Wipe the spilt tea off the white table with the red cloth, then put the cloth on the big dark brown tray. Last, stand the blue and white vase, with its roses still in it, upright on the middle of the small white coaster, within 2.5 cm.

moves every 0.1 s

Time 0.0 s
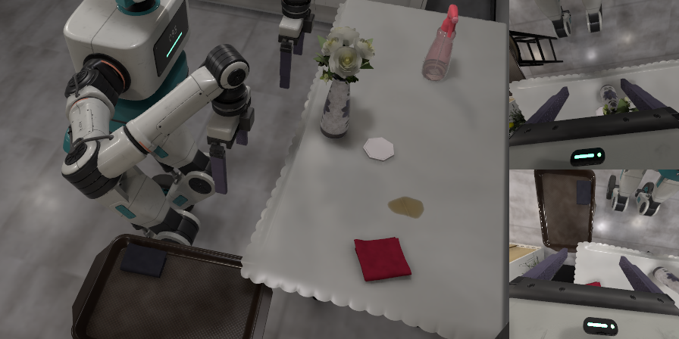C551 R490725436500600500529500596128e429691406 L524738529500600501528499596128e521703597

hold
R501500500
R503501499500500499500
R506502498500499498500e498496501
R509503498499499497496e498495501
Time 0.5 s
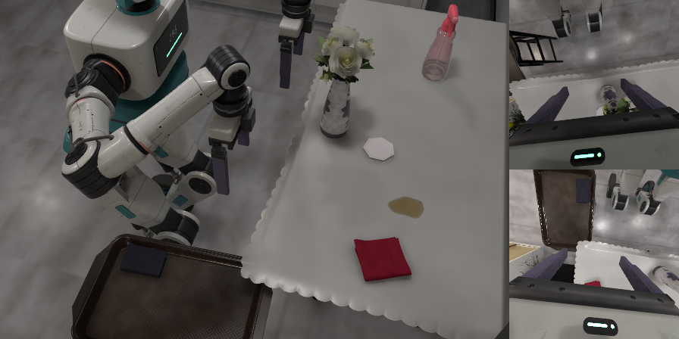C551 R491726436501600500528500596128e429691406 L524738529500600501528499596128e521703597

R514503498499499496500e501497501
R518505497499499495496e504499501
R523507496499499494500
R527509495499498493496
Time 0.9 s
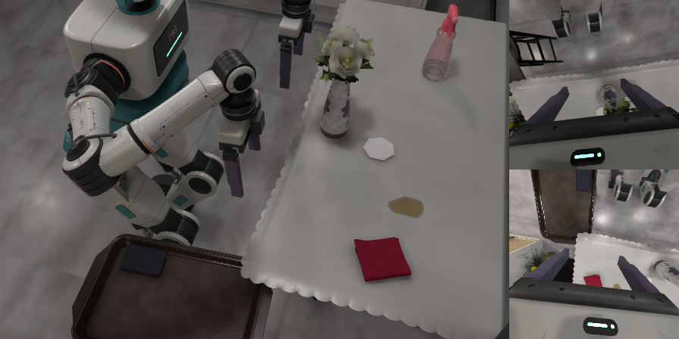C551 R498728435507600499527499596120e430690406 L524738529500600501528499596128e521703597

R531510494499497492500
R535510493498497490495
R537511492498497489500
R538513492498497489495
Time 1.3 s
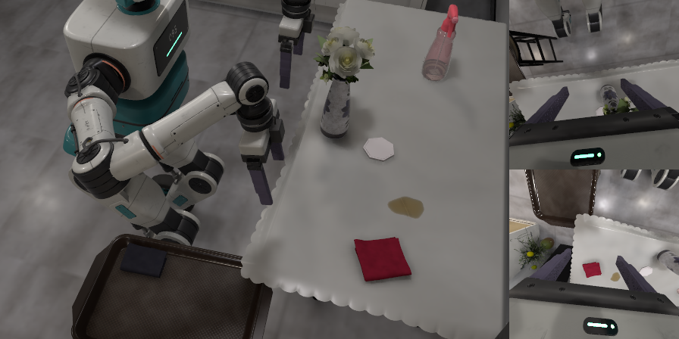C551 R512732433520598497523498597111e434693407 L524738529500600501528499596128e521703597

R540515492498497488500
R542516494498497488495e507506501
R542517495498497488500
R541519495498497488495
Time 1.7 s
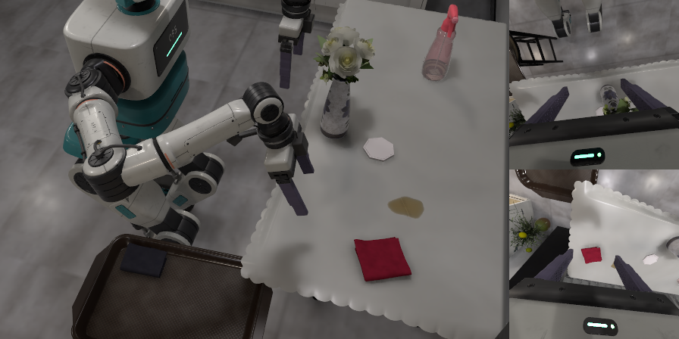C551 R529739430535593496518497598101e437696407 L524738529500600501528499596128e521703597

R538520494498497487500
R536520493498497487496
R536520494498497488500
R537522496498497488495
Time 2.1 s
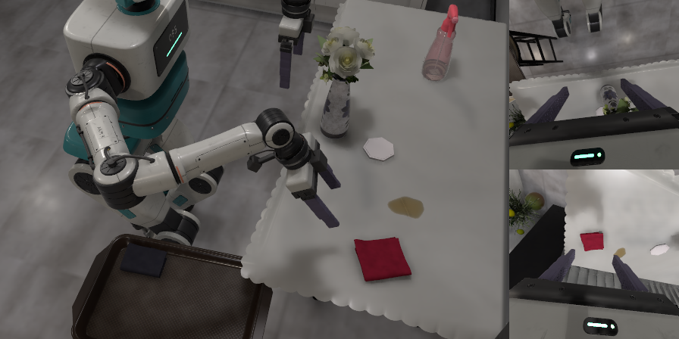C551 R546747427551586496512497599092e441702407 L524738529500600501528499596128e521703597

R537523497498497488500
R535524496498497488495
R532525495498497488500
R530526495498497488496
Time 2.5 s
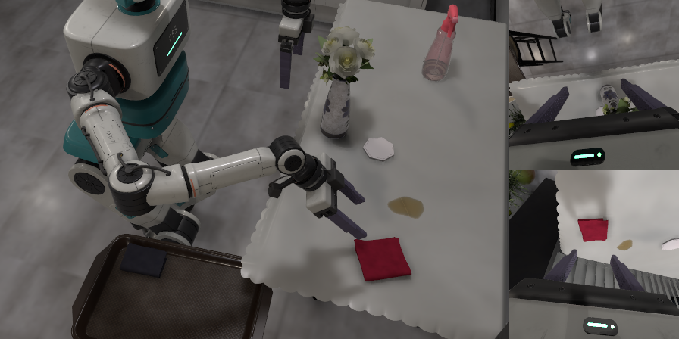C551 R563759426567575497507498600082e445710409 L524738529500600501528499596128e521703597

R529526496498497489500e508515504
R527526497499497490496
R522525496499498493500
R517526497
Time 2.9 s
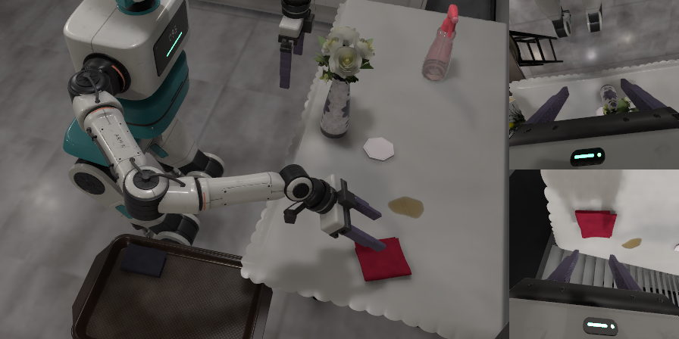C551 R574770424576565498502500600074e450716411 L524738529500600501528499596128e521703597

R513523497
R510521497500501500496
R508517497
R505514499
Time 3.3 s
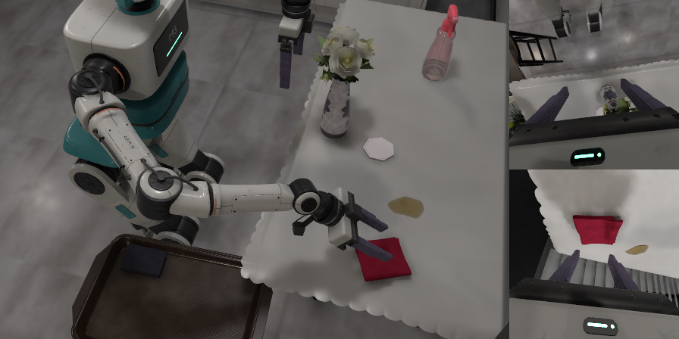C551 R579779423576565498503500600070e454721415 L524738529500600501528499596128e521703597

R503509500
R502506501
hold
R501501500
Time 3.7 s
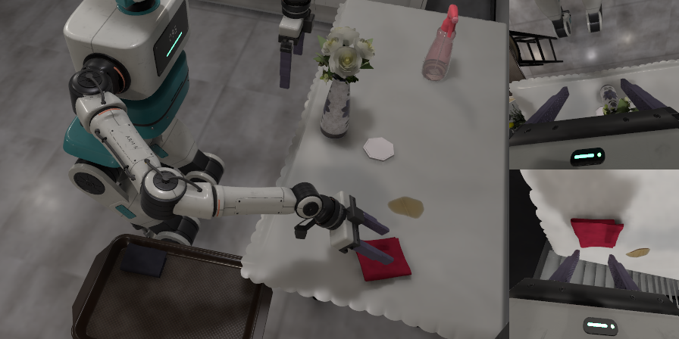C551 R580782423576565498503500600070e456722416 L524738529500600501528499596128e521703597

hold
hold
hold
R500501500
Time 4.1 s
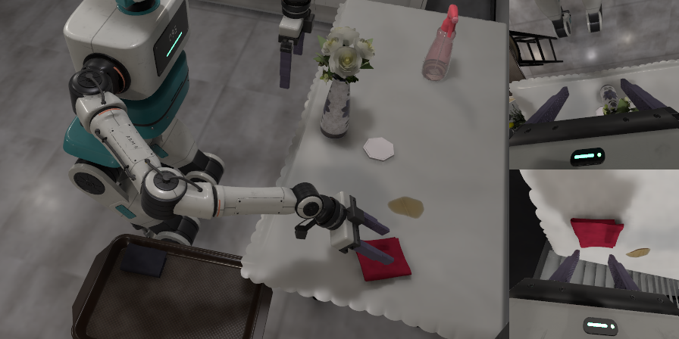C551 R581782423576565498503500600070e456722416 L524738529500600501528499596128e521703597

R500502500
R500504501
R500507501
R500510500
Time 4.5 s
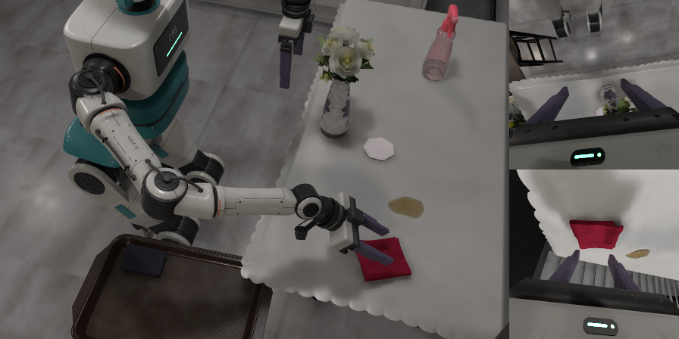C551 R581784424576564498503500600070e456723416 L524738529500600501528499596128e521703597

R501512500
R501512500
R501511500
R501511500
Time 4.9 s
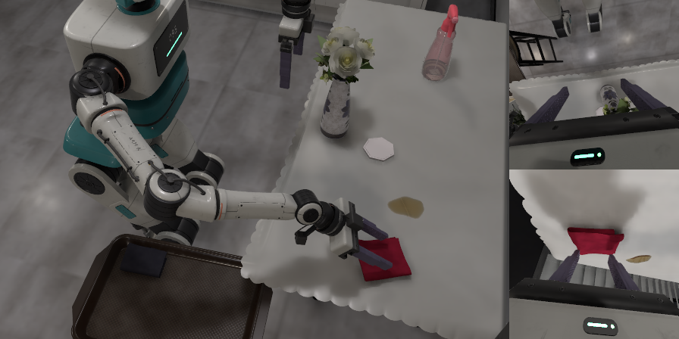C551 R581789424576565498503500600070e457726417 L524738529500600501528499596128e521703597

R502512500
R502510500
R501508500
R500506500
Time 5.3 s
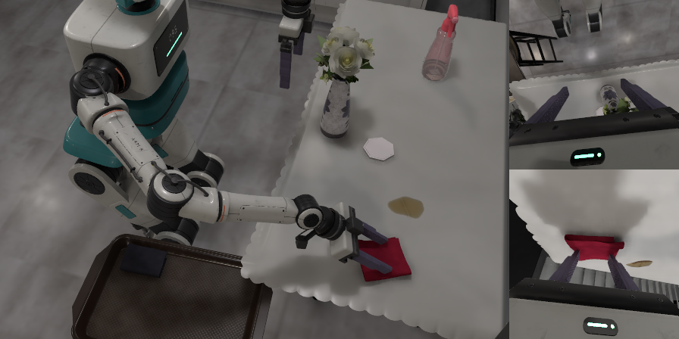C551 R582793424576565498503500600070e458728419 L524738529500600501528499596128e521703597

R500504500
hold
hold
R500503500500500500495
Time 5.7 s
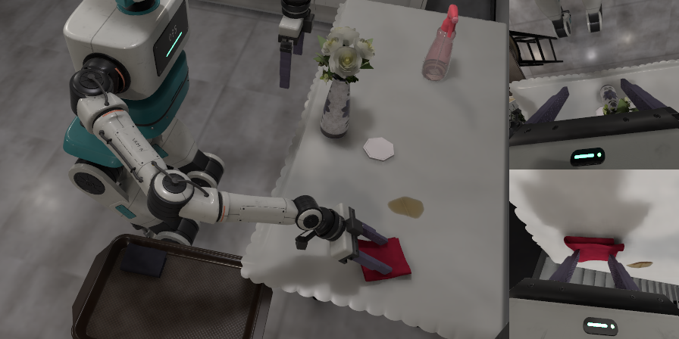C551 R582794424577564498503500600070e458728419 L524738529500600501528499596128e521703597

R500504500500500500490
hold
hold
hold
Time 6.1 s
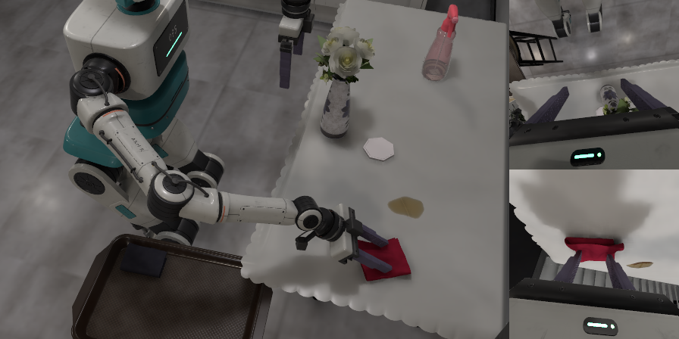C551 R582794423577564498503500600060e458728419 L524738529500600501528499596128e521703597

R499503500501500501495
hold
R499503500500500501497
hold
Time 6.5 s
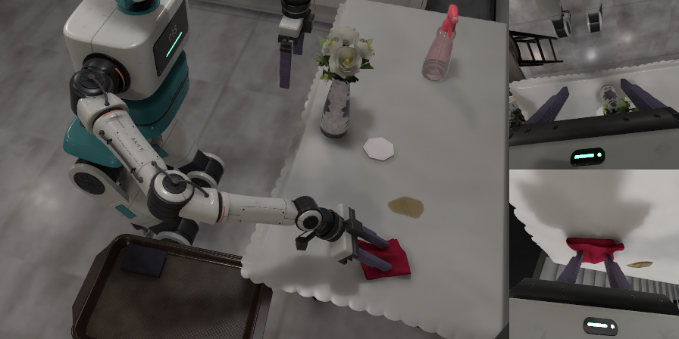C551 R582794423577564498503500600053e458728419 L524738529500600501528499596128e521703597

R499503500500500500497
hold
hold
hold
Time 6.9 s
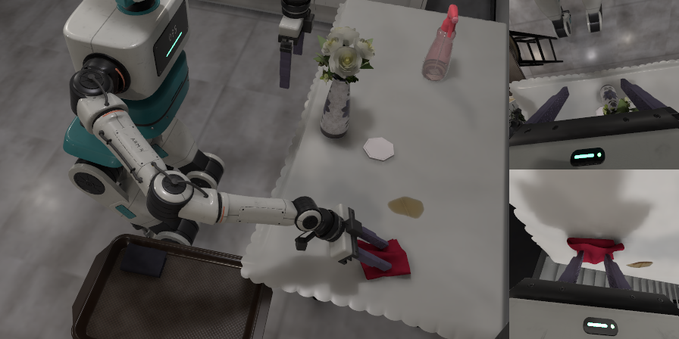C551 R582794423577563498503500600050e458729419 L524738529500600501528499596128e521703597

R499503500500500501495
hold
hold
hold
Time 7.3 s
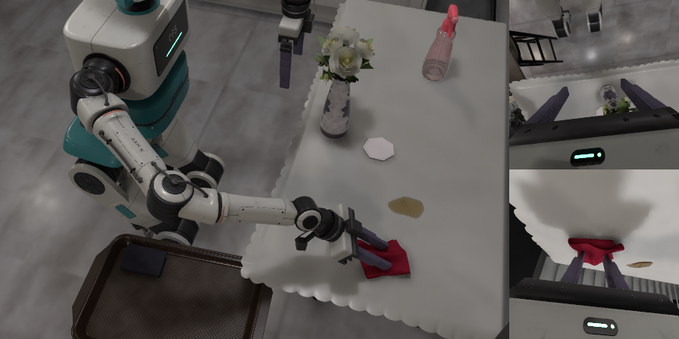C551 R582794423577563498503500600045e458729419 L524738529500600501528499596128e521703597

R500503500500500501494
hold
hold
hold
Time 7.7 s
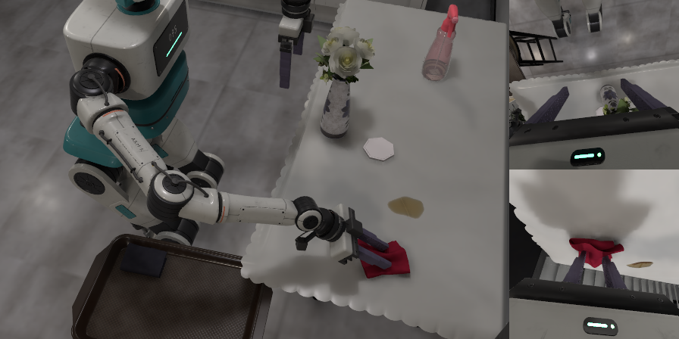C551 R582794423577564498503500600040e458728419 L524738529500600501528499596128e521703597

R499503500500500501495
hold
hold
hold
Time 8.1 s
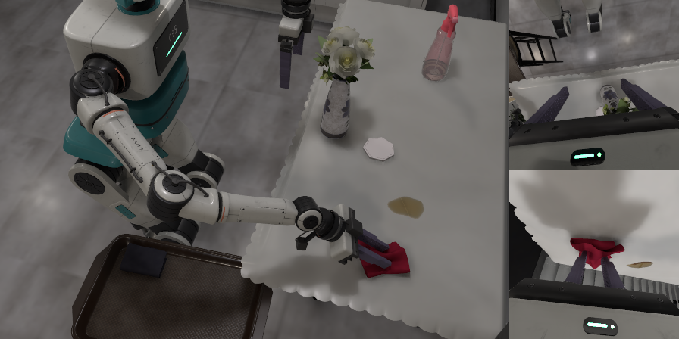C551 R582794423577564498503500600035e458728419 L524738529500600501528499596128e521703597

R499503500500500501495
hold
hold
hold
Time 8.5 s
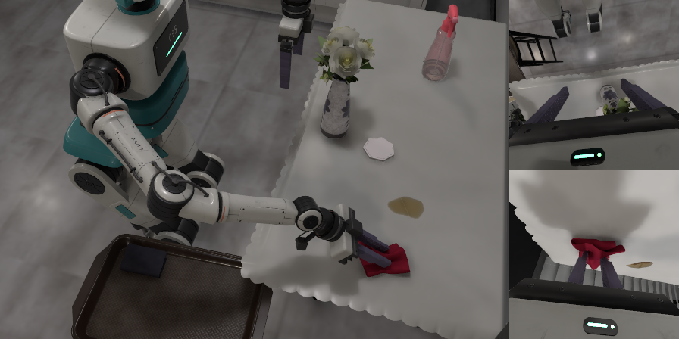C551 R582794423577564498503500600031e458728419 L524738529500600501528499596128e521703597

R499503500501500500494
hold
R499503500500500501500
hold
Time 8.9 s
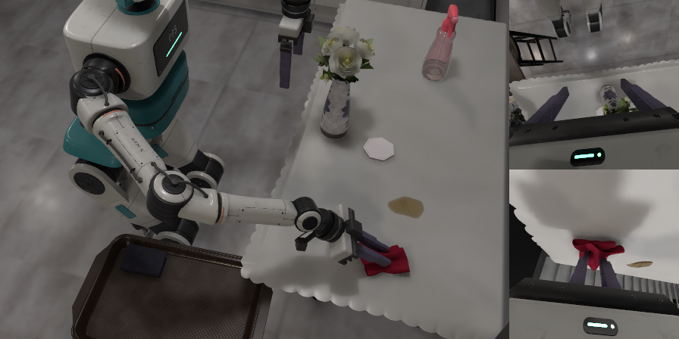C551 R582794423577564498503500600025e458729419 L524738529500600501528499596128e521703597

R500503501500500501494
hold
hold
hold
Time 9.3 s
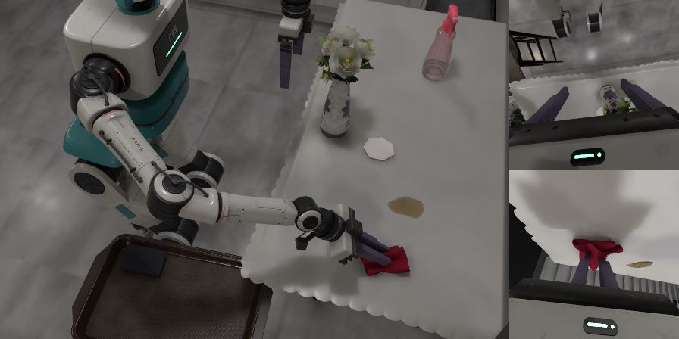C551 R582794423577564498503500600021e458728419 L524738529500600501528499596128e521703597

R499503500500500501494
hold
hold
hold
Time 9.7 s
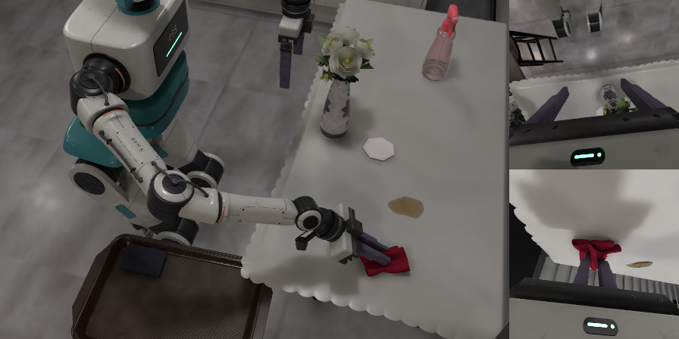C551 R582794423577564498503500600017e458728419 L524738529500600501528499596128e521703597

R499504500500500501493
hold
hold
hold
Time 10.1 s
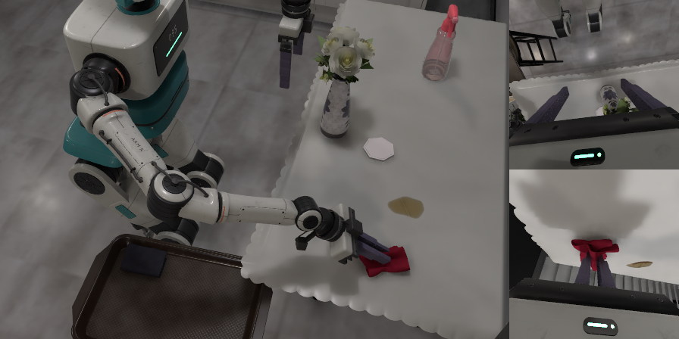C551 R582794424577564498503500600014e458728419 L524738529500600501528499596128e521703597

R499503500500500501493
hold
hold
hold
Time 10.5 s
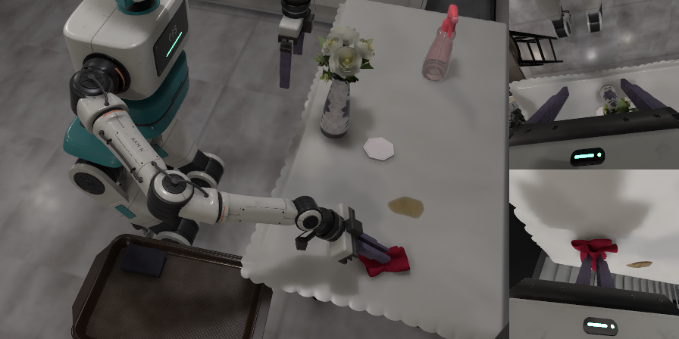C551 R582794424577564498503500600011e458728419 L524738529500600501528499596128e521703597

R500504499500500500494
hold
hold
R499504500
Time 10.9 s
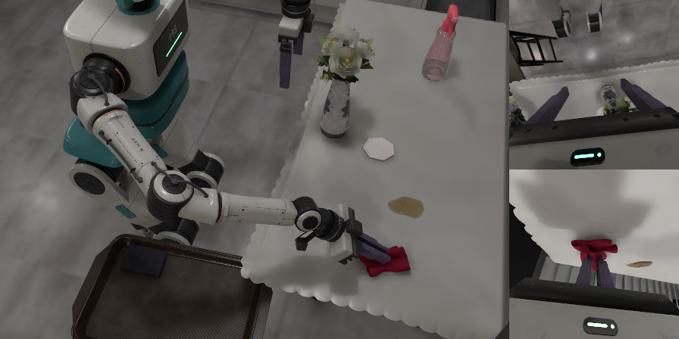C551 R582794424577563498503500600011e458729419 L524738529500600501528499596128e521703597

hold
hold
hold
R500502500
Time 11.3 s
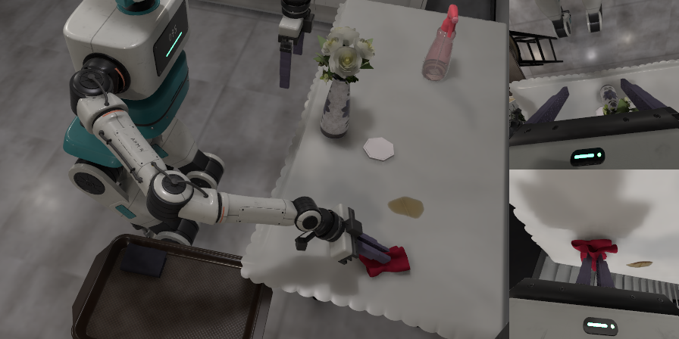C551 R582794424577563498503500600011e458729419 L524738529500600501528499596128e521703597

R502500502
R505496505500501501500
R508494508
R514493511
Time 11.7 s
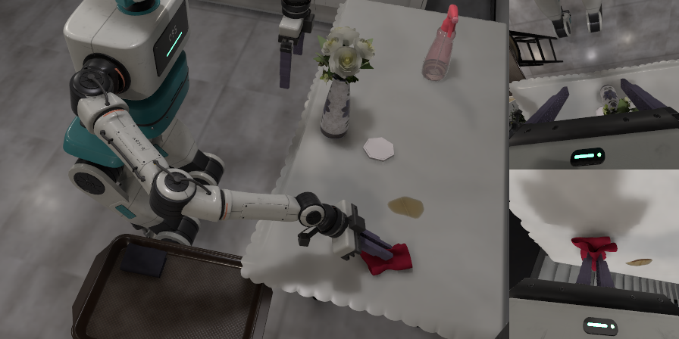C551 R584792425577564498503500600011e460728420 L524738529500600501528499596128e521703597

R518494513500501500500
R519497516500502500500
R519499517
R518502516500501500500
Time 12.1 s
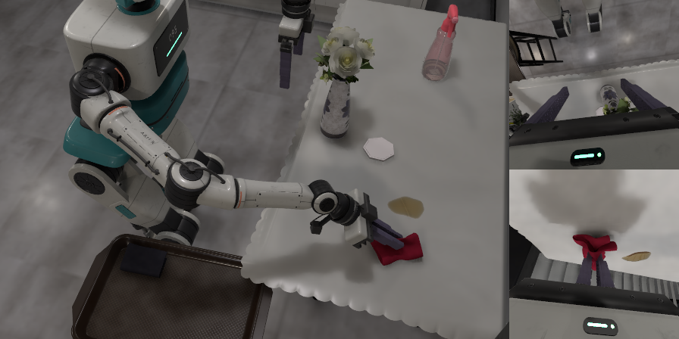C551 R592791432577564496505500600010e467728428 L524738529500600501528499596128e521703597

R517504515500502500500
R516504517
R514505518
R511506516500501500500
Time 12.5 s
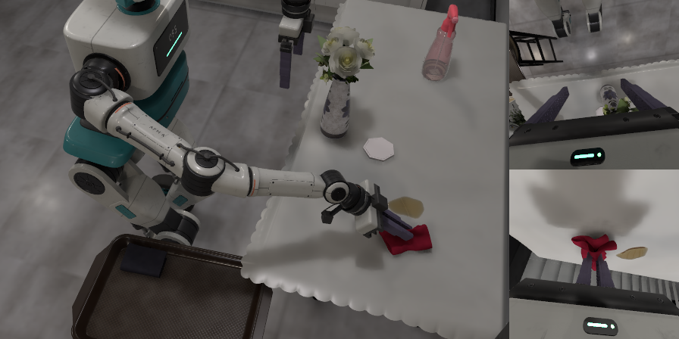C551 R598792440576564495507500600010e474730437 L524738529500600501528499596128e521703597

R508507514
R504507510500501500500
R501506506
hold
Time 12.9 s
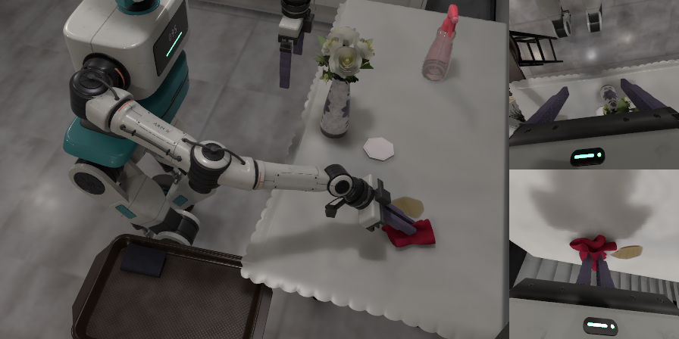C551 R601793444577563494508500600011e476731442 L524738529500600501528499596128e521703597

hold
R499505501
hold
hold
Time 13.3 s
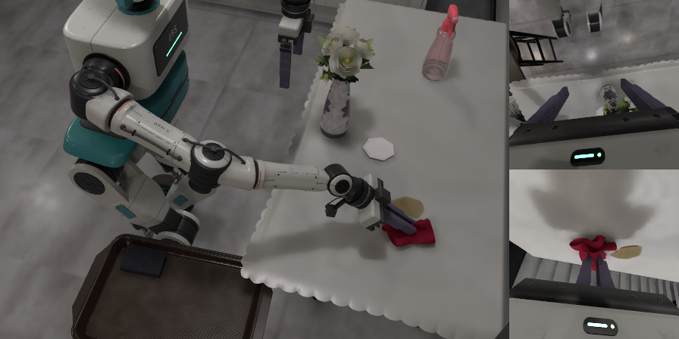C551 R601794444577563494508500600011e477731442 L524738529500600501528499596128e521703597

R499505502
R500505503
R500505504
R500505506
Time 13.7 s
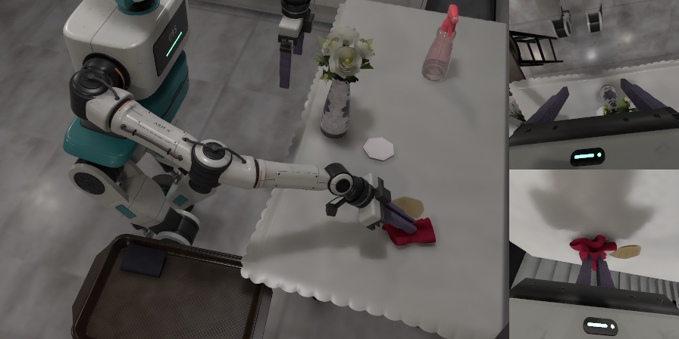C551 R601794445577563494508500600011e477731443 L524738529500600501528499596128e521703597

R500505508
R500505510
R501504513
R501504515
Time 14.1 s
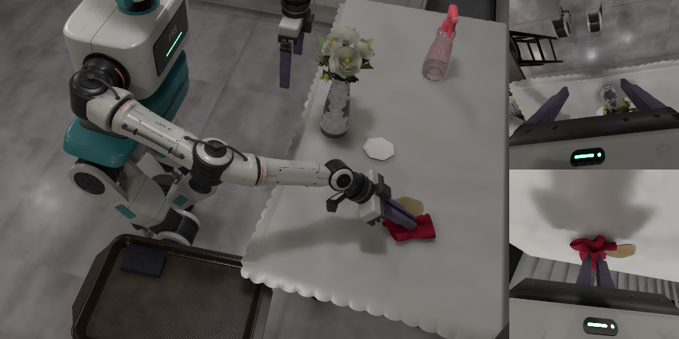C551 R602793448577563494508500600011e478731444 L524738529500600501528499596128e521703597

R502505516
R502506517
R502506518
R501505518
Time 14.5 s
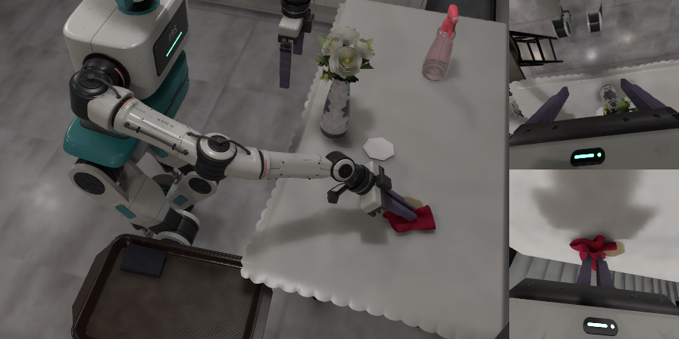C551 R603794455577563493508500600011e479731448 L524738529500600501528499596128e521703597

R501505519
R501505520
R501505520
R501505520
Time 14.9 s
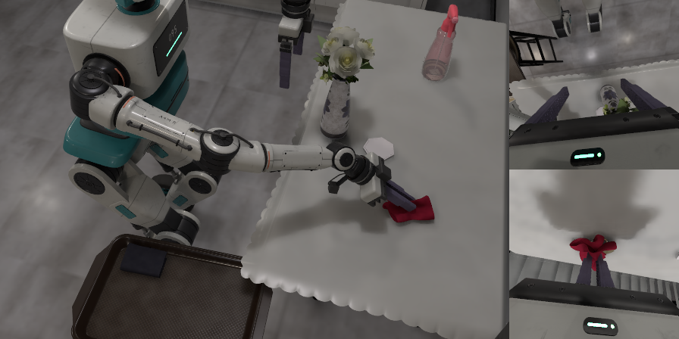C551 R604794463577563493508501600011e481731452 L524738529500600501528499596128e521703597

R501505520
R500506520
R501506519
R501506520
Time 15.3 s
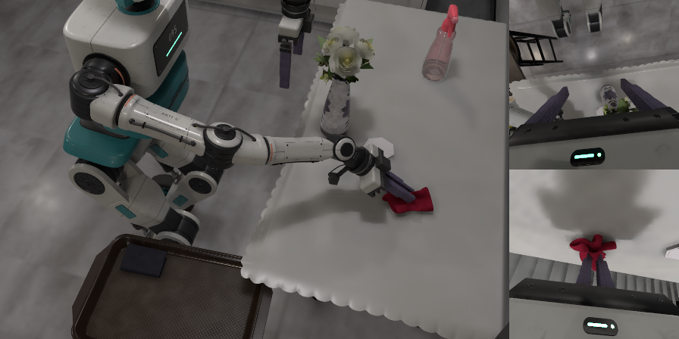C551 R605794470577563493508501600011e483731457 L524738529500600501528499596128e521703597

R501506519
R500505518
R500505515
R500506513
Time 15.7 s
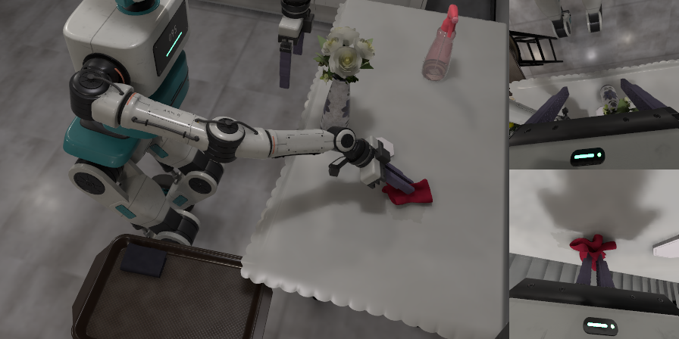C551 R606794476577563493508501600011e484731461 L524738529500600501528499596128e521703597

R500506510
R499505510
R498505508
hold
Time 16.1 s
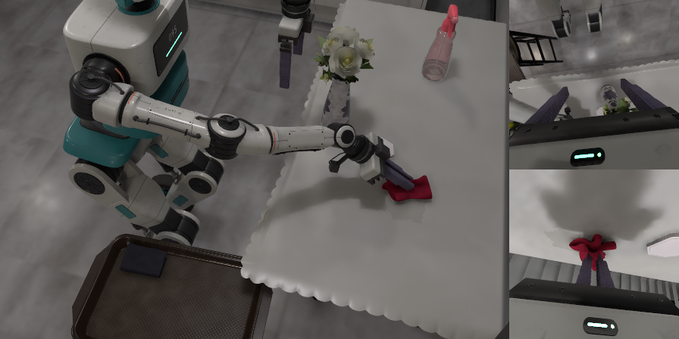C551 R606794479577563493508501600011e484731463 L524738529500600501528499596128e521703597

R498505504
hold
hold
hold
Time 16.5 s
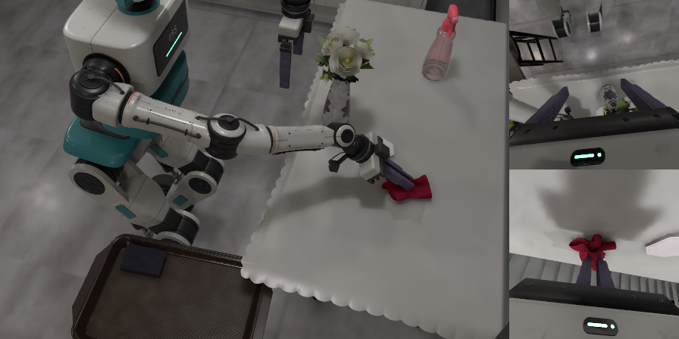C551 R606794479577563493508501600011e484731463 L524738529500600501528499596128e521703597

R498505501
R498505500
R498505499
R498505496
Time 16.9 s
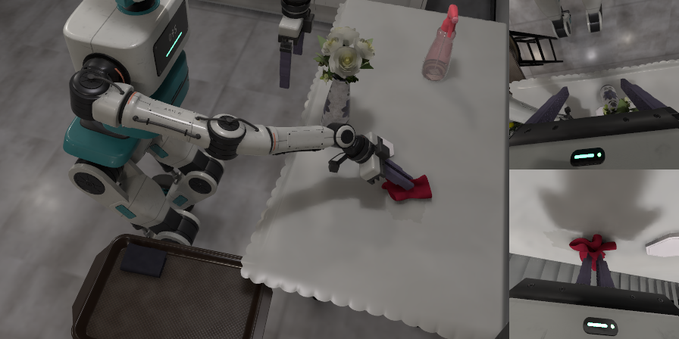C551 R606794479577563494508500600010e484731463 L524738529500600501528499596128e521703597

R498505493
R497505490
R496505487
R495505484
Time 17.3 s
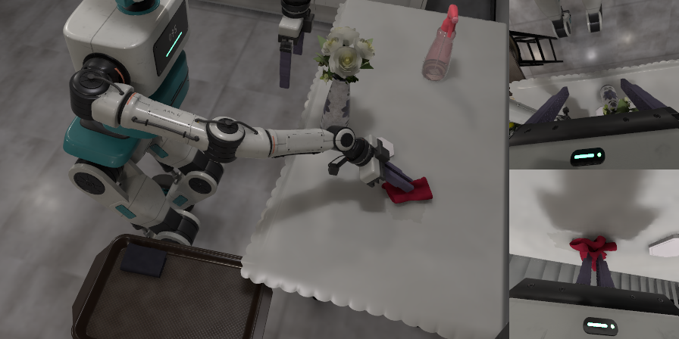C551 R605794477577563495507499600010e483731460 L524738529500600501528499596128e521703597

R496505481
R497505479
R497504479
R497504479
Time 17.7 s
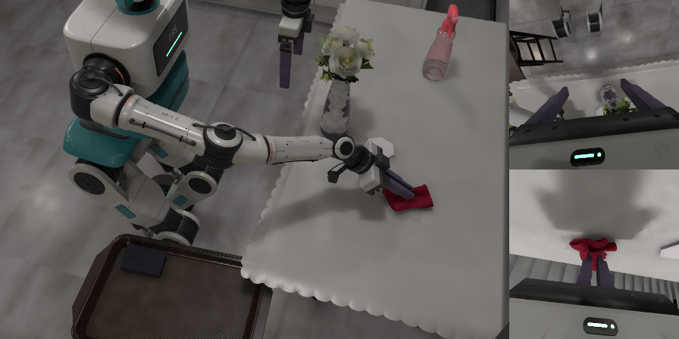C551 R604794470577563495507499600010e482731455 L524738529500600501528499596128e521703597

R496505478
R495505477
R495505478
R496505480
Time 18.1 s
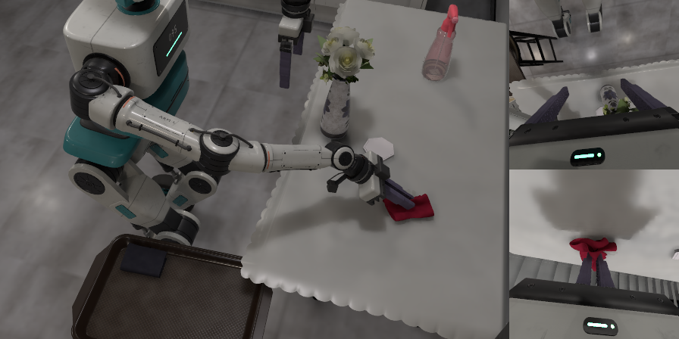C551 R603794463577563495507499600010e480731450 L524738529500600501528499596128e521703597

R497505479
R496505478
R495505478
R495505479
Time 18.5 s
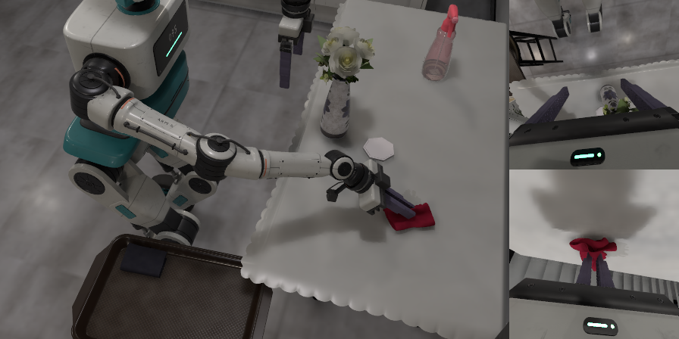C551 R602794455577563495507500600010e479730447 L524738529500600501528499596128e521703597

R495505479
R495505478
R495505479
R495505479
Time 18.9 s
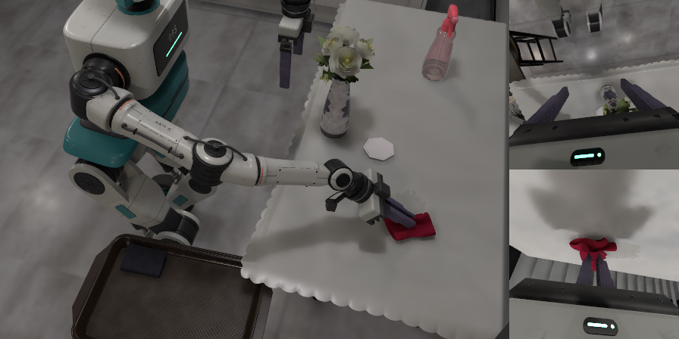C551 R601794448577563495507499600010e477730443 L524738529500600501528499596128e521703597

R496505481
R496505482
R496504484
R495504487
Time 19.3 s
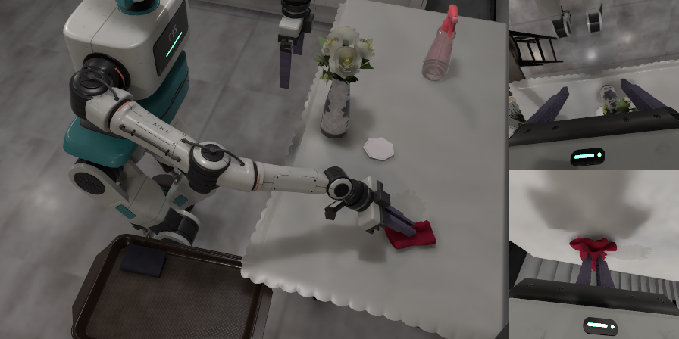C551 R600794442577563495507500600010e476731441 L524738529500600501528499596128e521703597

R496504489
R497504491
R497504492
hold
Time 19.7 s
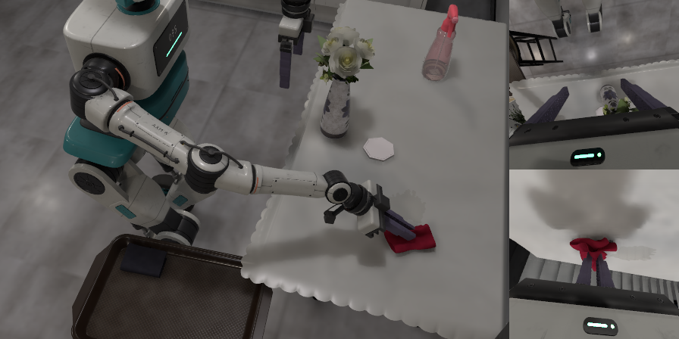C551 R600794439577563494507500600010e475731439 L524738529500600501528499596128e521703597

R498504496
hold
hold
R498503497
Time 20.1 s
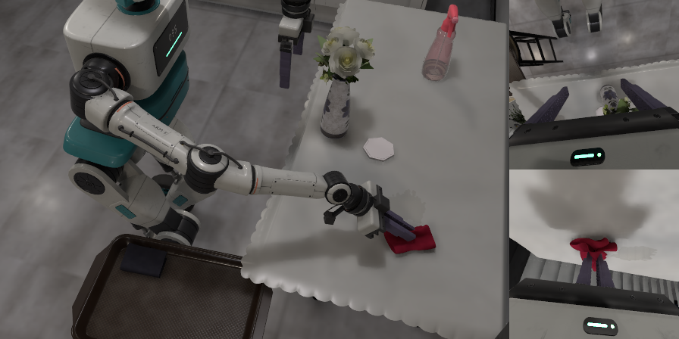C551 R600794439577563494507500600010e475731439 L524738529500600501528499596128e521703597

R498501497
R497498497
R496494497
R495489497
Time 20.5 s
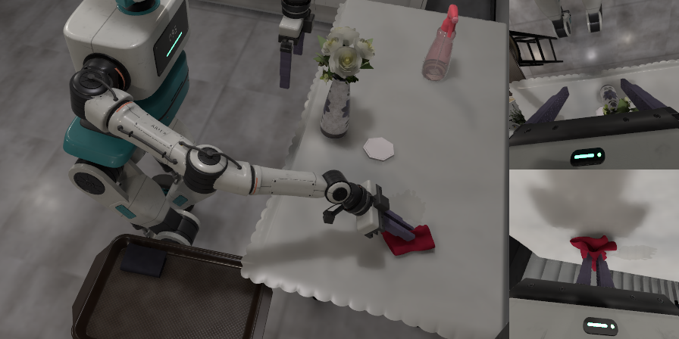C551 R599792438577564494508500600010e474729438 L524738529500600501528499596128e521703597

R494486497
R491483497
R487482496501501501500
R483482495501502501500
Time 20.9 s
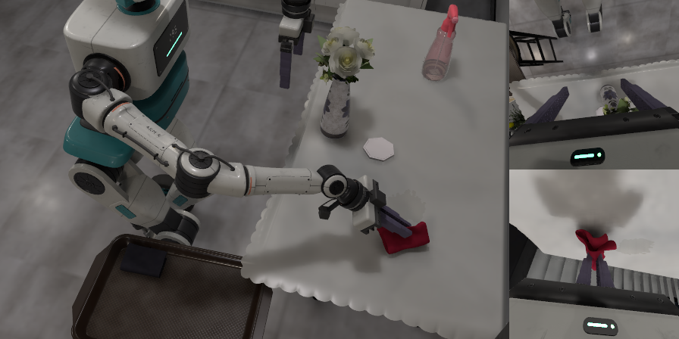C551 R596786437576564494508500600010e470725431 L524738529500600501528499596128e521703597

R479482495500502501500
R475483493500502501500
R471484491501502502500
R468484489501503502500
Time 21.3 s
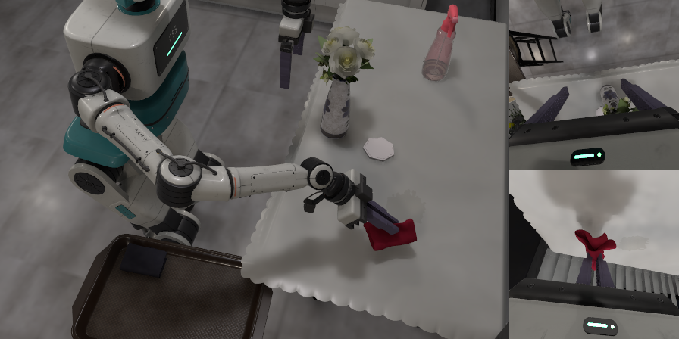C551 R584778433575566491512500599010e462719420 L524738529499600501528499596128e521703597

R465484488501503502500
R462486488501503501500
R458489488501503502500
R456491487500504502500
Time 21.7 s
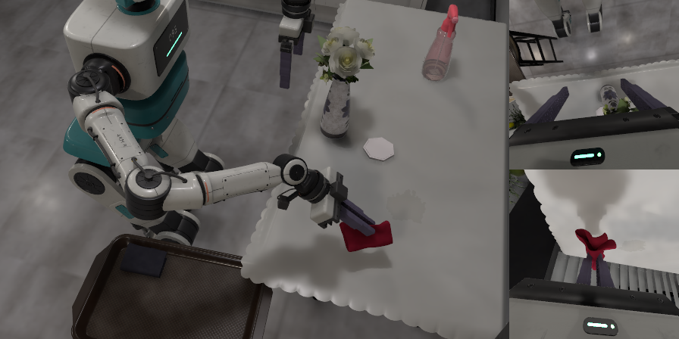C551 R567772428573567488517499599010e448715410 L524738529499600501528499596128e521703597

R456493487501504502500
R457495486501504502500
R458496485501503502500
R458498485500503502500
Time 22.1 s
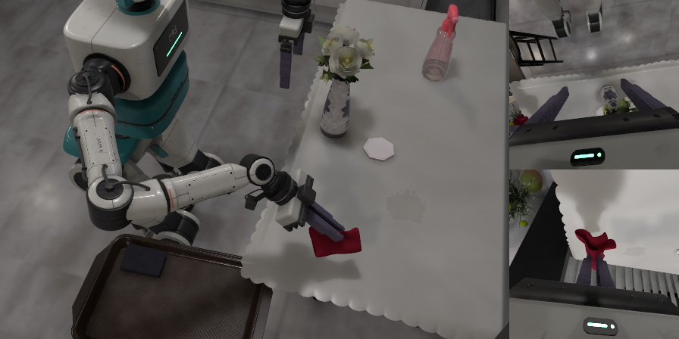C551 R549769422571569485522499598010e431714403 L524738529499600501528499596128e521703597

R458499486501504502500
R457501486501504502500
R457503486501504502500
R456504486500504503500
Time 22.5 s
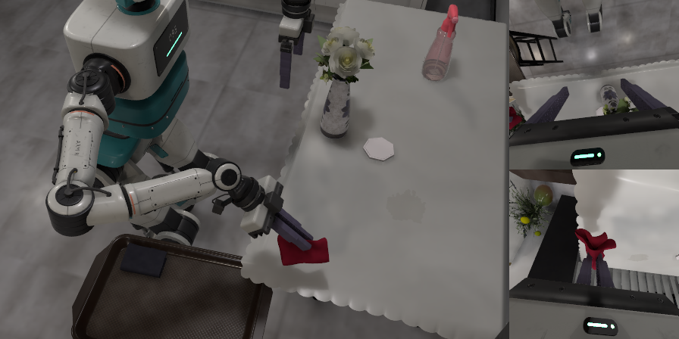C551 R532769416569570482527499596010e413714400 L524738529499600501528499596128e521703597

R456504486500504503500
R457506486501504502500
R456509486501504502500
R456510487501503502500
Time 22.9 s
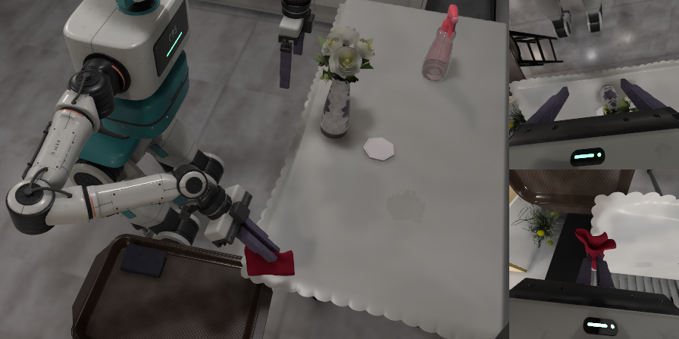C551 R513771410566572479532499595010e395714402 L524738529499600501528499596128e521703597

R457510487501503502500
R457512486500504502500e458502515 Le500500501
R457514486500504502500
R459516486501504502500
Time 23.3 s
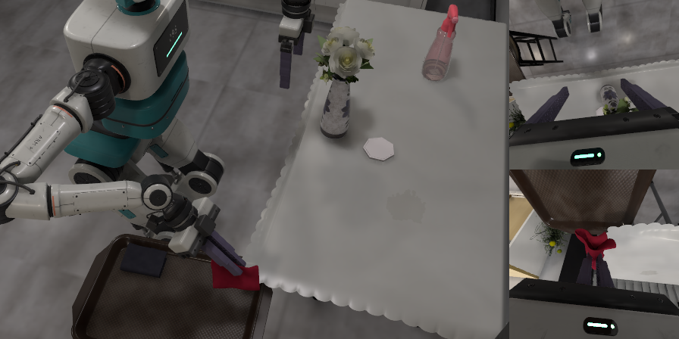C551 R494776404563574476537499593010e376714408 L524738529499600501528499596128e521703597

R461519486501504502500
R464521488500504502500
R467522490500504502500
R471524492501504502500e482500514 Le500500501
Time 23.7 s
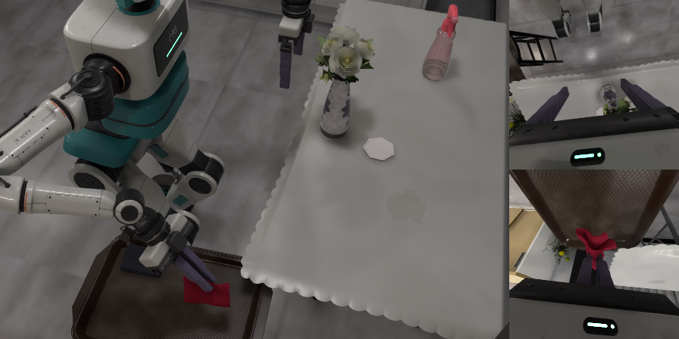C551 R478784398560576473542500591010e364712416 L524738529500600501528499596128e521703597

R474525494
R480525497500502501500
R485525499
R490523501
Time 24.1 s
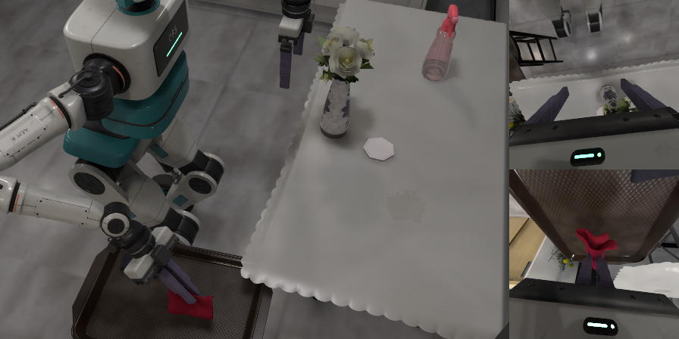C551 R467797396557577471545500589010e360713419 L524738529500600501528499596128e521703597

R492521501
R494518501
R495515500
R496513499e499508501
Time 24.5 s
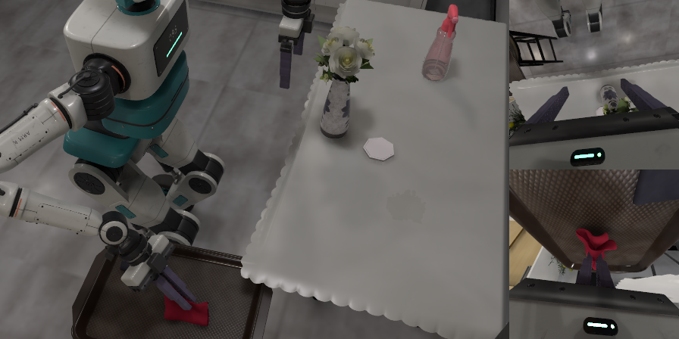C551 R464805396557577471545500589010e360715419 L524738529500600501528499596128e521703597

R498511500
R499507500
R499504500
hold
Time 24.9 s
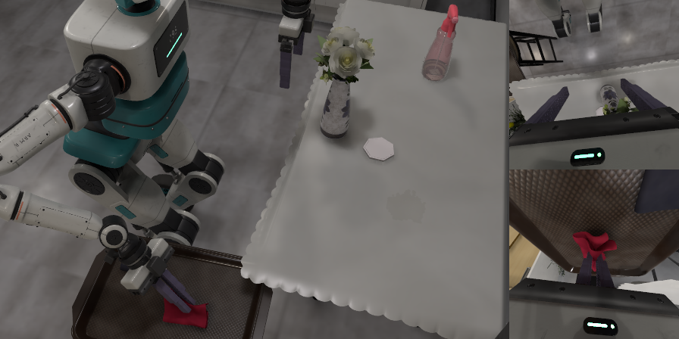C551 R463808396558576471545500589010e360718419 L524738529500600501528499596128e521703597

hold
R499502499500500500520
hold
hold
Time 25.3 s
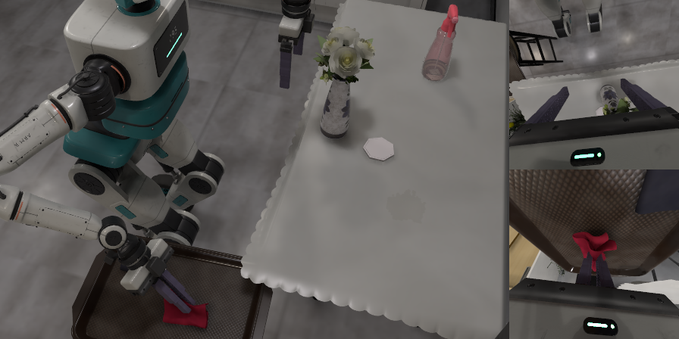C551 R463808396558576471544500590010e360718419 L524738529500600501528499596128e521703597

hold
hold
hold
hold
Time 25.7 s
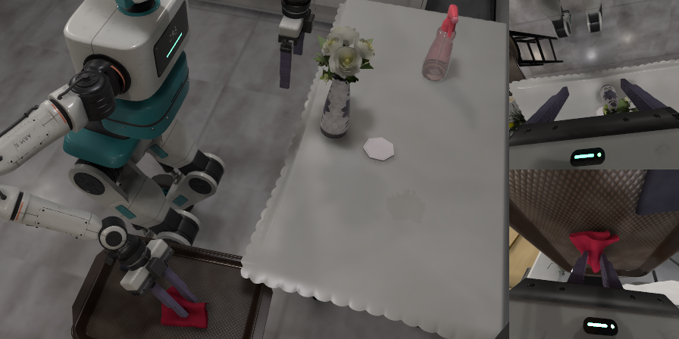C551 R463808396558576471545500589030e360718419 L524738529500600501528499596128e521703597

hold
hold
hold
hold
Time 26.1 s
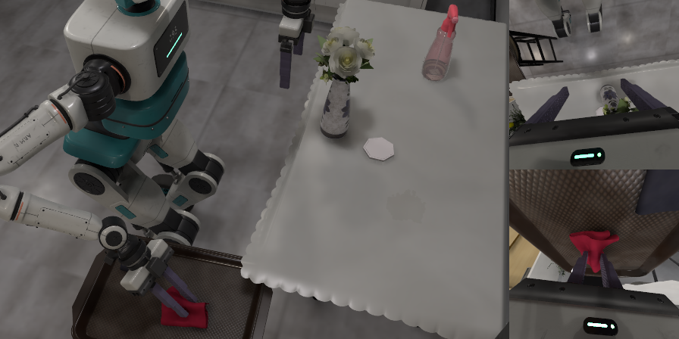C551 R463808396558576471545500589030e360718419 L524738529500600501528499596128e521703597

hold
hold
hold
hold
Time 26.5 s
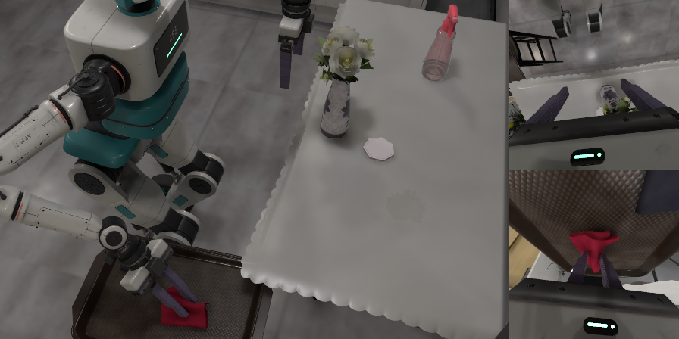C551 R463808396558576471545500589030e360718419 L524738529500600501528499596128e521703597

hold
hold
hold
hold
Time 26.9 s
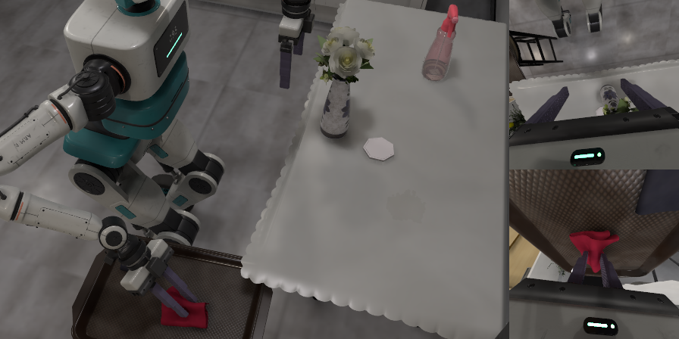C551 R463808396558576471545500589030e360718419 L524738529500600501528499596128e521703597

hold
hold
hold
hold
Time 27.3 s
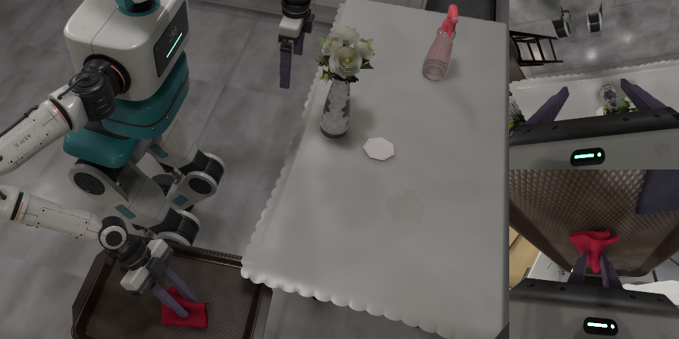C551 R463808396558576471545500589030e360718419 L524738529500600501528499596128e521703597

hold
hold
hold
hold
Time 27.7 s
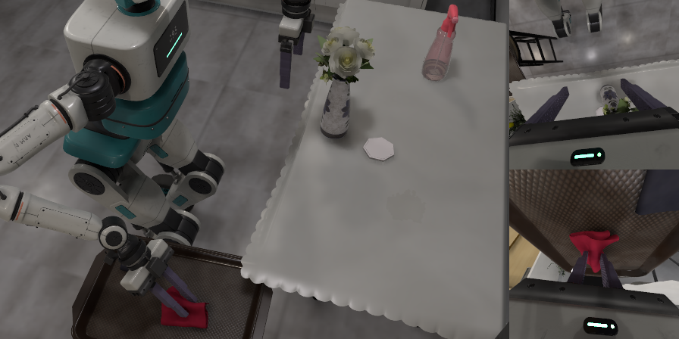C551 R463808396558576471545500589030e360718419 L524738529500600501528499596128e521703597

hold
hold
hold
hold
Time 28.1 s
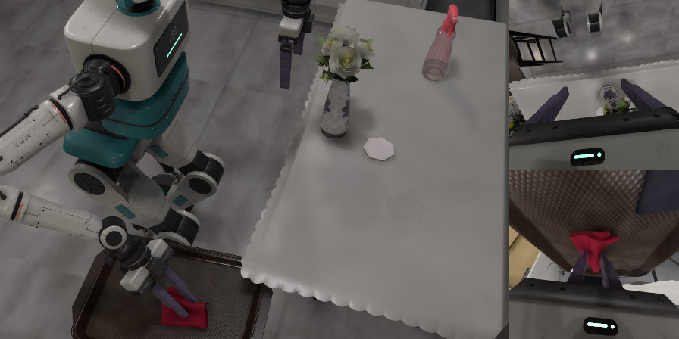C551 R463808396558576471545500589030e360718419 L524738529500600501528499596128e521703597

hold
hold
hold
hold
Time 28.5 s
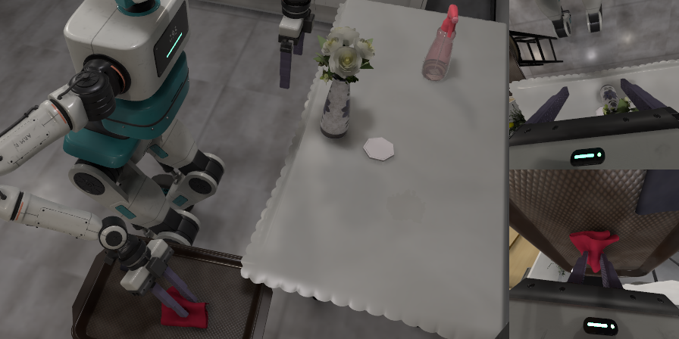C551 R463808396558576471545500589030e360718419 L524738529500600501528499596128e521703597

hold
hold
hold
hold
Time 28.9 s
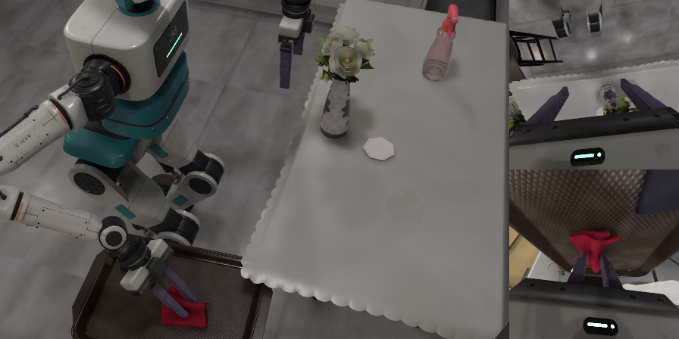C551 R463808396558576471545500589030e360718419 L524738529500600501528499596128e521703597

hold
hold
hold
hold
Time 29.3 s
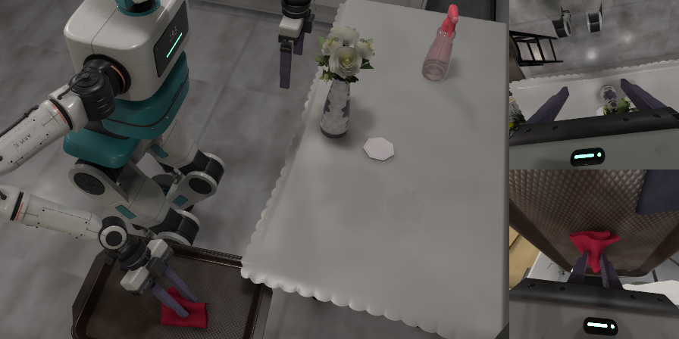C551 R463808396558576471545500589030e360718419 L524738529500600501528499596128e521703597

hold
hold
hold
hold
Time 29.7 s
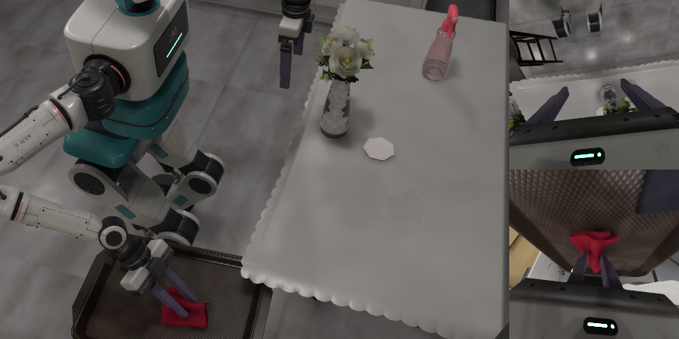C551 R463808396558576471545500589030e360718419 L524738529500600501528499596128e521703597

hold
hold
hold
R500500500500500500525
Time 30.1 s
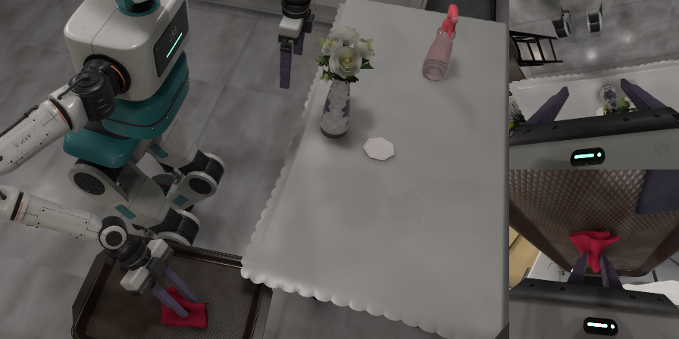C551 R463808396558576471545500589030e360718419 L524738529500600501528499596128e521703597

hold
R500500501
hold
hold
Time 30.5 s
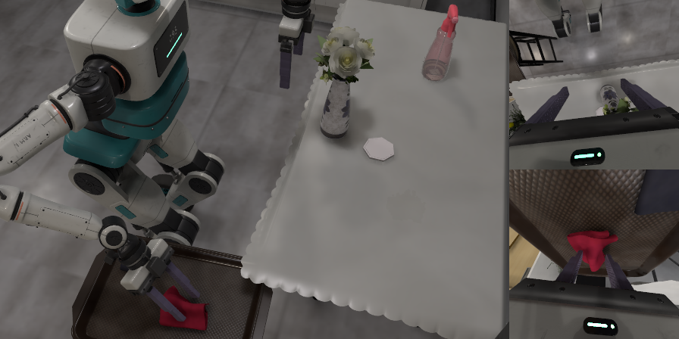C551 R463808396558576471545500589055e360718419 L524738529500600501528499596128e521703597

hold
R500499500500500500515
R500498500
R500497500
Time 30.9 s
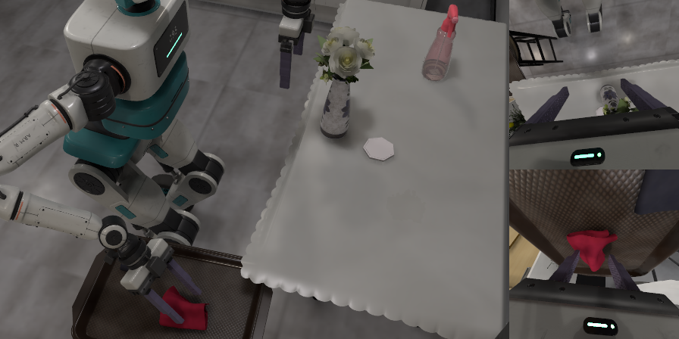C551 R463808396558576471545500590070e360718419 L524738529500600501528499596128e521703597

R500496500
R499493500500500500503
R499488500
R500482501500500500503
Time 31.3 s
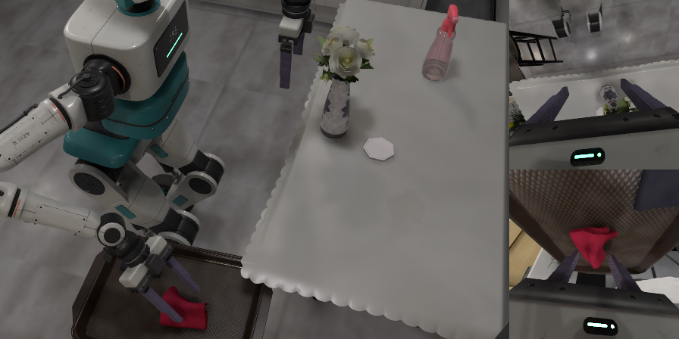C551 R463805396558576471545500590073e359715420 L524738529500600501528499596128e521703597

R500476502
R500471503500500500504
R501468502e493487508
R503468502500500500503e493488507
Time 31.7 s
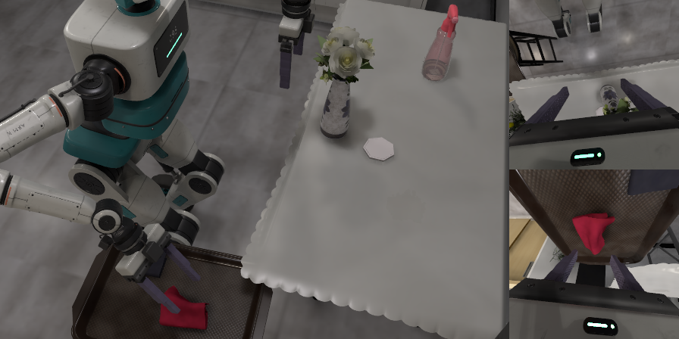C551 R463794397558577471545500589080e356709423 L524738529500600501528499596128e521703597

R504468503e495490506
R506469504500500500504e497492504
R507470505e497495503
R507471506
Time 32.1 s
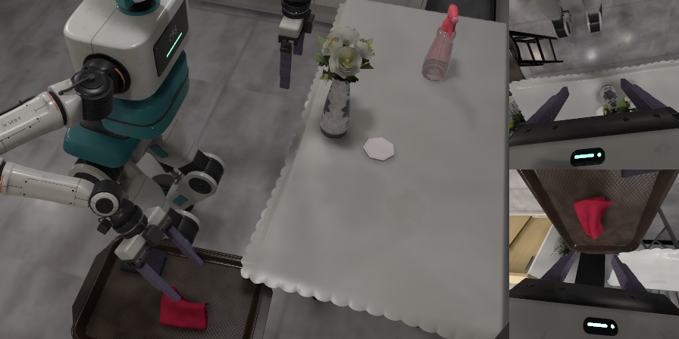C551 R465779399557577471545500589087e354706425 L524738529500600501528499596128e521703597

R505474504
R504479503500500500503
R503486502
R502493501
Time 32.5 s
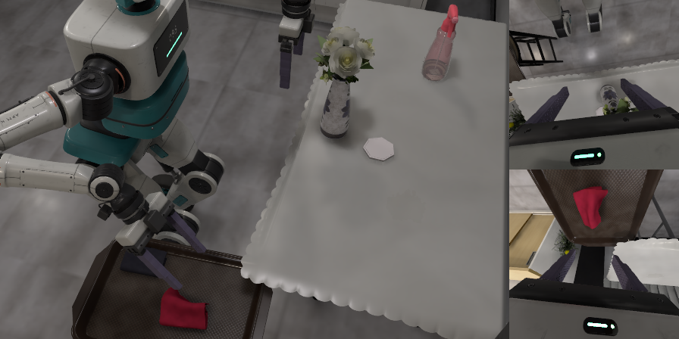C551 R467769400557577471545500589090e354704425 L524738529500600501528499596128e521703597

R501497501
hold
hold
hold
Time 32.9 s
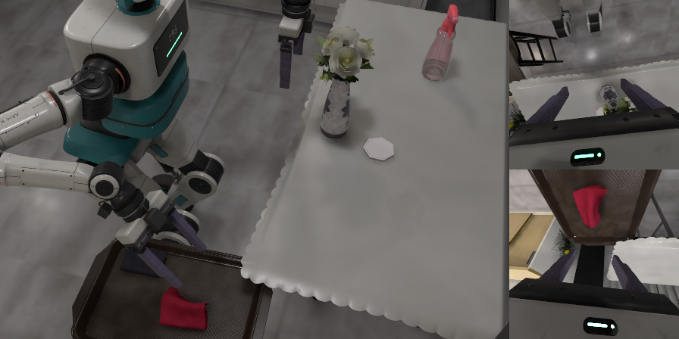C551 R467768401557577471545500589090e354704425 L524738529500600501528499596128e521703597

hold
L499501501e499495504
L498502502e499494505
L497503502e499495507
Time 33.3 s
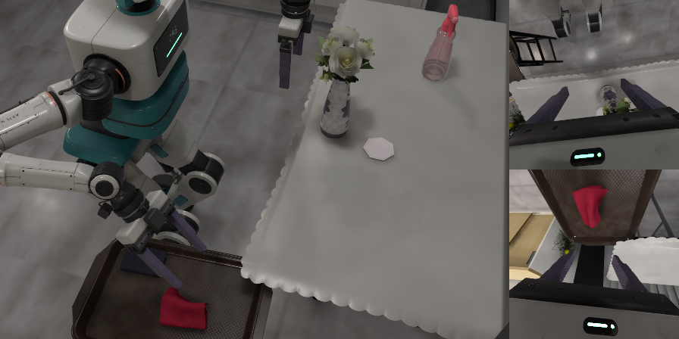C551 R467768401557577471545500589090e354704425 L524739529500600501528499596128e520701598

L496505502499501498500e499497510
L496506503497502496500e498496514
L496508503496502495500e497494519
L498508503495503494500e496492520
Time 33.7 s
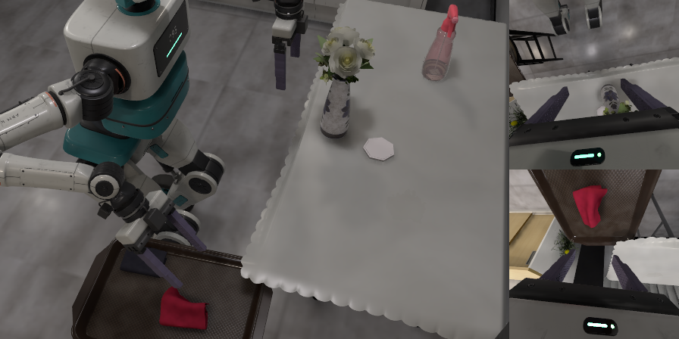C551 R467769401557577471545500589090e354705425 L522742531505600497530501595128e520699604

L499509503494504492500e495493522
L501511504494504491497e495497523
L503513505493504490500e495503524
L505514505493505490496e495508526
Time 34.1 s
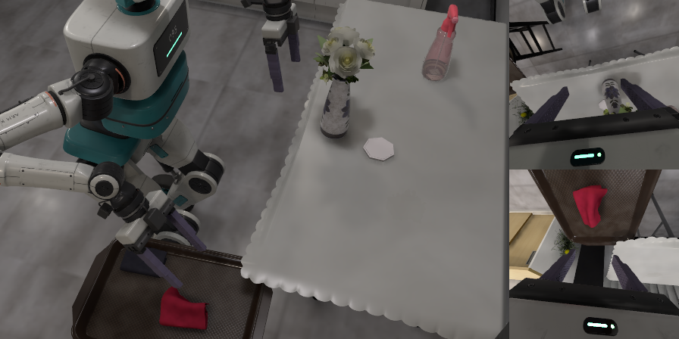C551 R467768400557577471545500589090e354704425 L523746532518597487537505593128e517698614

L507515505492505490500
L509515505492505489500
L509514506492505488500
L510513506492505489500
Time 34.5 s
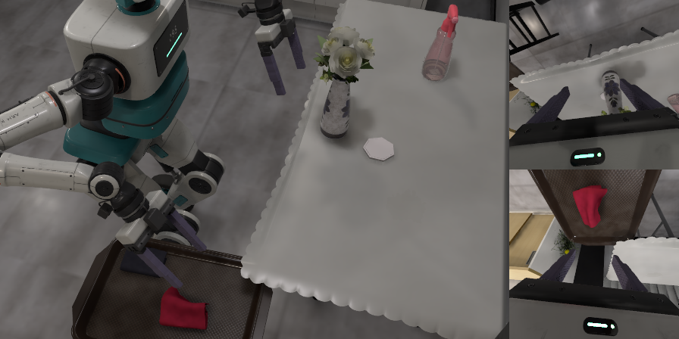C551 R467768401557577471545500589090e354704425 L526753534533591474545509589124e514704626

L511512507492505489500
L512511508492505488497
L512510507492505488500
L512511506492505489500
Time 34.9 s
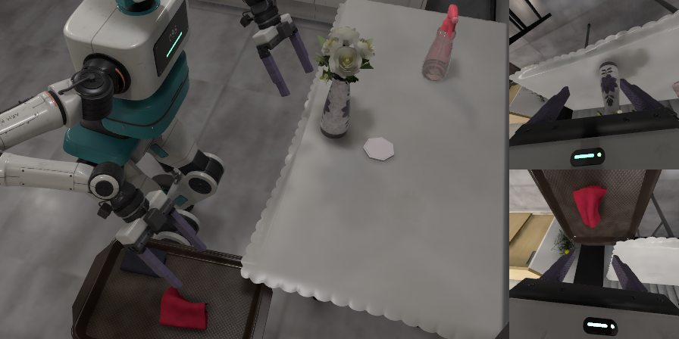C551 R467768401557577471545500589090e354704425 L531758538546580461553510584121e507712639

L512511505492505489500
L512510506492505488500
L513509507492505488500
L512508507492505489497
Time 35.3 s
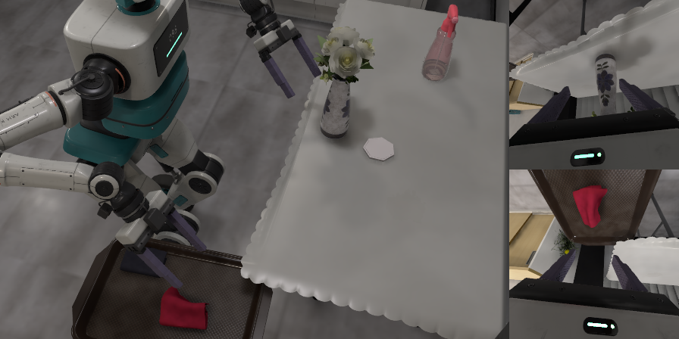C551 R467768401557577471545500589090e354704425 L537762540555566448562510578121e496718651

L512509506492505489500
L513508506492505488500
L513508507492505488500
L512506507492505489500
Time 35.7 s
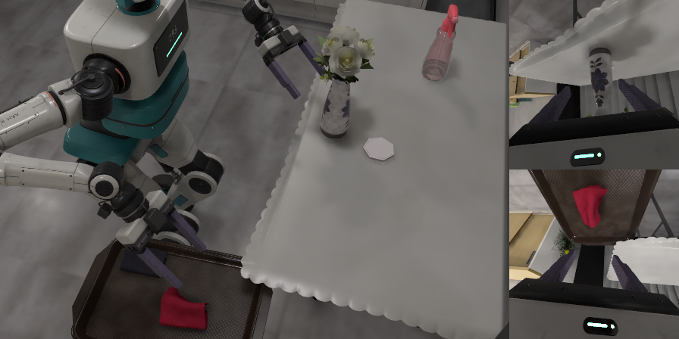C551 R467768401557577471545500589090e354704425 L541765543560551438568507573118e486721659

L511505506493505490500
L511504505494504490497
L511502503494503491500
L511499501495503492500
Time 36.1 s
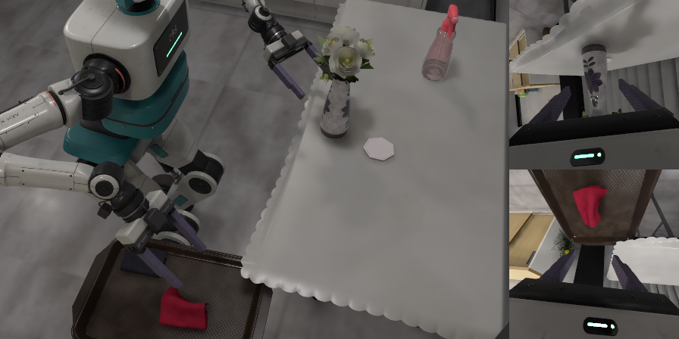C551 R467768401557577471545500589090e354704425 L547768545562533429574503567118e481724661

L510497497496503493500
L508498495496502495500
L506498495497502496500
L504498496498502496500
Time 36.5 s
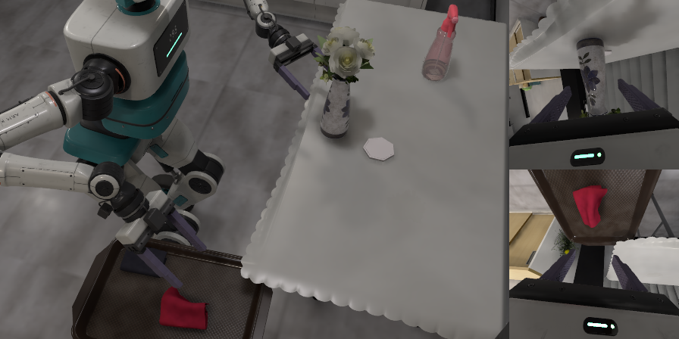C551 R467768401557577471545500589090e354704425 L550767544562525425577501564115e481727661

hold
L501499499499500499500
hold
hold
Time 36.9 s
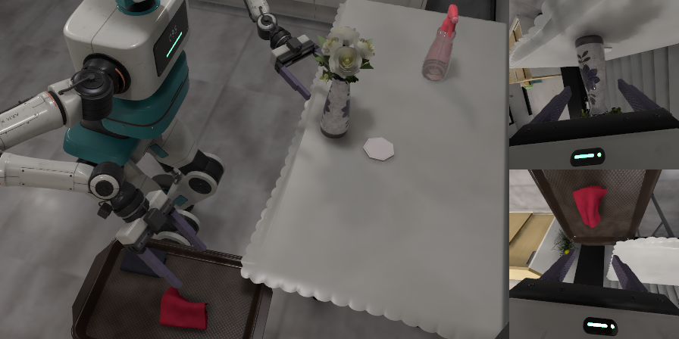C551 R467768401557577471545500589090e354704425 L551767543561522424578500563115e481729660

hold
L501500498
L503499496500500500496
L506499493
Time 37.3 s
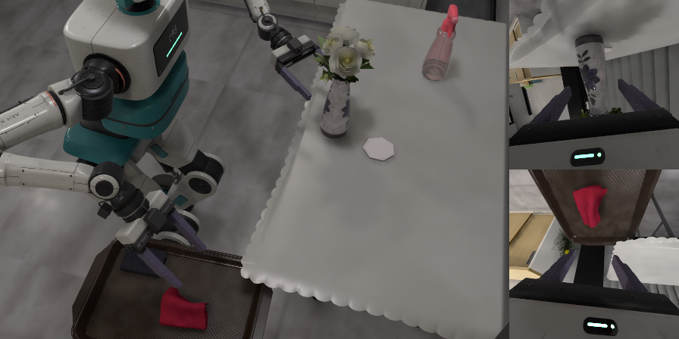C551 R467768401557577471545500589090e354704425 L552766542562522424578500563115e482729660

L507500490500500500491
L509501488e513504490
L511501486500500500486e515504489
L511501485e516505486
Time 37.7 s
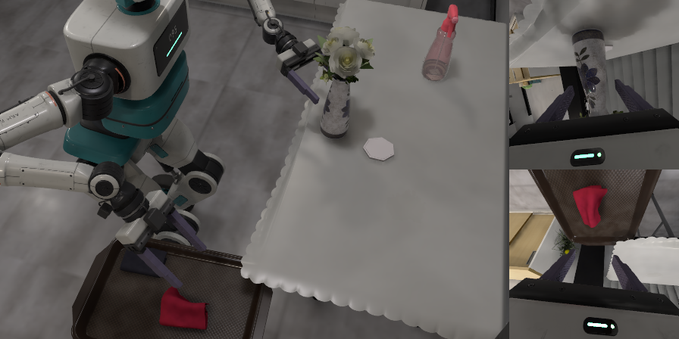C551 R467768401557577471545500589090e354704425 L555767538562522424578500563101e487731656

L511501484500500500495
L512500484
L513500485500500500497
L511500487
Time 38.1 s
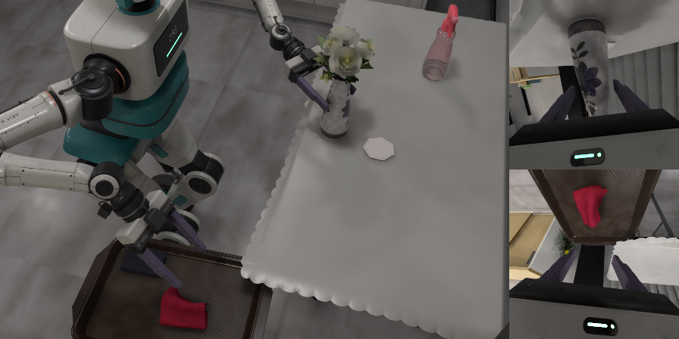C551 R467768401557577471545500589090e354704425 L561767530561521424578500563093e494733650

L508500490
L506500493
L503500495
L502500498
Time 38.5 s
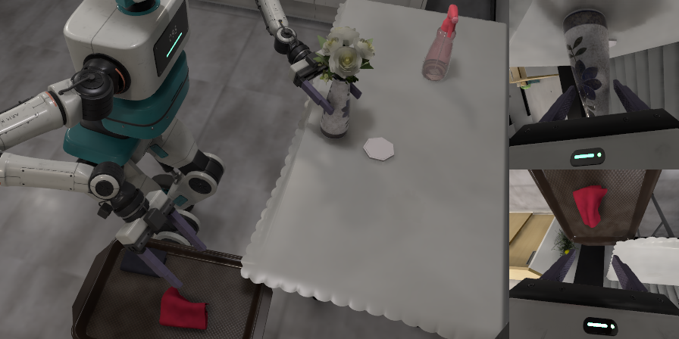C551 R467768401557577471545500589090e354704425 L564767527561521424578500563093e497734647

hold
hold
L499500500500500500489
hold
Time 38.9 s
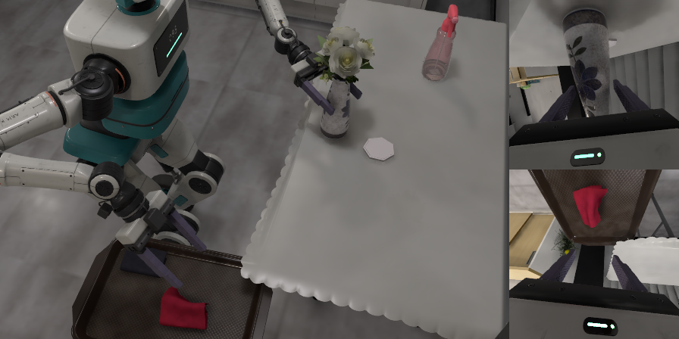C551 R467768401557577471545500589090e354704425 L564767527561521424578500563093e497734647

L500500500
hold
hold
hold
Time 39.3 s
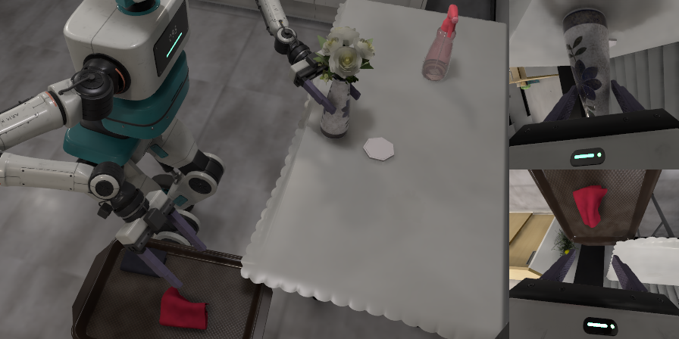C551 R467768401557577471545500589090e354704425 L564767527561521424578500563082e497734647

L500500500500500500491
hold
L500500500500500500493
hold
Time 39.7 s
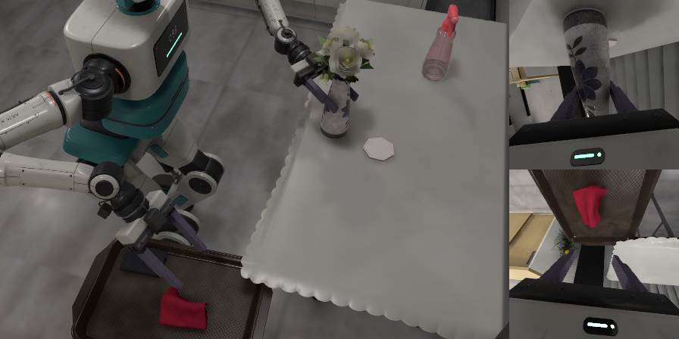C551 R467768401557577471545500589090e354704425 L564767527561521424578500563066e497734647

L500500500500500500494
hold
L500500500500500500490
hold
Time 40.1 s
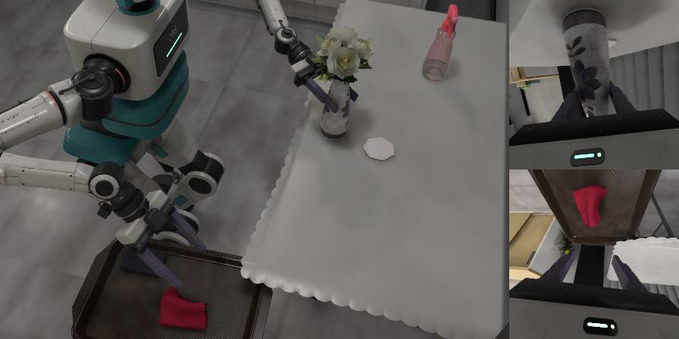C551 R467768401557577471545500589090e354704425 L564767527561521424578500563063e497734647

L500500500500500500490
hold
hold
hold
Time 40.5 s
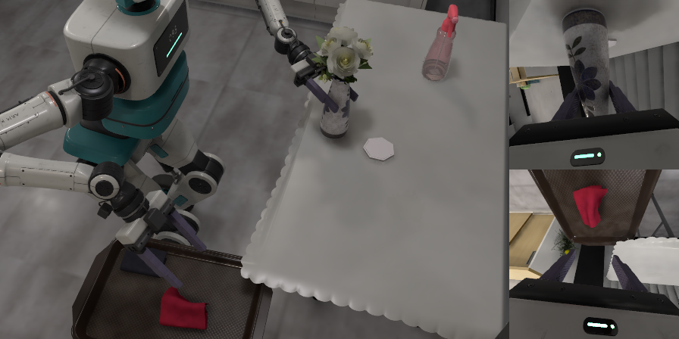C551 R467768401557577471545500589090e354704425 L564767527561521424578500563063e497734647

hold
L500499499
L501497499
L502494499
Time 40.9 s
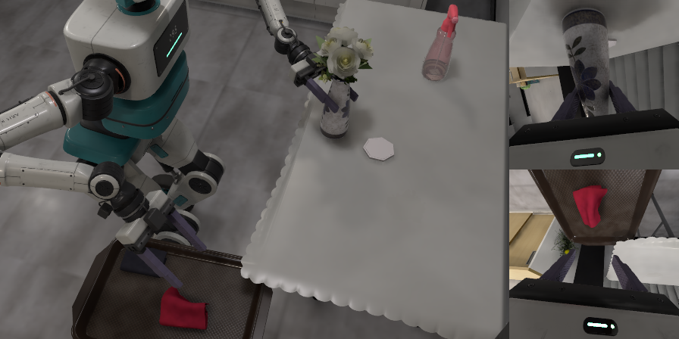C551 R467769401557577471545500589090e354704425 L564767526561522424578500563063e497734646

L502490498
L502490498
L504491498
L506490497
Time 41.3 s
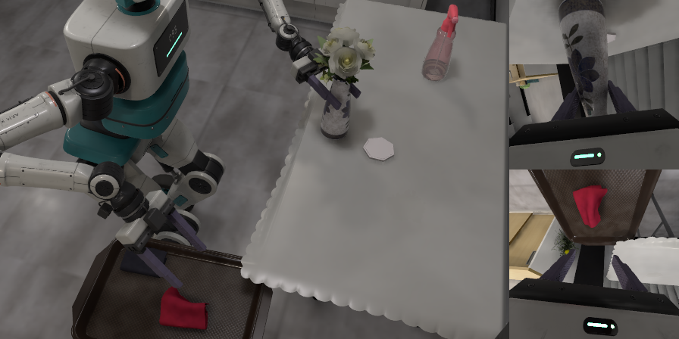C551 R467768401557577471545500589090e354704425 L566762526562521424578500563063e498731646

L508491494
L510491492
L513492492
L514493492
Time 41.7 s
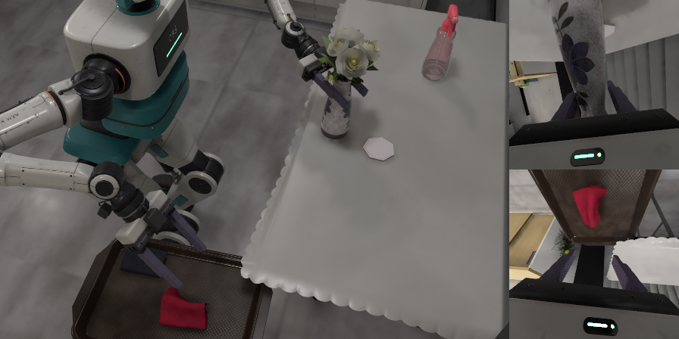C551 R467768401557577471545500589090e354704425 L569759523561521424578500563064e502729643

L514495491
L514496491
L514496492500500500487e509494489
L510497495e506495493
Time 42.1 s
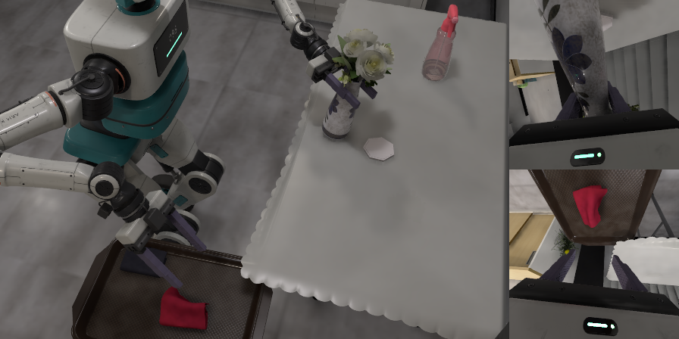C551 R467768401557577471545500589090e354704425 L576756519561522424578500563053e506727638

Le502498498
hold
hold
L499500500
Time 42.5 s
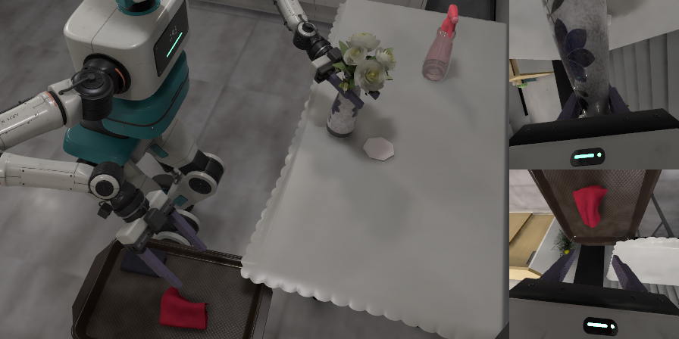C551 R467768401557577471545500589090e354704425 L577756519561521424578500563050e506727638

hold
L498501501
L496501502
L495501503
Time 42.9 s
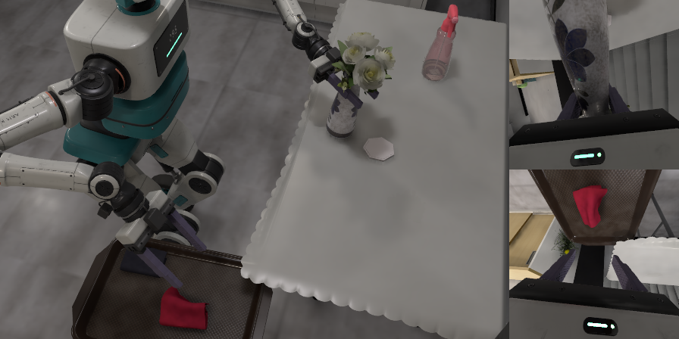C551 R467768401557577471545500589090e354704425 L576756519562521424578499563050e506727639

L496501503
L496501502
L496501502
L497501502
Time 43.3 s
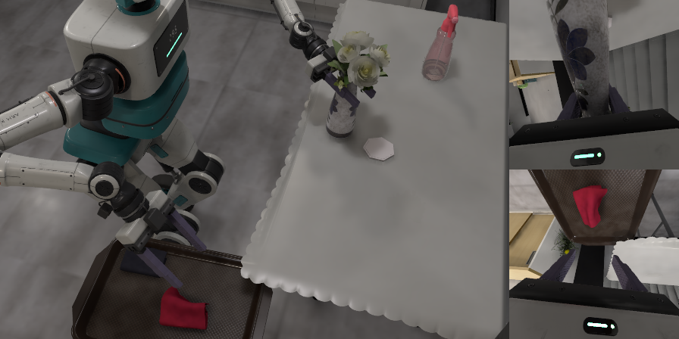C551 R467768401557577471545500589090e354704425 L575757520562521424578499563050e505727640

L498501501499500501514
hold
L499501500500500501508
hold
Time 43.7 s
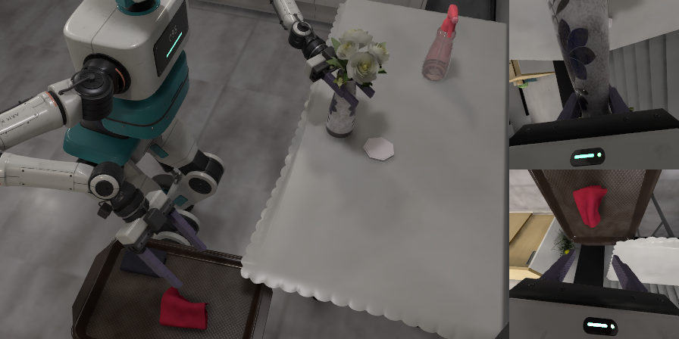C551 R467768401557577471545500589090e354704425 L574757520562521424578499563050e504727640

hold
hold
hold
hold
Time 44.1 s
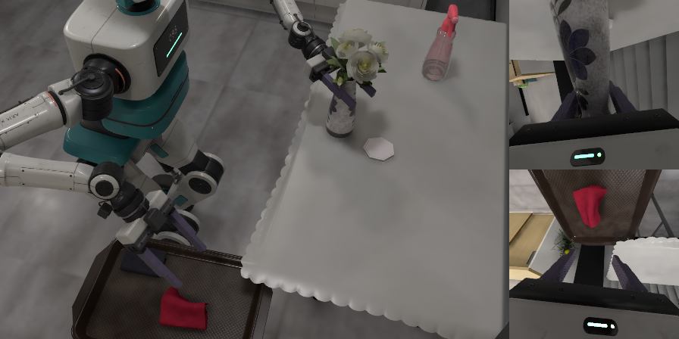C551 R467768401557577471545500589090e354704425 L574757520561521424578500563064e504727640

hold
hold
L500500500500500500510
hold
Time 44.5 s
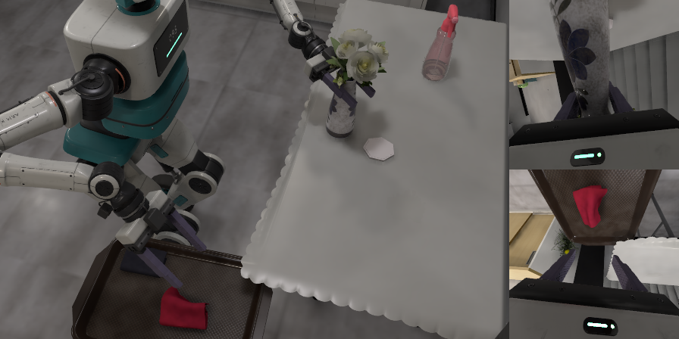C551 R467768401557577471545500589090e354704425 L574757520561521424578500563058e504727640

hold
hold
hold
L499500501
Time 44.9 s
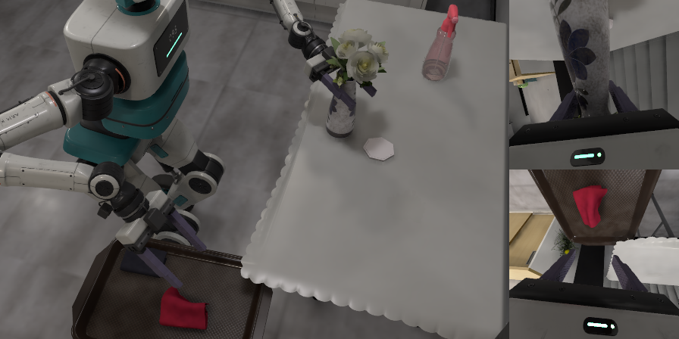C551 R467768401557577471545500589090e354704425 L574757520561521424578500563068e504727640

L498500502
L496500504
L495500506500500500503
L495501507
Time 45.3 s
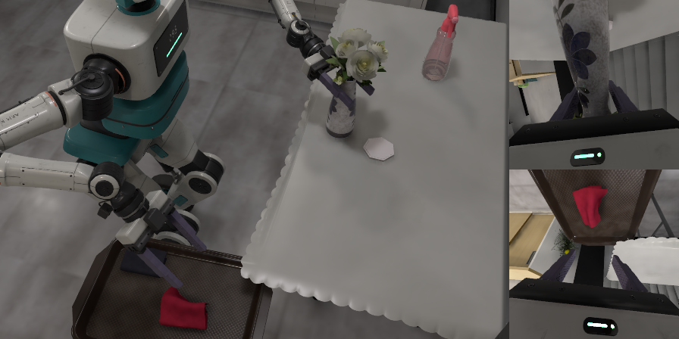C551 R467768401557577471545500589090e354704425 L572757522562521424578500563068e503727642

L495501507500500500504
L494500507
L495499507
L496500505
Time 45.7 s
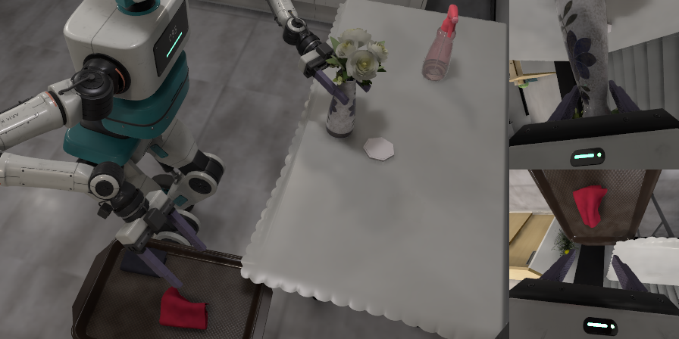C551 R467768401557577471545500589090e354704425 L570757525562522424578500563072e501727645

L497500503
hold
hold
hold
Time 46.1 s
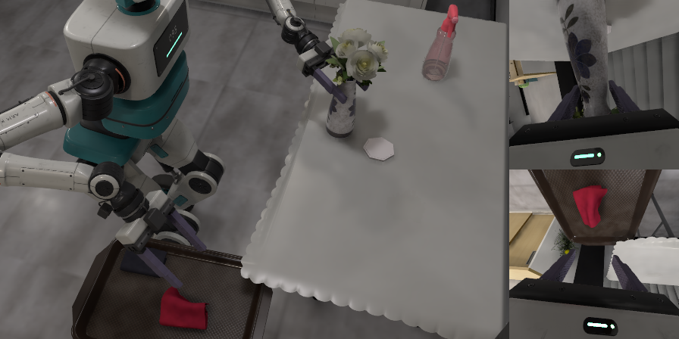C551 R467768401557577471545500589090e354704425 L569757526562521424578500563072e500727646

L500499501
L499498502499500499496
L498496502498500498500
L497494503497500498493
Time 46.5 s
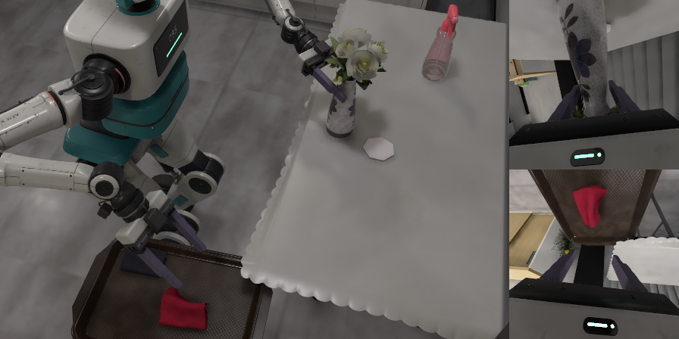C551 R467768401557577471545500589090e354704425 L569756527562520424578499563072e499728647

L497493504497500498500
L497493505497500498496
L497493503497500497500
L498493502497500497500
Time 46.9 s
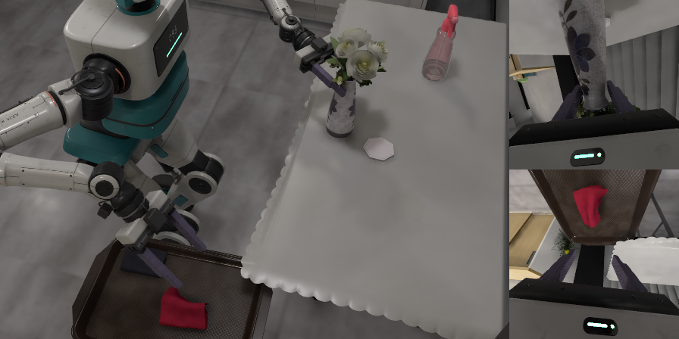C551 R467768401557577471545500589090e354704425 L567753528562514423578500563063e496731649

L499494501
L499496500499500499500
L499498500
L500500500499500500500
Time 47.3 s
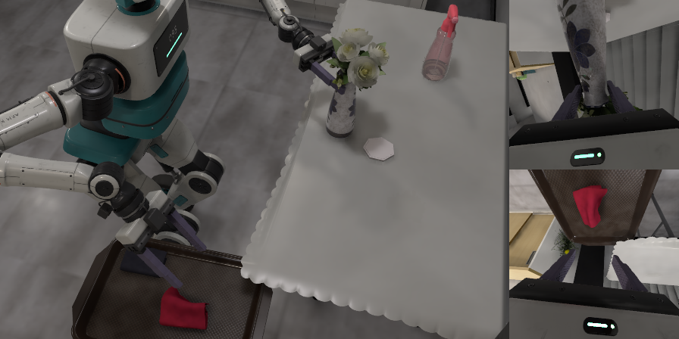C551 R467768401557577471545500589090e354704425 L567751529563511423578499563063e495732649

L500500500
L500500500500500500491
hold
hold
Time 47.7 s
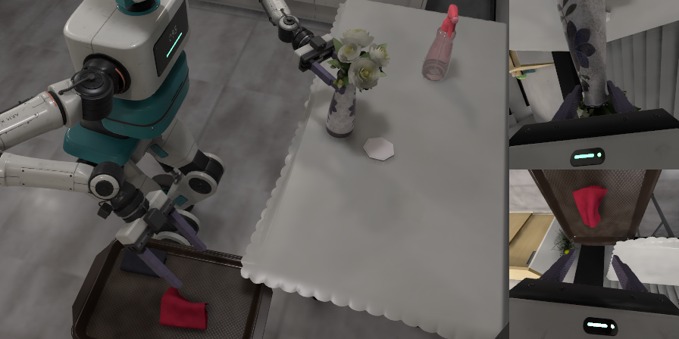C551 R467768401557577471545500589090e354704425 L567751529563511423578500563063e495732649

hold
hold
hold
L500500500500500500494
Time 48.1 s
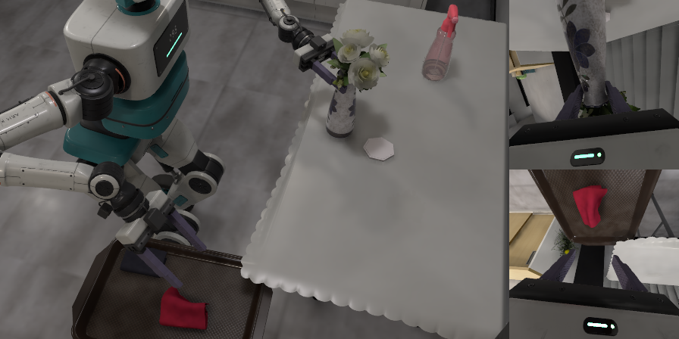C551 R467768401557577471545500589090e354704425 L567751529563511423578500563054e495732649

hold
L499500500500500500490
hold
hold
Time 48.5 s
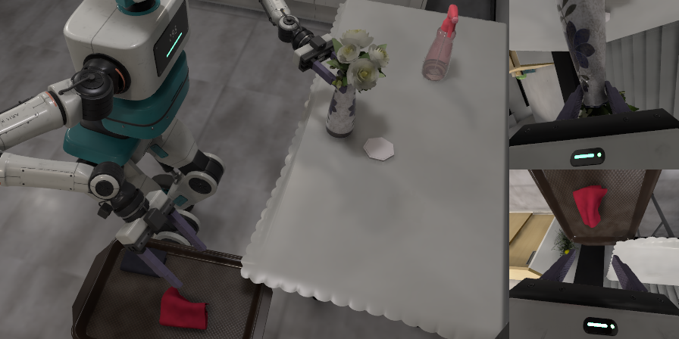C551 R467768401557577471545500589090e354704425 L567751529563511423577500563052e495732649

L500500499
hold
hold
hold
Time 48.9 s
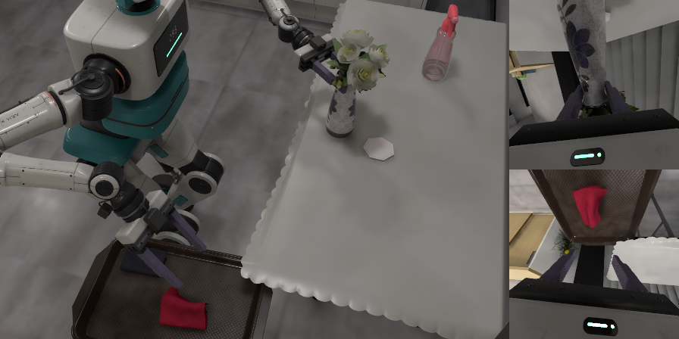C551 R467768401557577471545500589090e354704425 L567751529563511423577500563052e495732649

hold
L499498500
L500497500
L501494500
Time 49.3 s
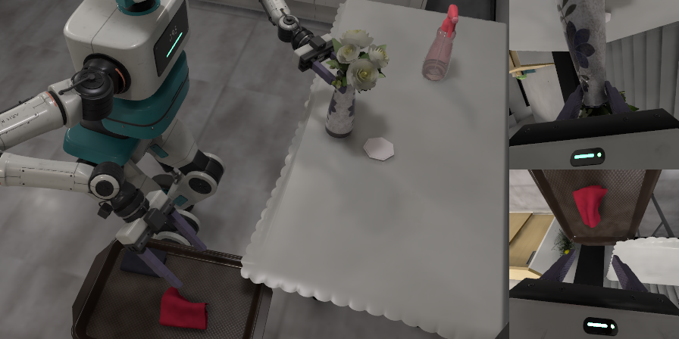C551 R467769401557577471545500589090e354704425 L567751528563511423578500563052e495732649

L501492500
L500492500
L500491500
L500491500
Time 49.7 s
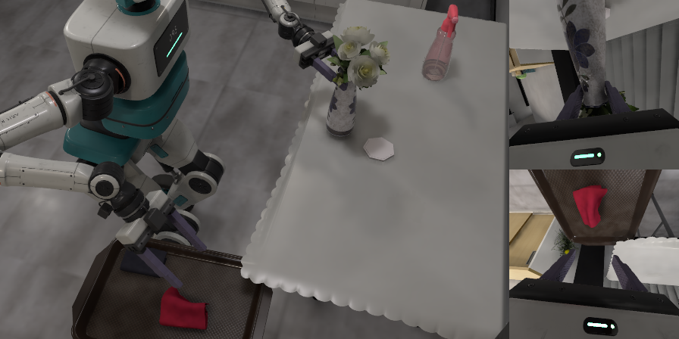C551 R467768401557577471545500589090e354704425 L567748528563511423578500563052e495730649

L500492500
L500493500
L499495500
L499496500
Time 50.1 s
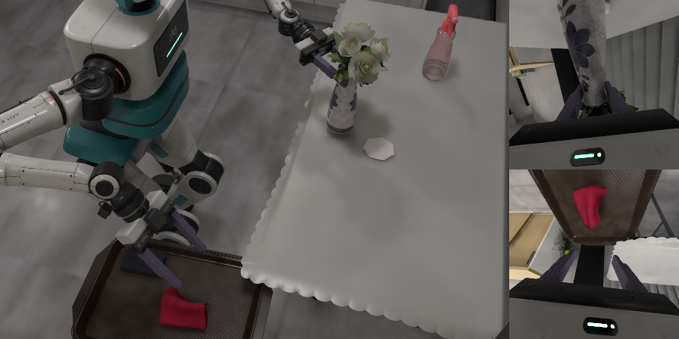C551 R467768401557577471545500589090e354704425 L567746529563511423578500563052e496728650

hold
L500498500
hold
hold
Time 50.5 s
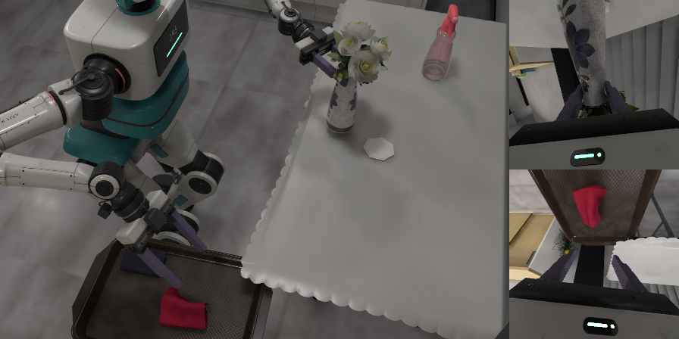C551 R467768401557577471545500589090e354704425 L567745529563511423578500563052e496728650

L500500500
L501500499
L501500498
L502499498
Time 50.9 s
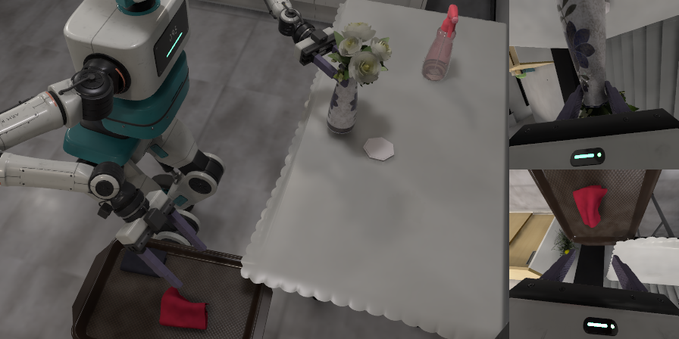C551 R467768401557577471545500589090e354704425 L567745528563511423578500563052e496728649

L503499497
L504498496
L506498496
L508498496
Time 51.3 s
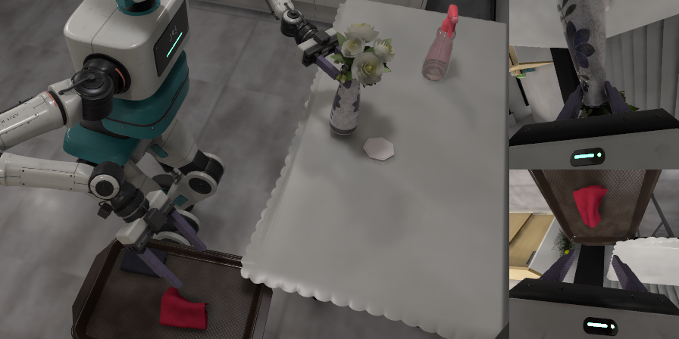C551 R467768401557577471545500589090e354704425 L569745527563511423578500563052e498728648

L508498494
L508499494e507497493
L508499494
L510498494
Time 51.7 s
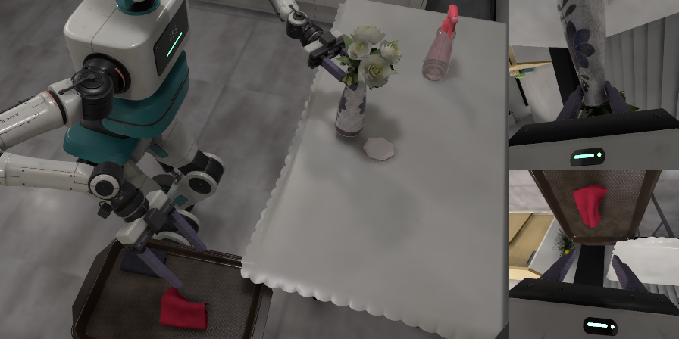C551 R467768401557577471545500589090e354704425 L573745524563511423578500563052e500728645

L510499493
L510498492
L511498492
L511499492
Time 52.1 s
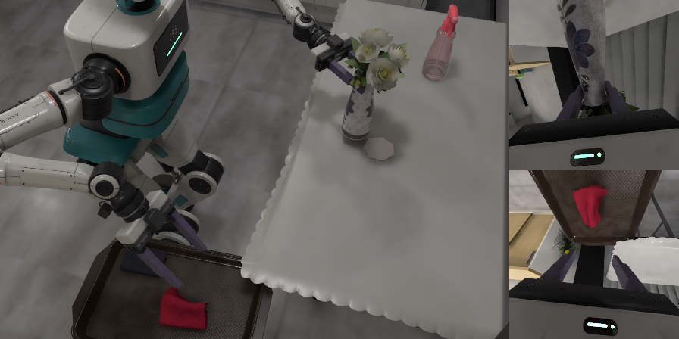C551 R467768401557577471545500589090e354704425 L578745521563511423578500563052e504728641

L511499493
L510498493
L510498492
L510498491
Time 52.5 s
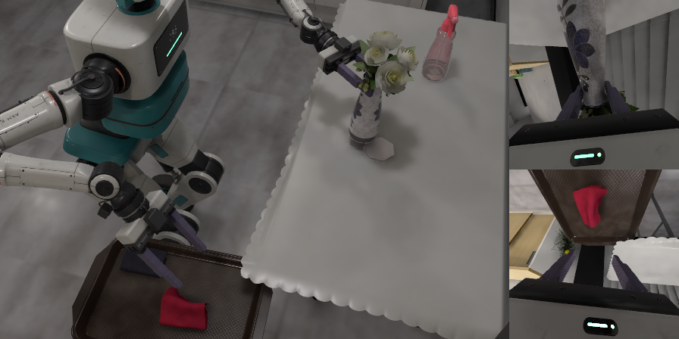C551 R467768401557577471545500589090e354704425 L583744517563511423578500563052e507728637

L510499492
L510499492
L510500492
L509500492
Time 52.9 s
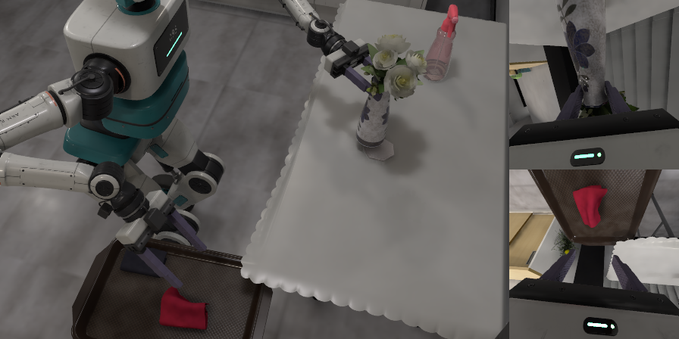C551 R467768401557577471545500589090e354704425 L587744514563511423578500563052e510728632

L509501493
L509501492
L509502493
L509503494
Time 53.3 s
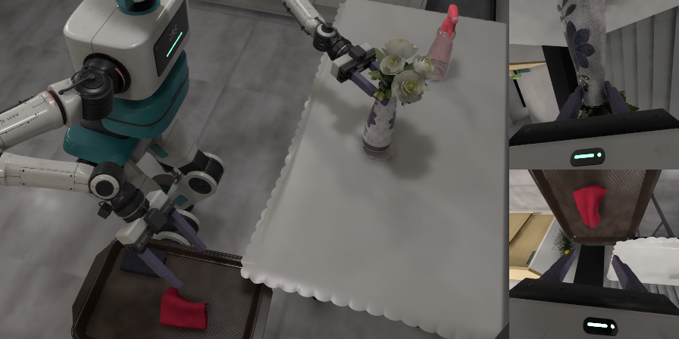C551 R467769401557577471545500589090e354704425 L592746510563511423578500563052e512730628

L507504496
L504505498
L502505499
L501505499
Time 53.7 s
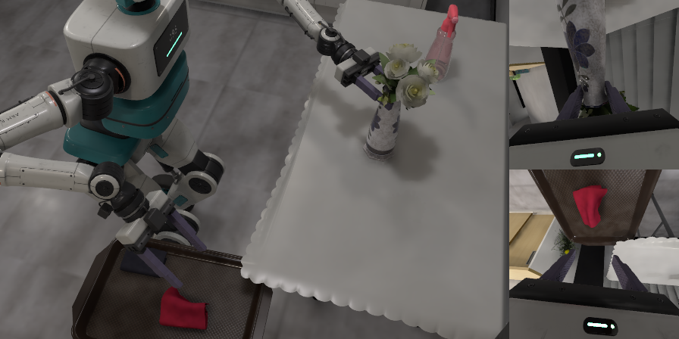C551 R467768401557577471545500589090e354704425 L594748509563511423578500563052e512732625

L500504499
L499503500
L500502500
L500501500
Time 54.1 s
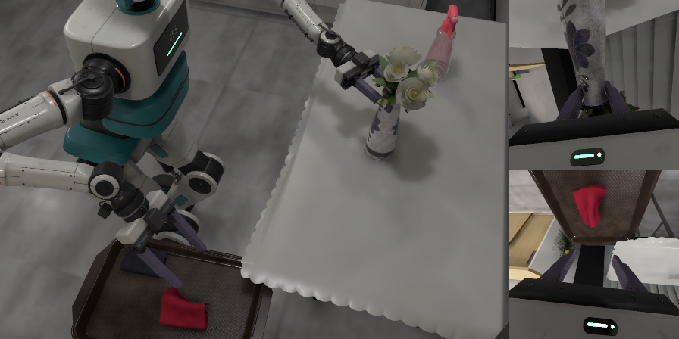C551 R467768401557577471545500589090e354704425 L594750509563511423578500563052e512733625

hold
L500502500
hold
hold
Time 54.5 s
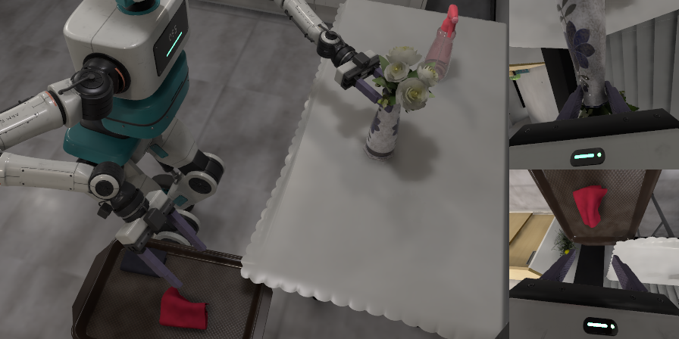C551 R467768401557577471545500589090e354704425 L594750509563511423578500563052e512734625

L500502500500500500515
L500502500500500500504
hold
hold
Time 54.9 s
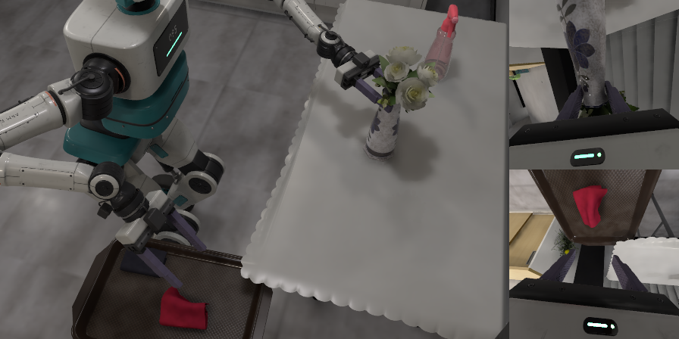C551 R467768401557577471545500589090e354704425 L594750509563511423578500563062e512734625

hold
hold
L500500500
hold
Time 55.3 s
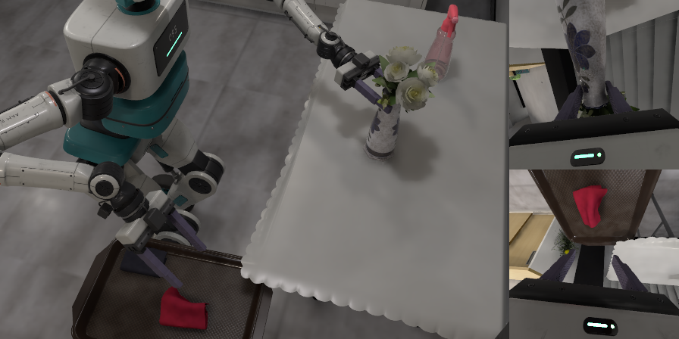C551 R467768401557577471545500589090e354704425 L594750509563511423578500563056e512734625

L500500500500500500507
hold
hold
hold
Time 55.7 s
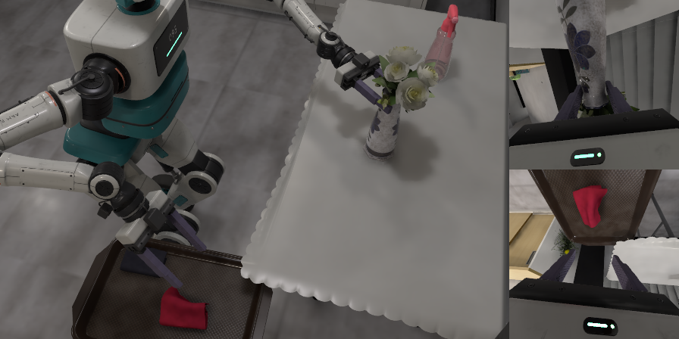C551 R467768401557577471545500589090e354704425 L594750509563511423578500563056e512734624

hold
hold
hold
hold
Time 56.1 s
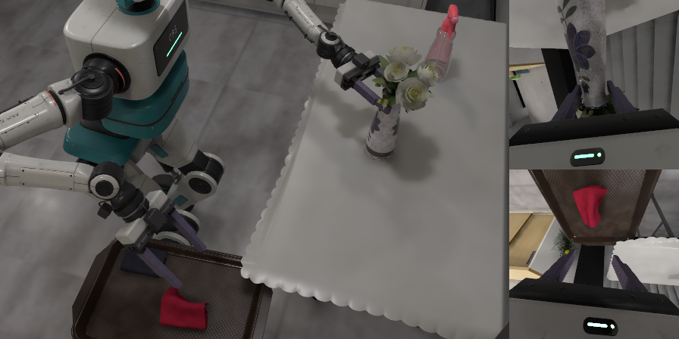C551 R467768401557577471545500589090e354704425 L594750509563511423578500563063e512734624

L500501501
L499501502
L498502504
L495502506
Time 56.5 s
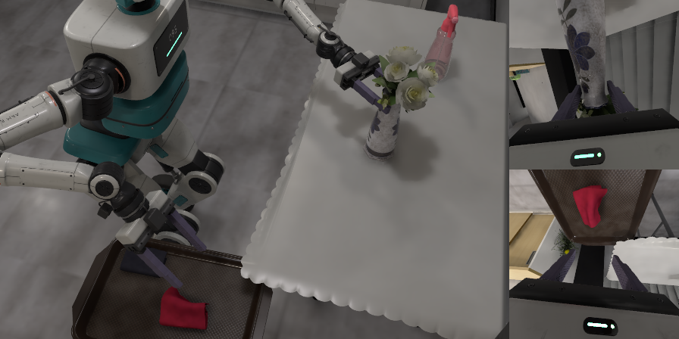C551 R467768401557577471545500589090e354704425 L594751510563511423577500563063e511735625

L493502508
L491501510
L490501513
L488501515
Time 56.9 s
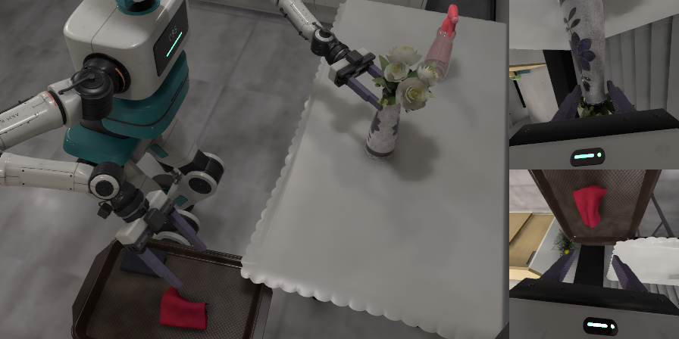C551 R467768401557577471545500589090e354704425 L590751513563511423577500563063e509735630

L487501517500500500506e491496518
L487501517e490495519
L487499517500500500517e488498519
L487500517
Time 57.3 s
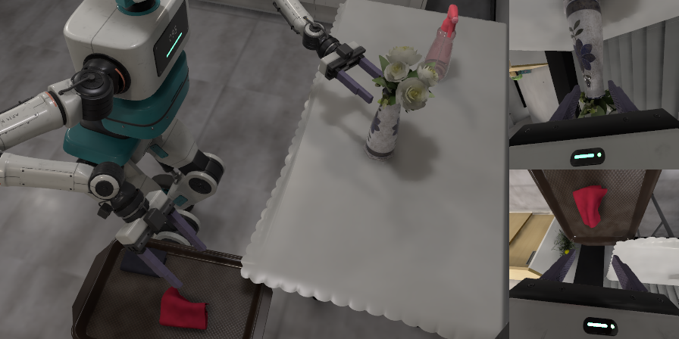C551 R467769401557577471545500589090e354704425 L584752522563511423577500563079e504734638

L487499517500501500511
L486500518
L487500518500500500511
L487500517
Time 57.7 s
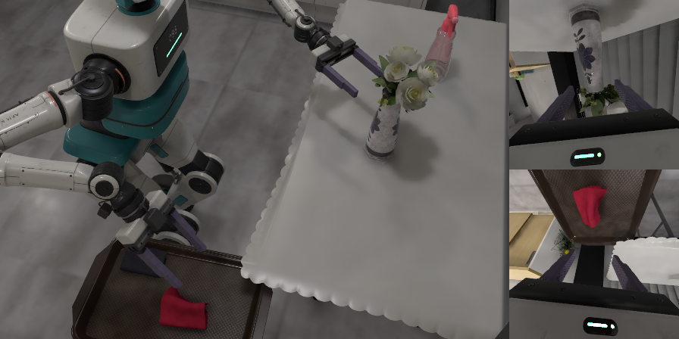C551 R467768401557577471545500589090e354704425 L579751528563511423578500563099e498734646

L488499516500500500508
L489499516
L490498513
L492499509
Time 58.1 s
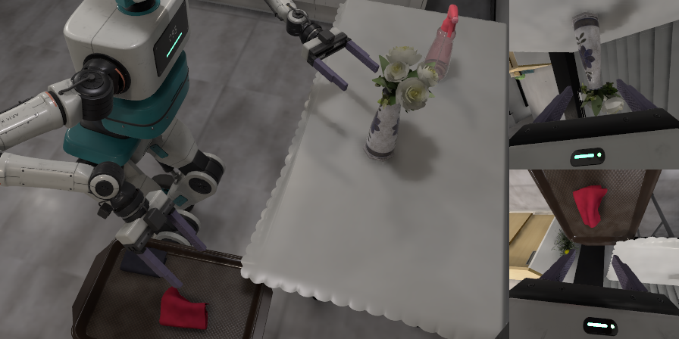C551 R467768401557577471545500589090e354704425 L573751536563511423577500563109e491733652

L495499506
L497499504
L498500502
L499500501
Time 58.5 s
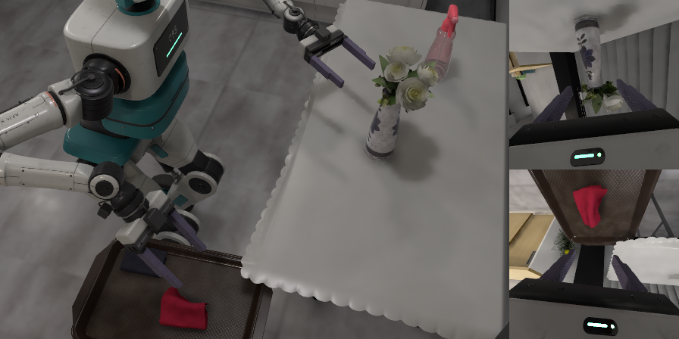C551 R467768401557577471545500589090e354704425 L571751538563511423578500563109e489732654

hold
hold
hold
hold
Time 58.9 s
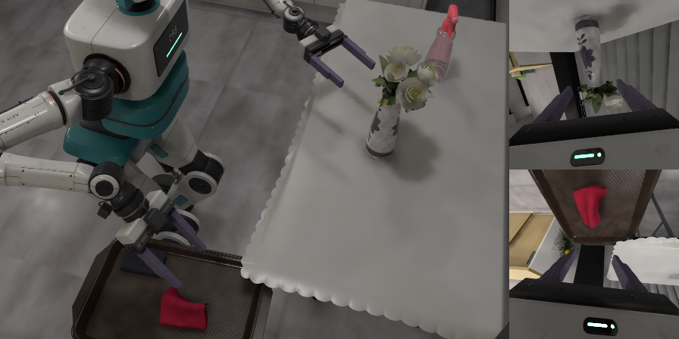C551 R467768401557577471545500589090e354704425 L571751538563511423578500563109e489732654

hold
hold
hold
hold
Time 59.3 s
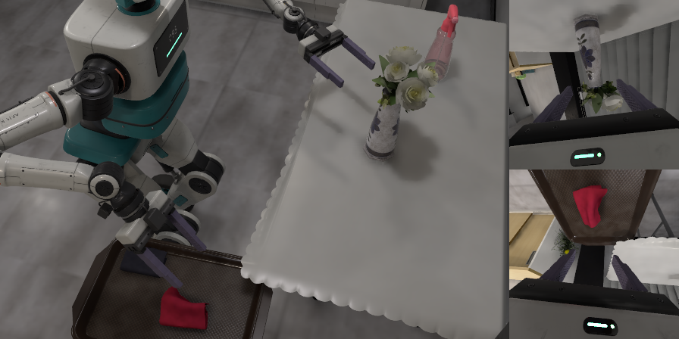C551 R467768401557577471545500589090e354704425 L571751538563511423578500563109e489732654

done
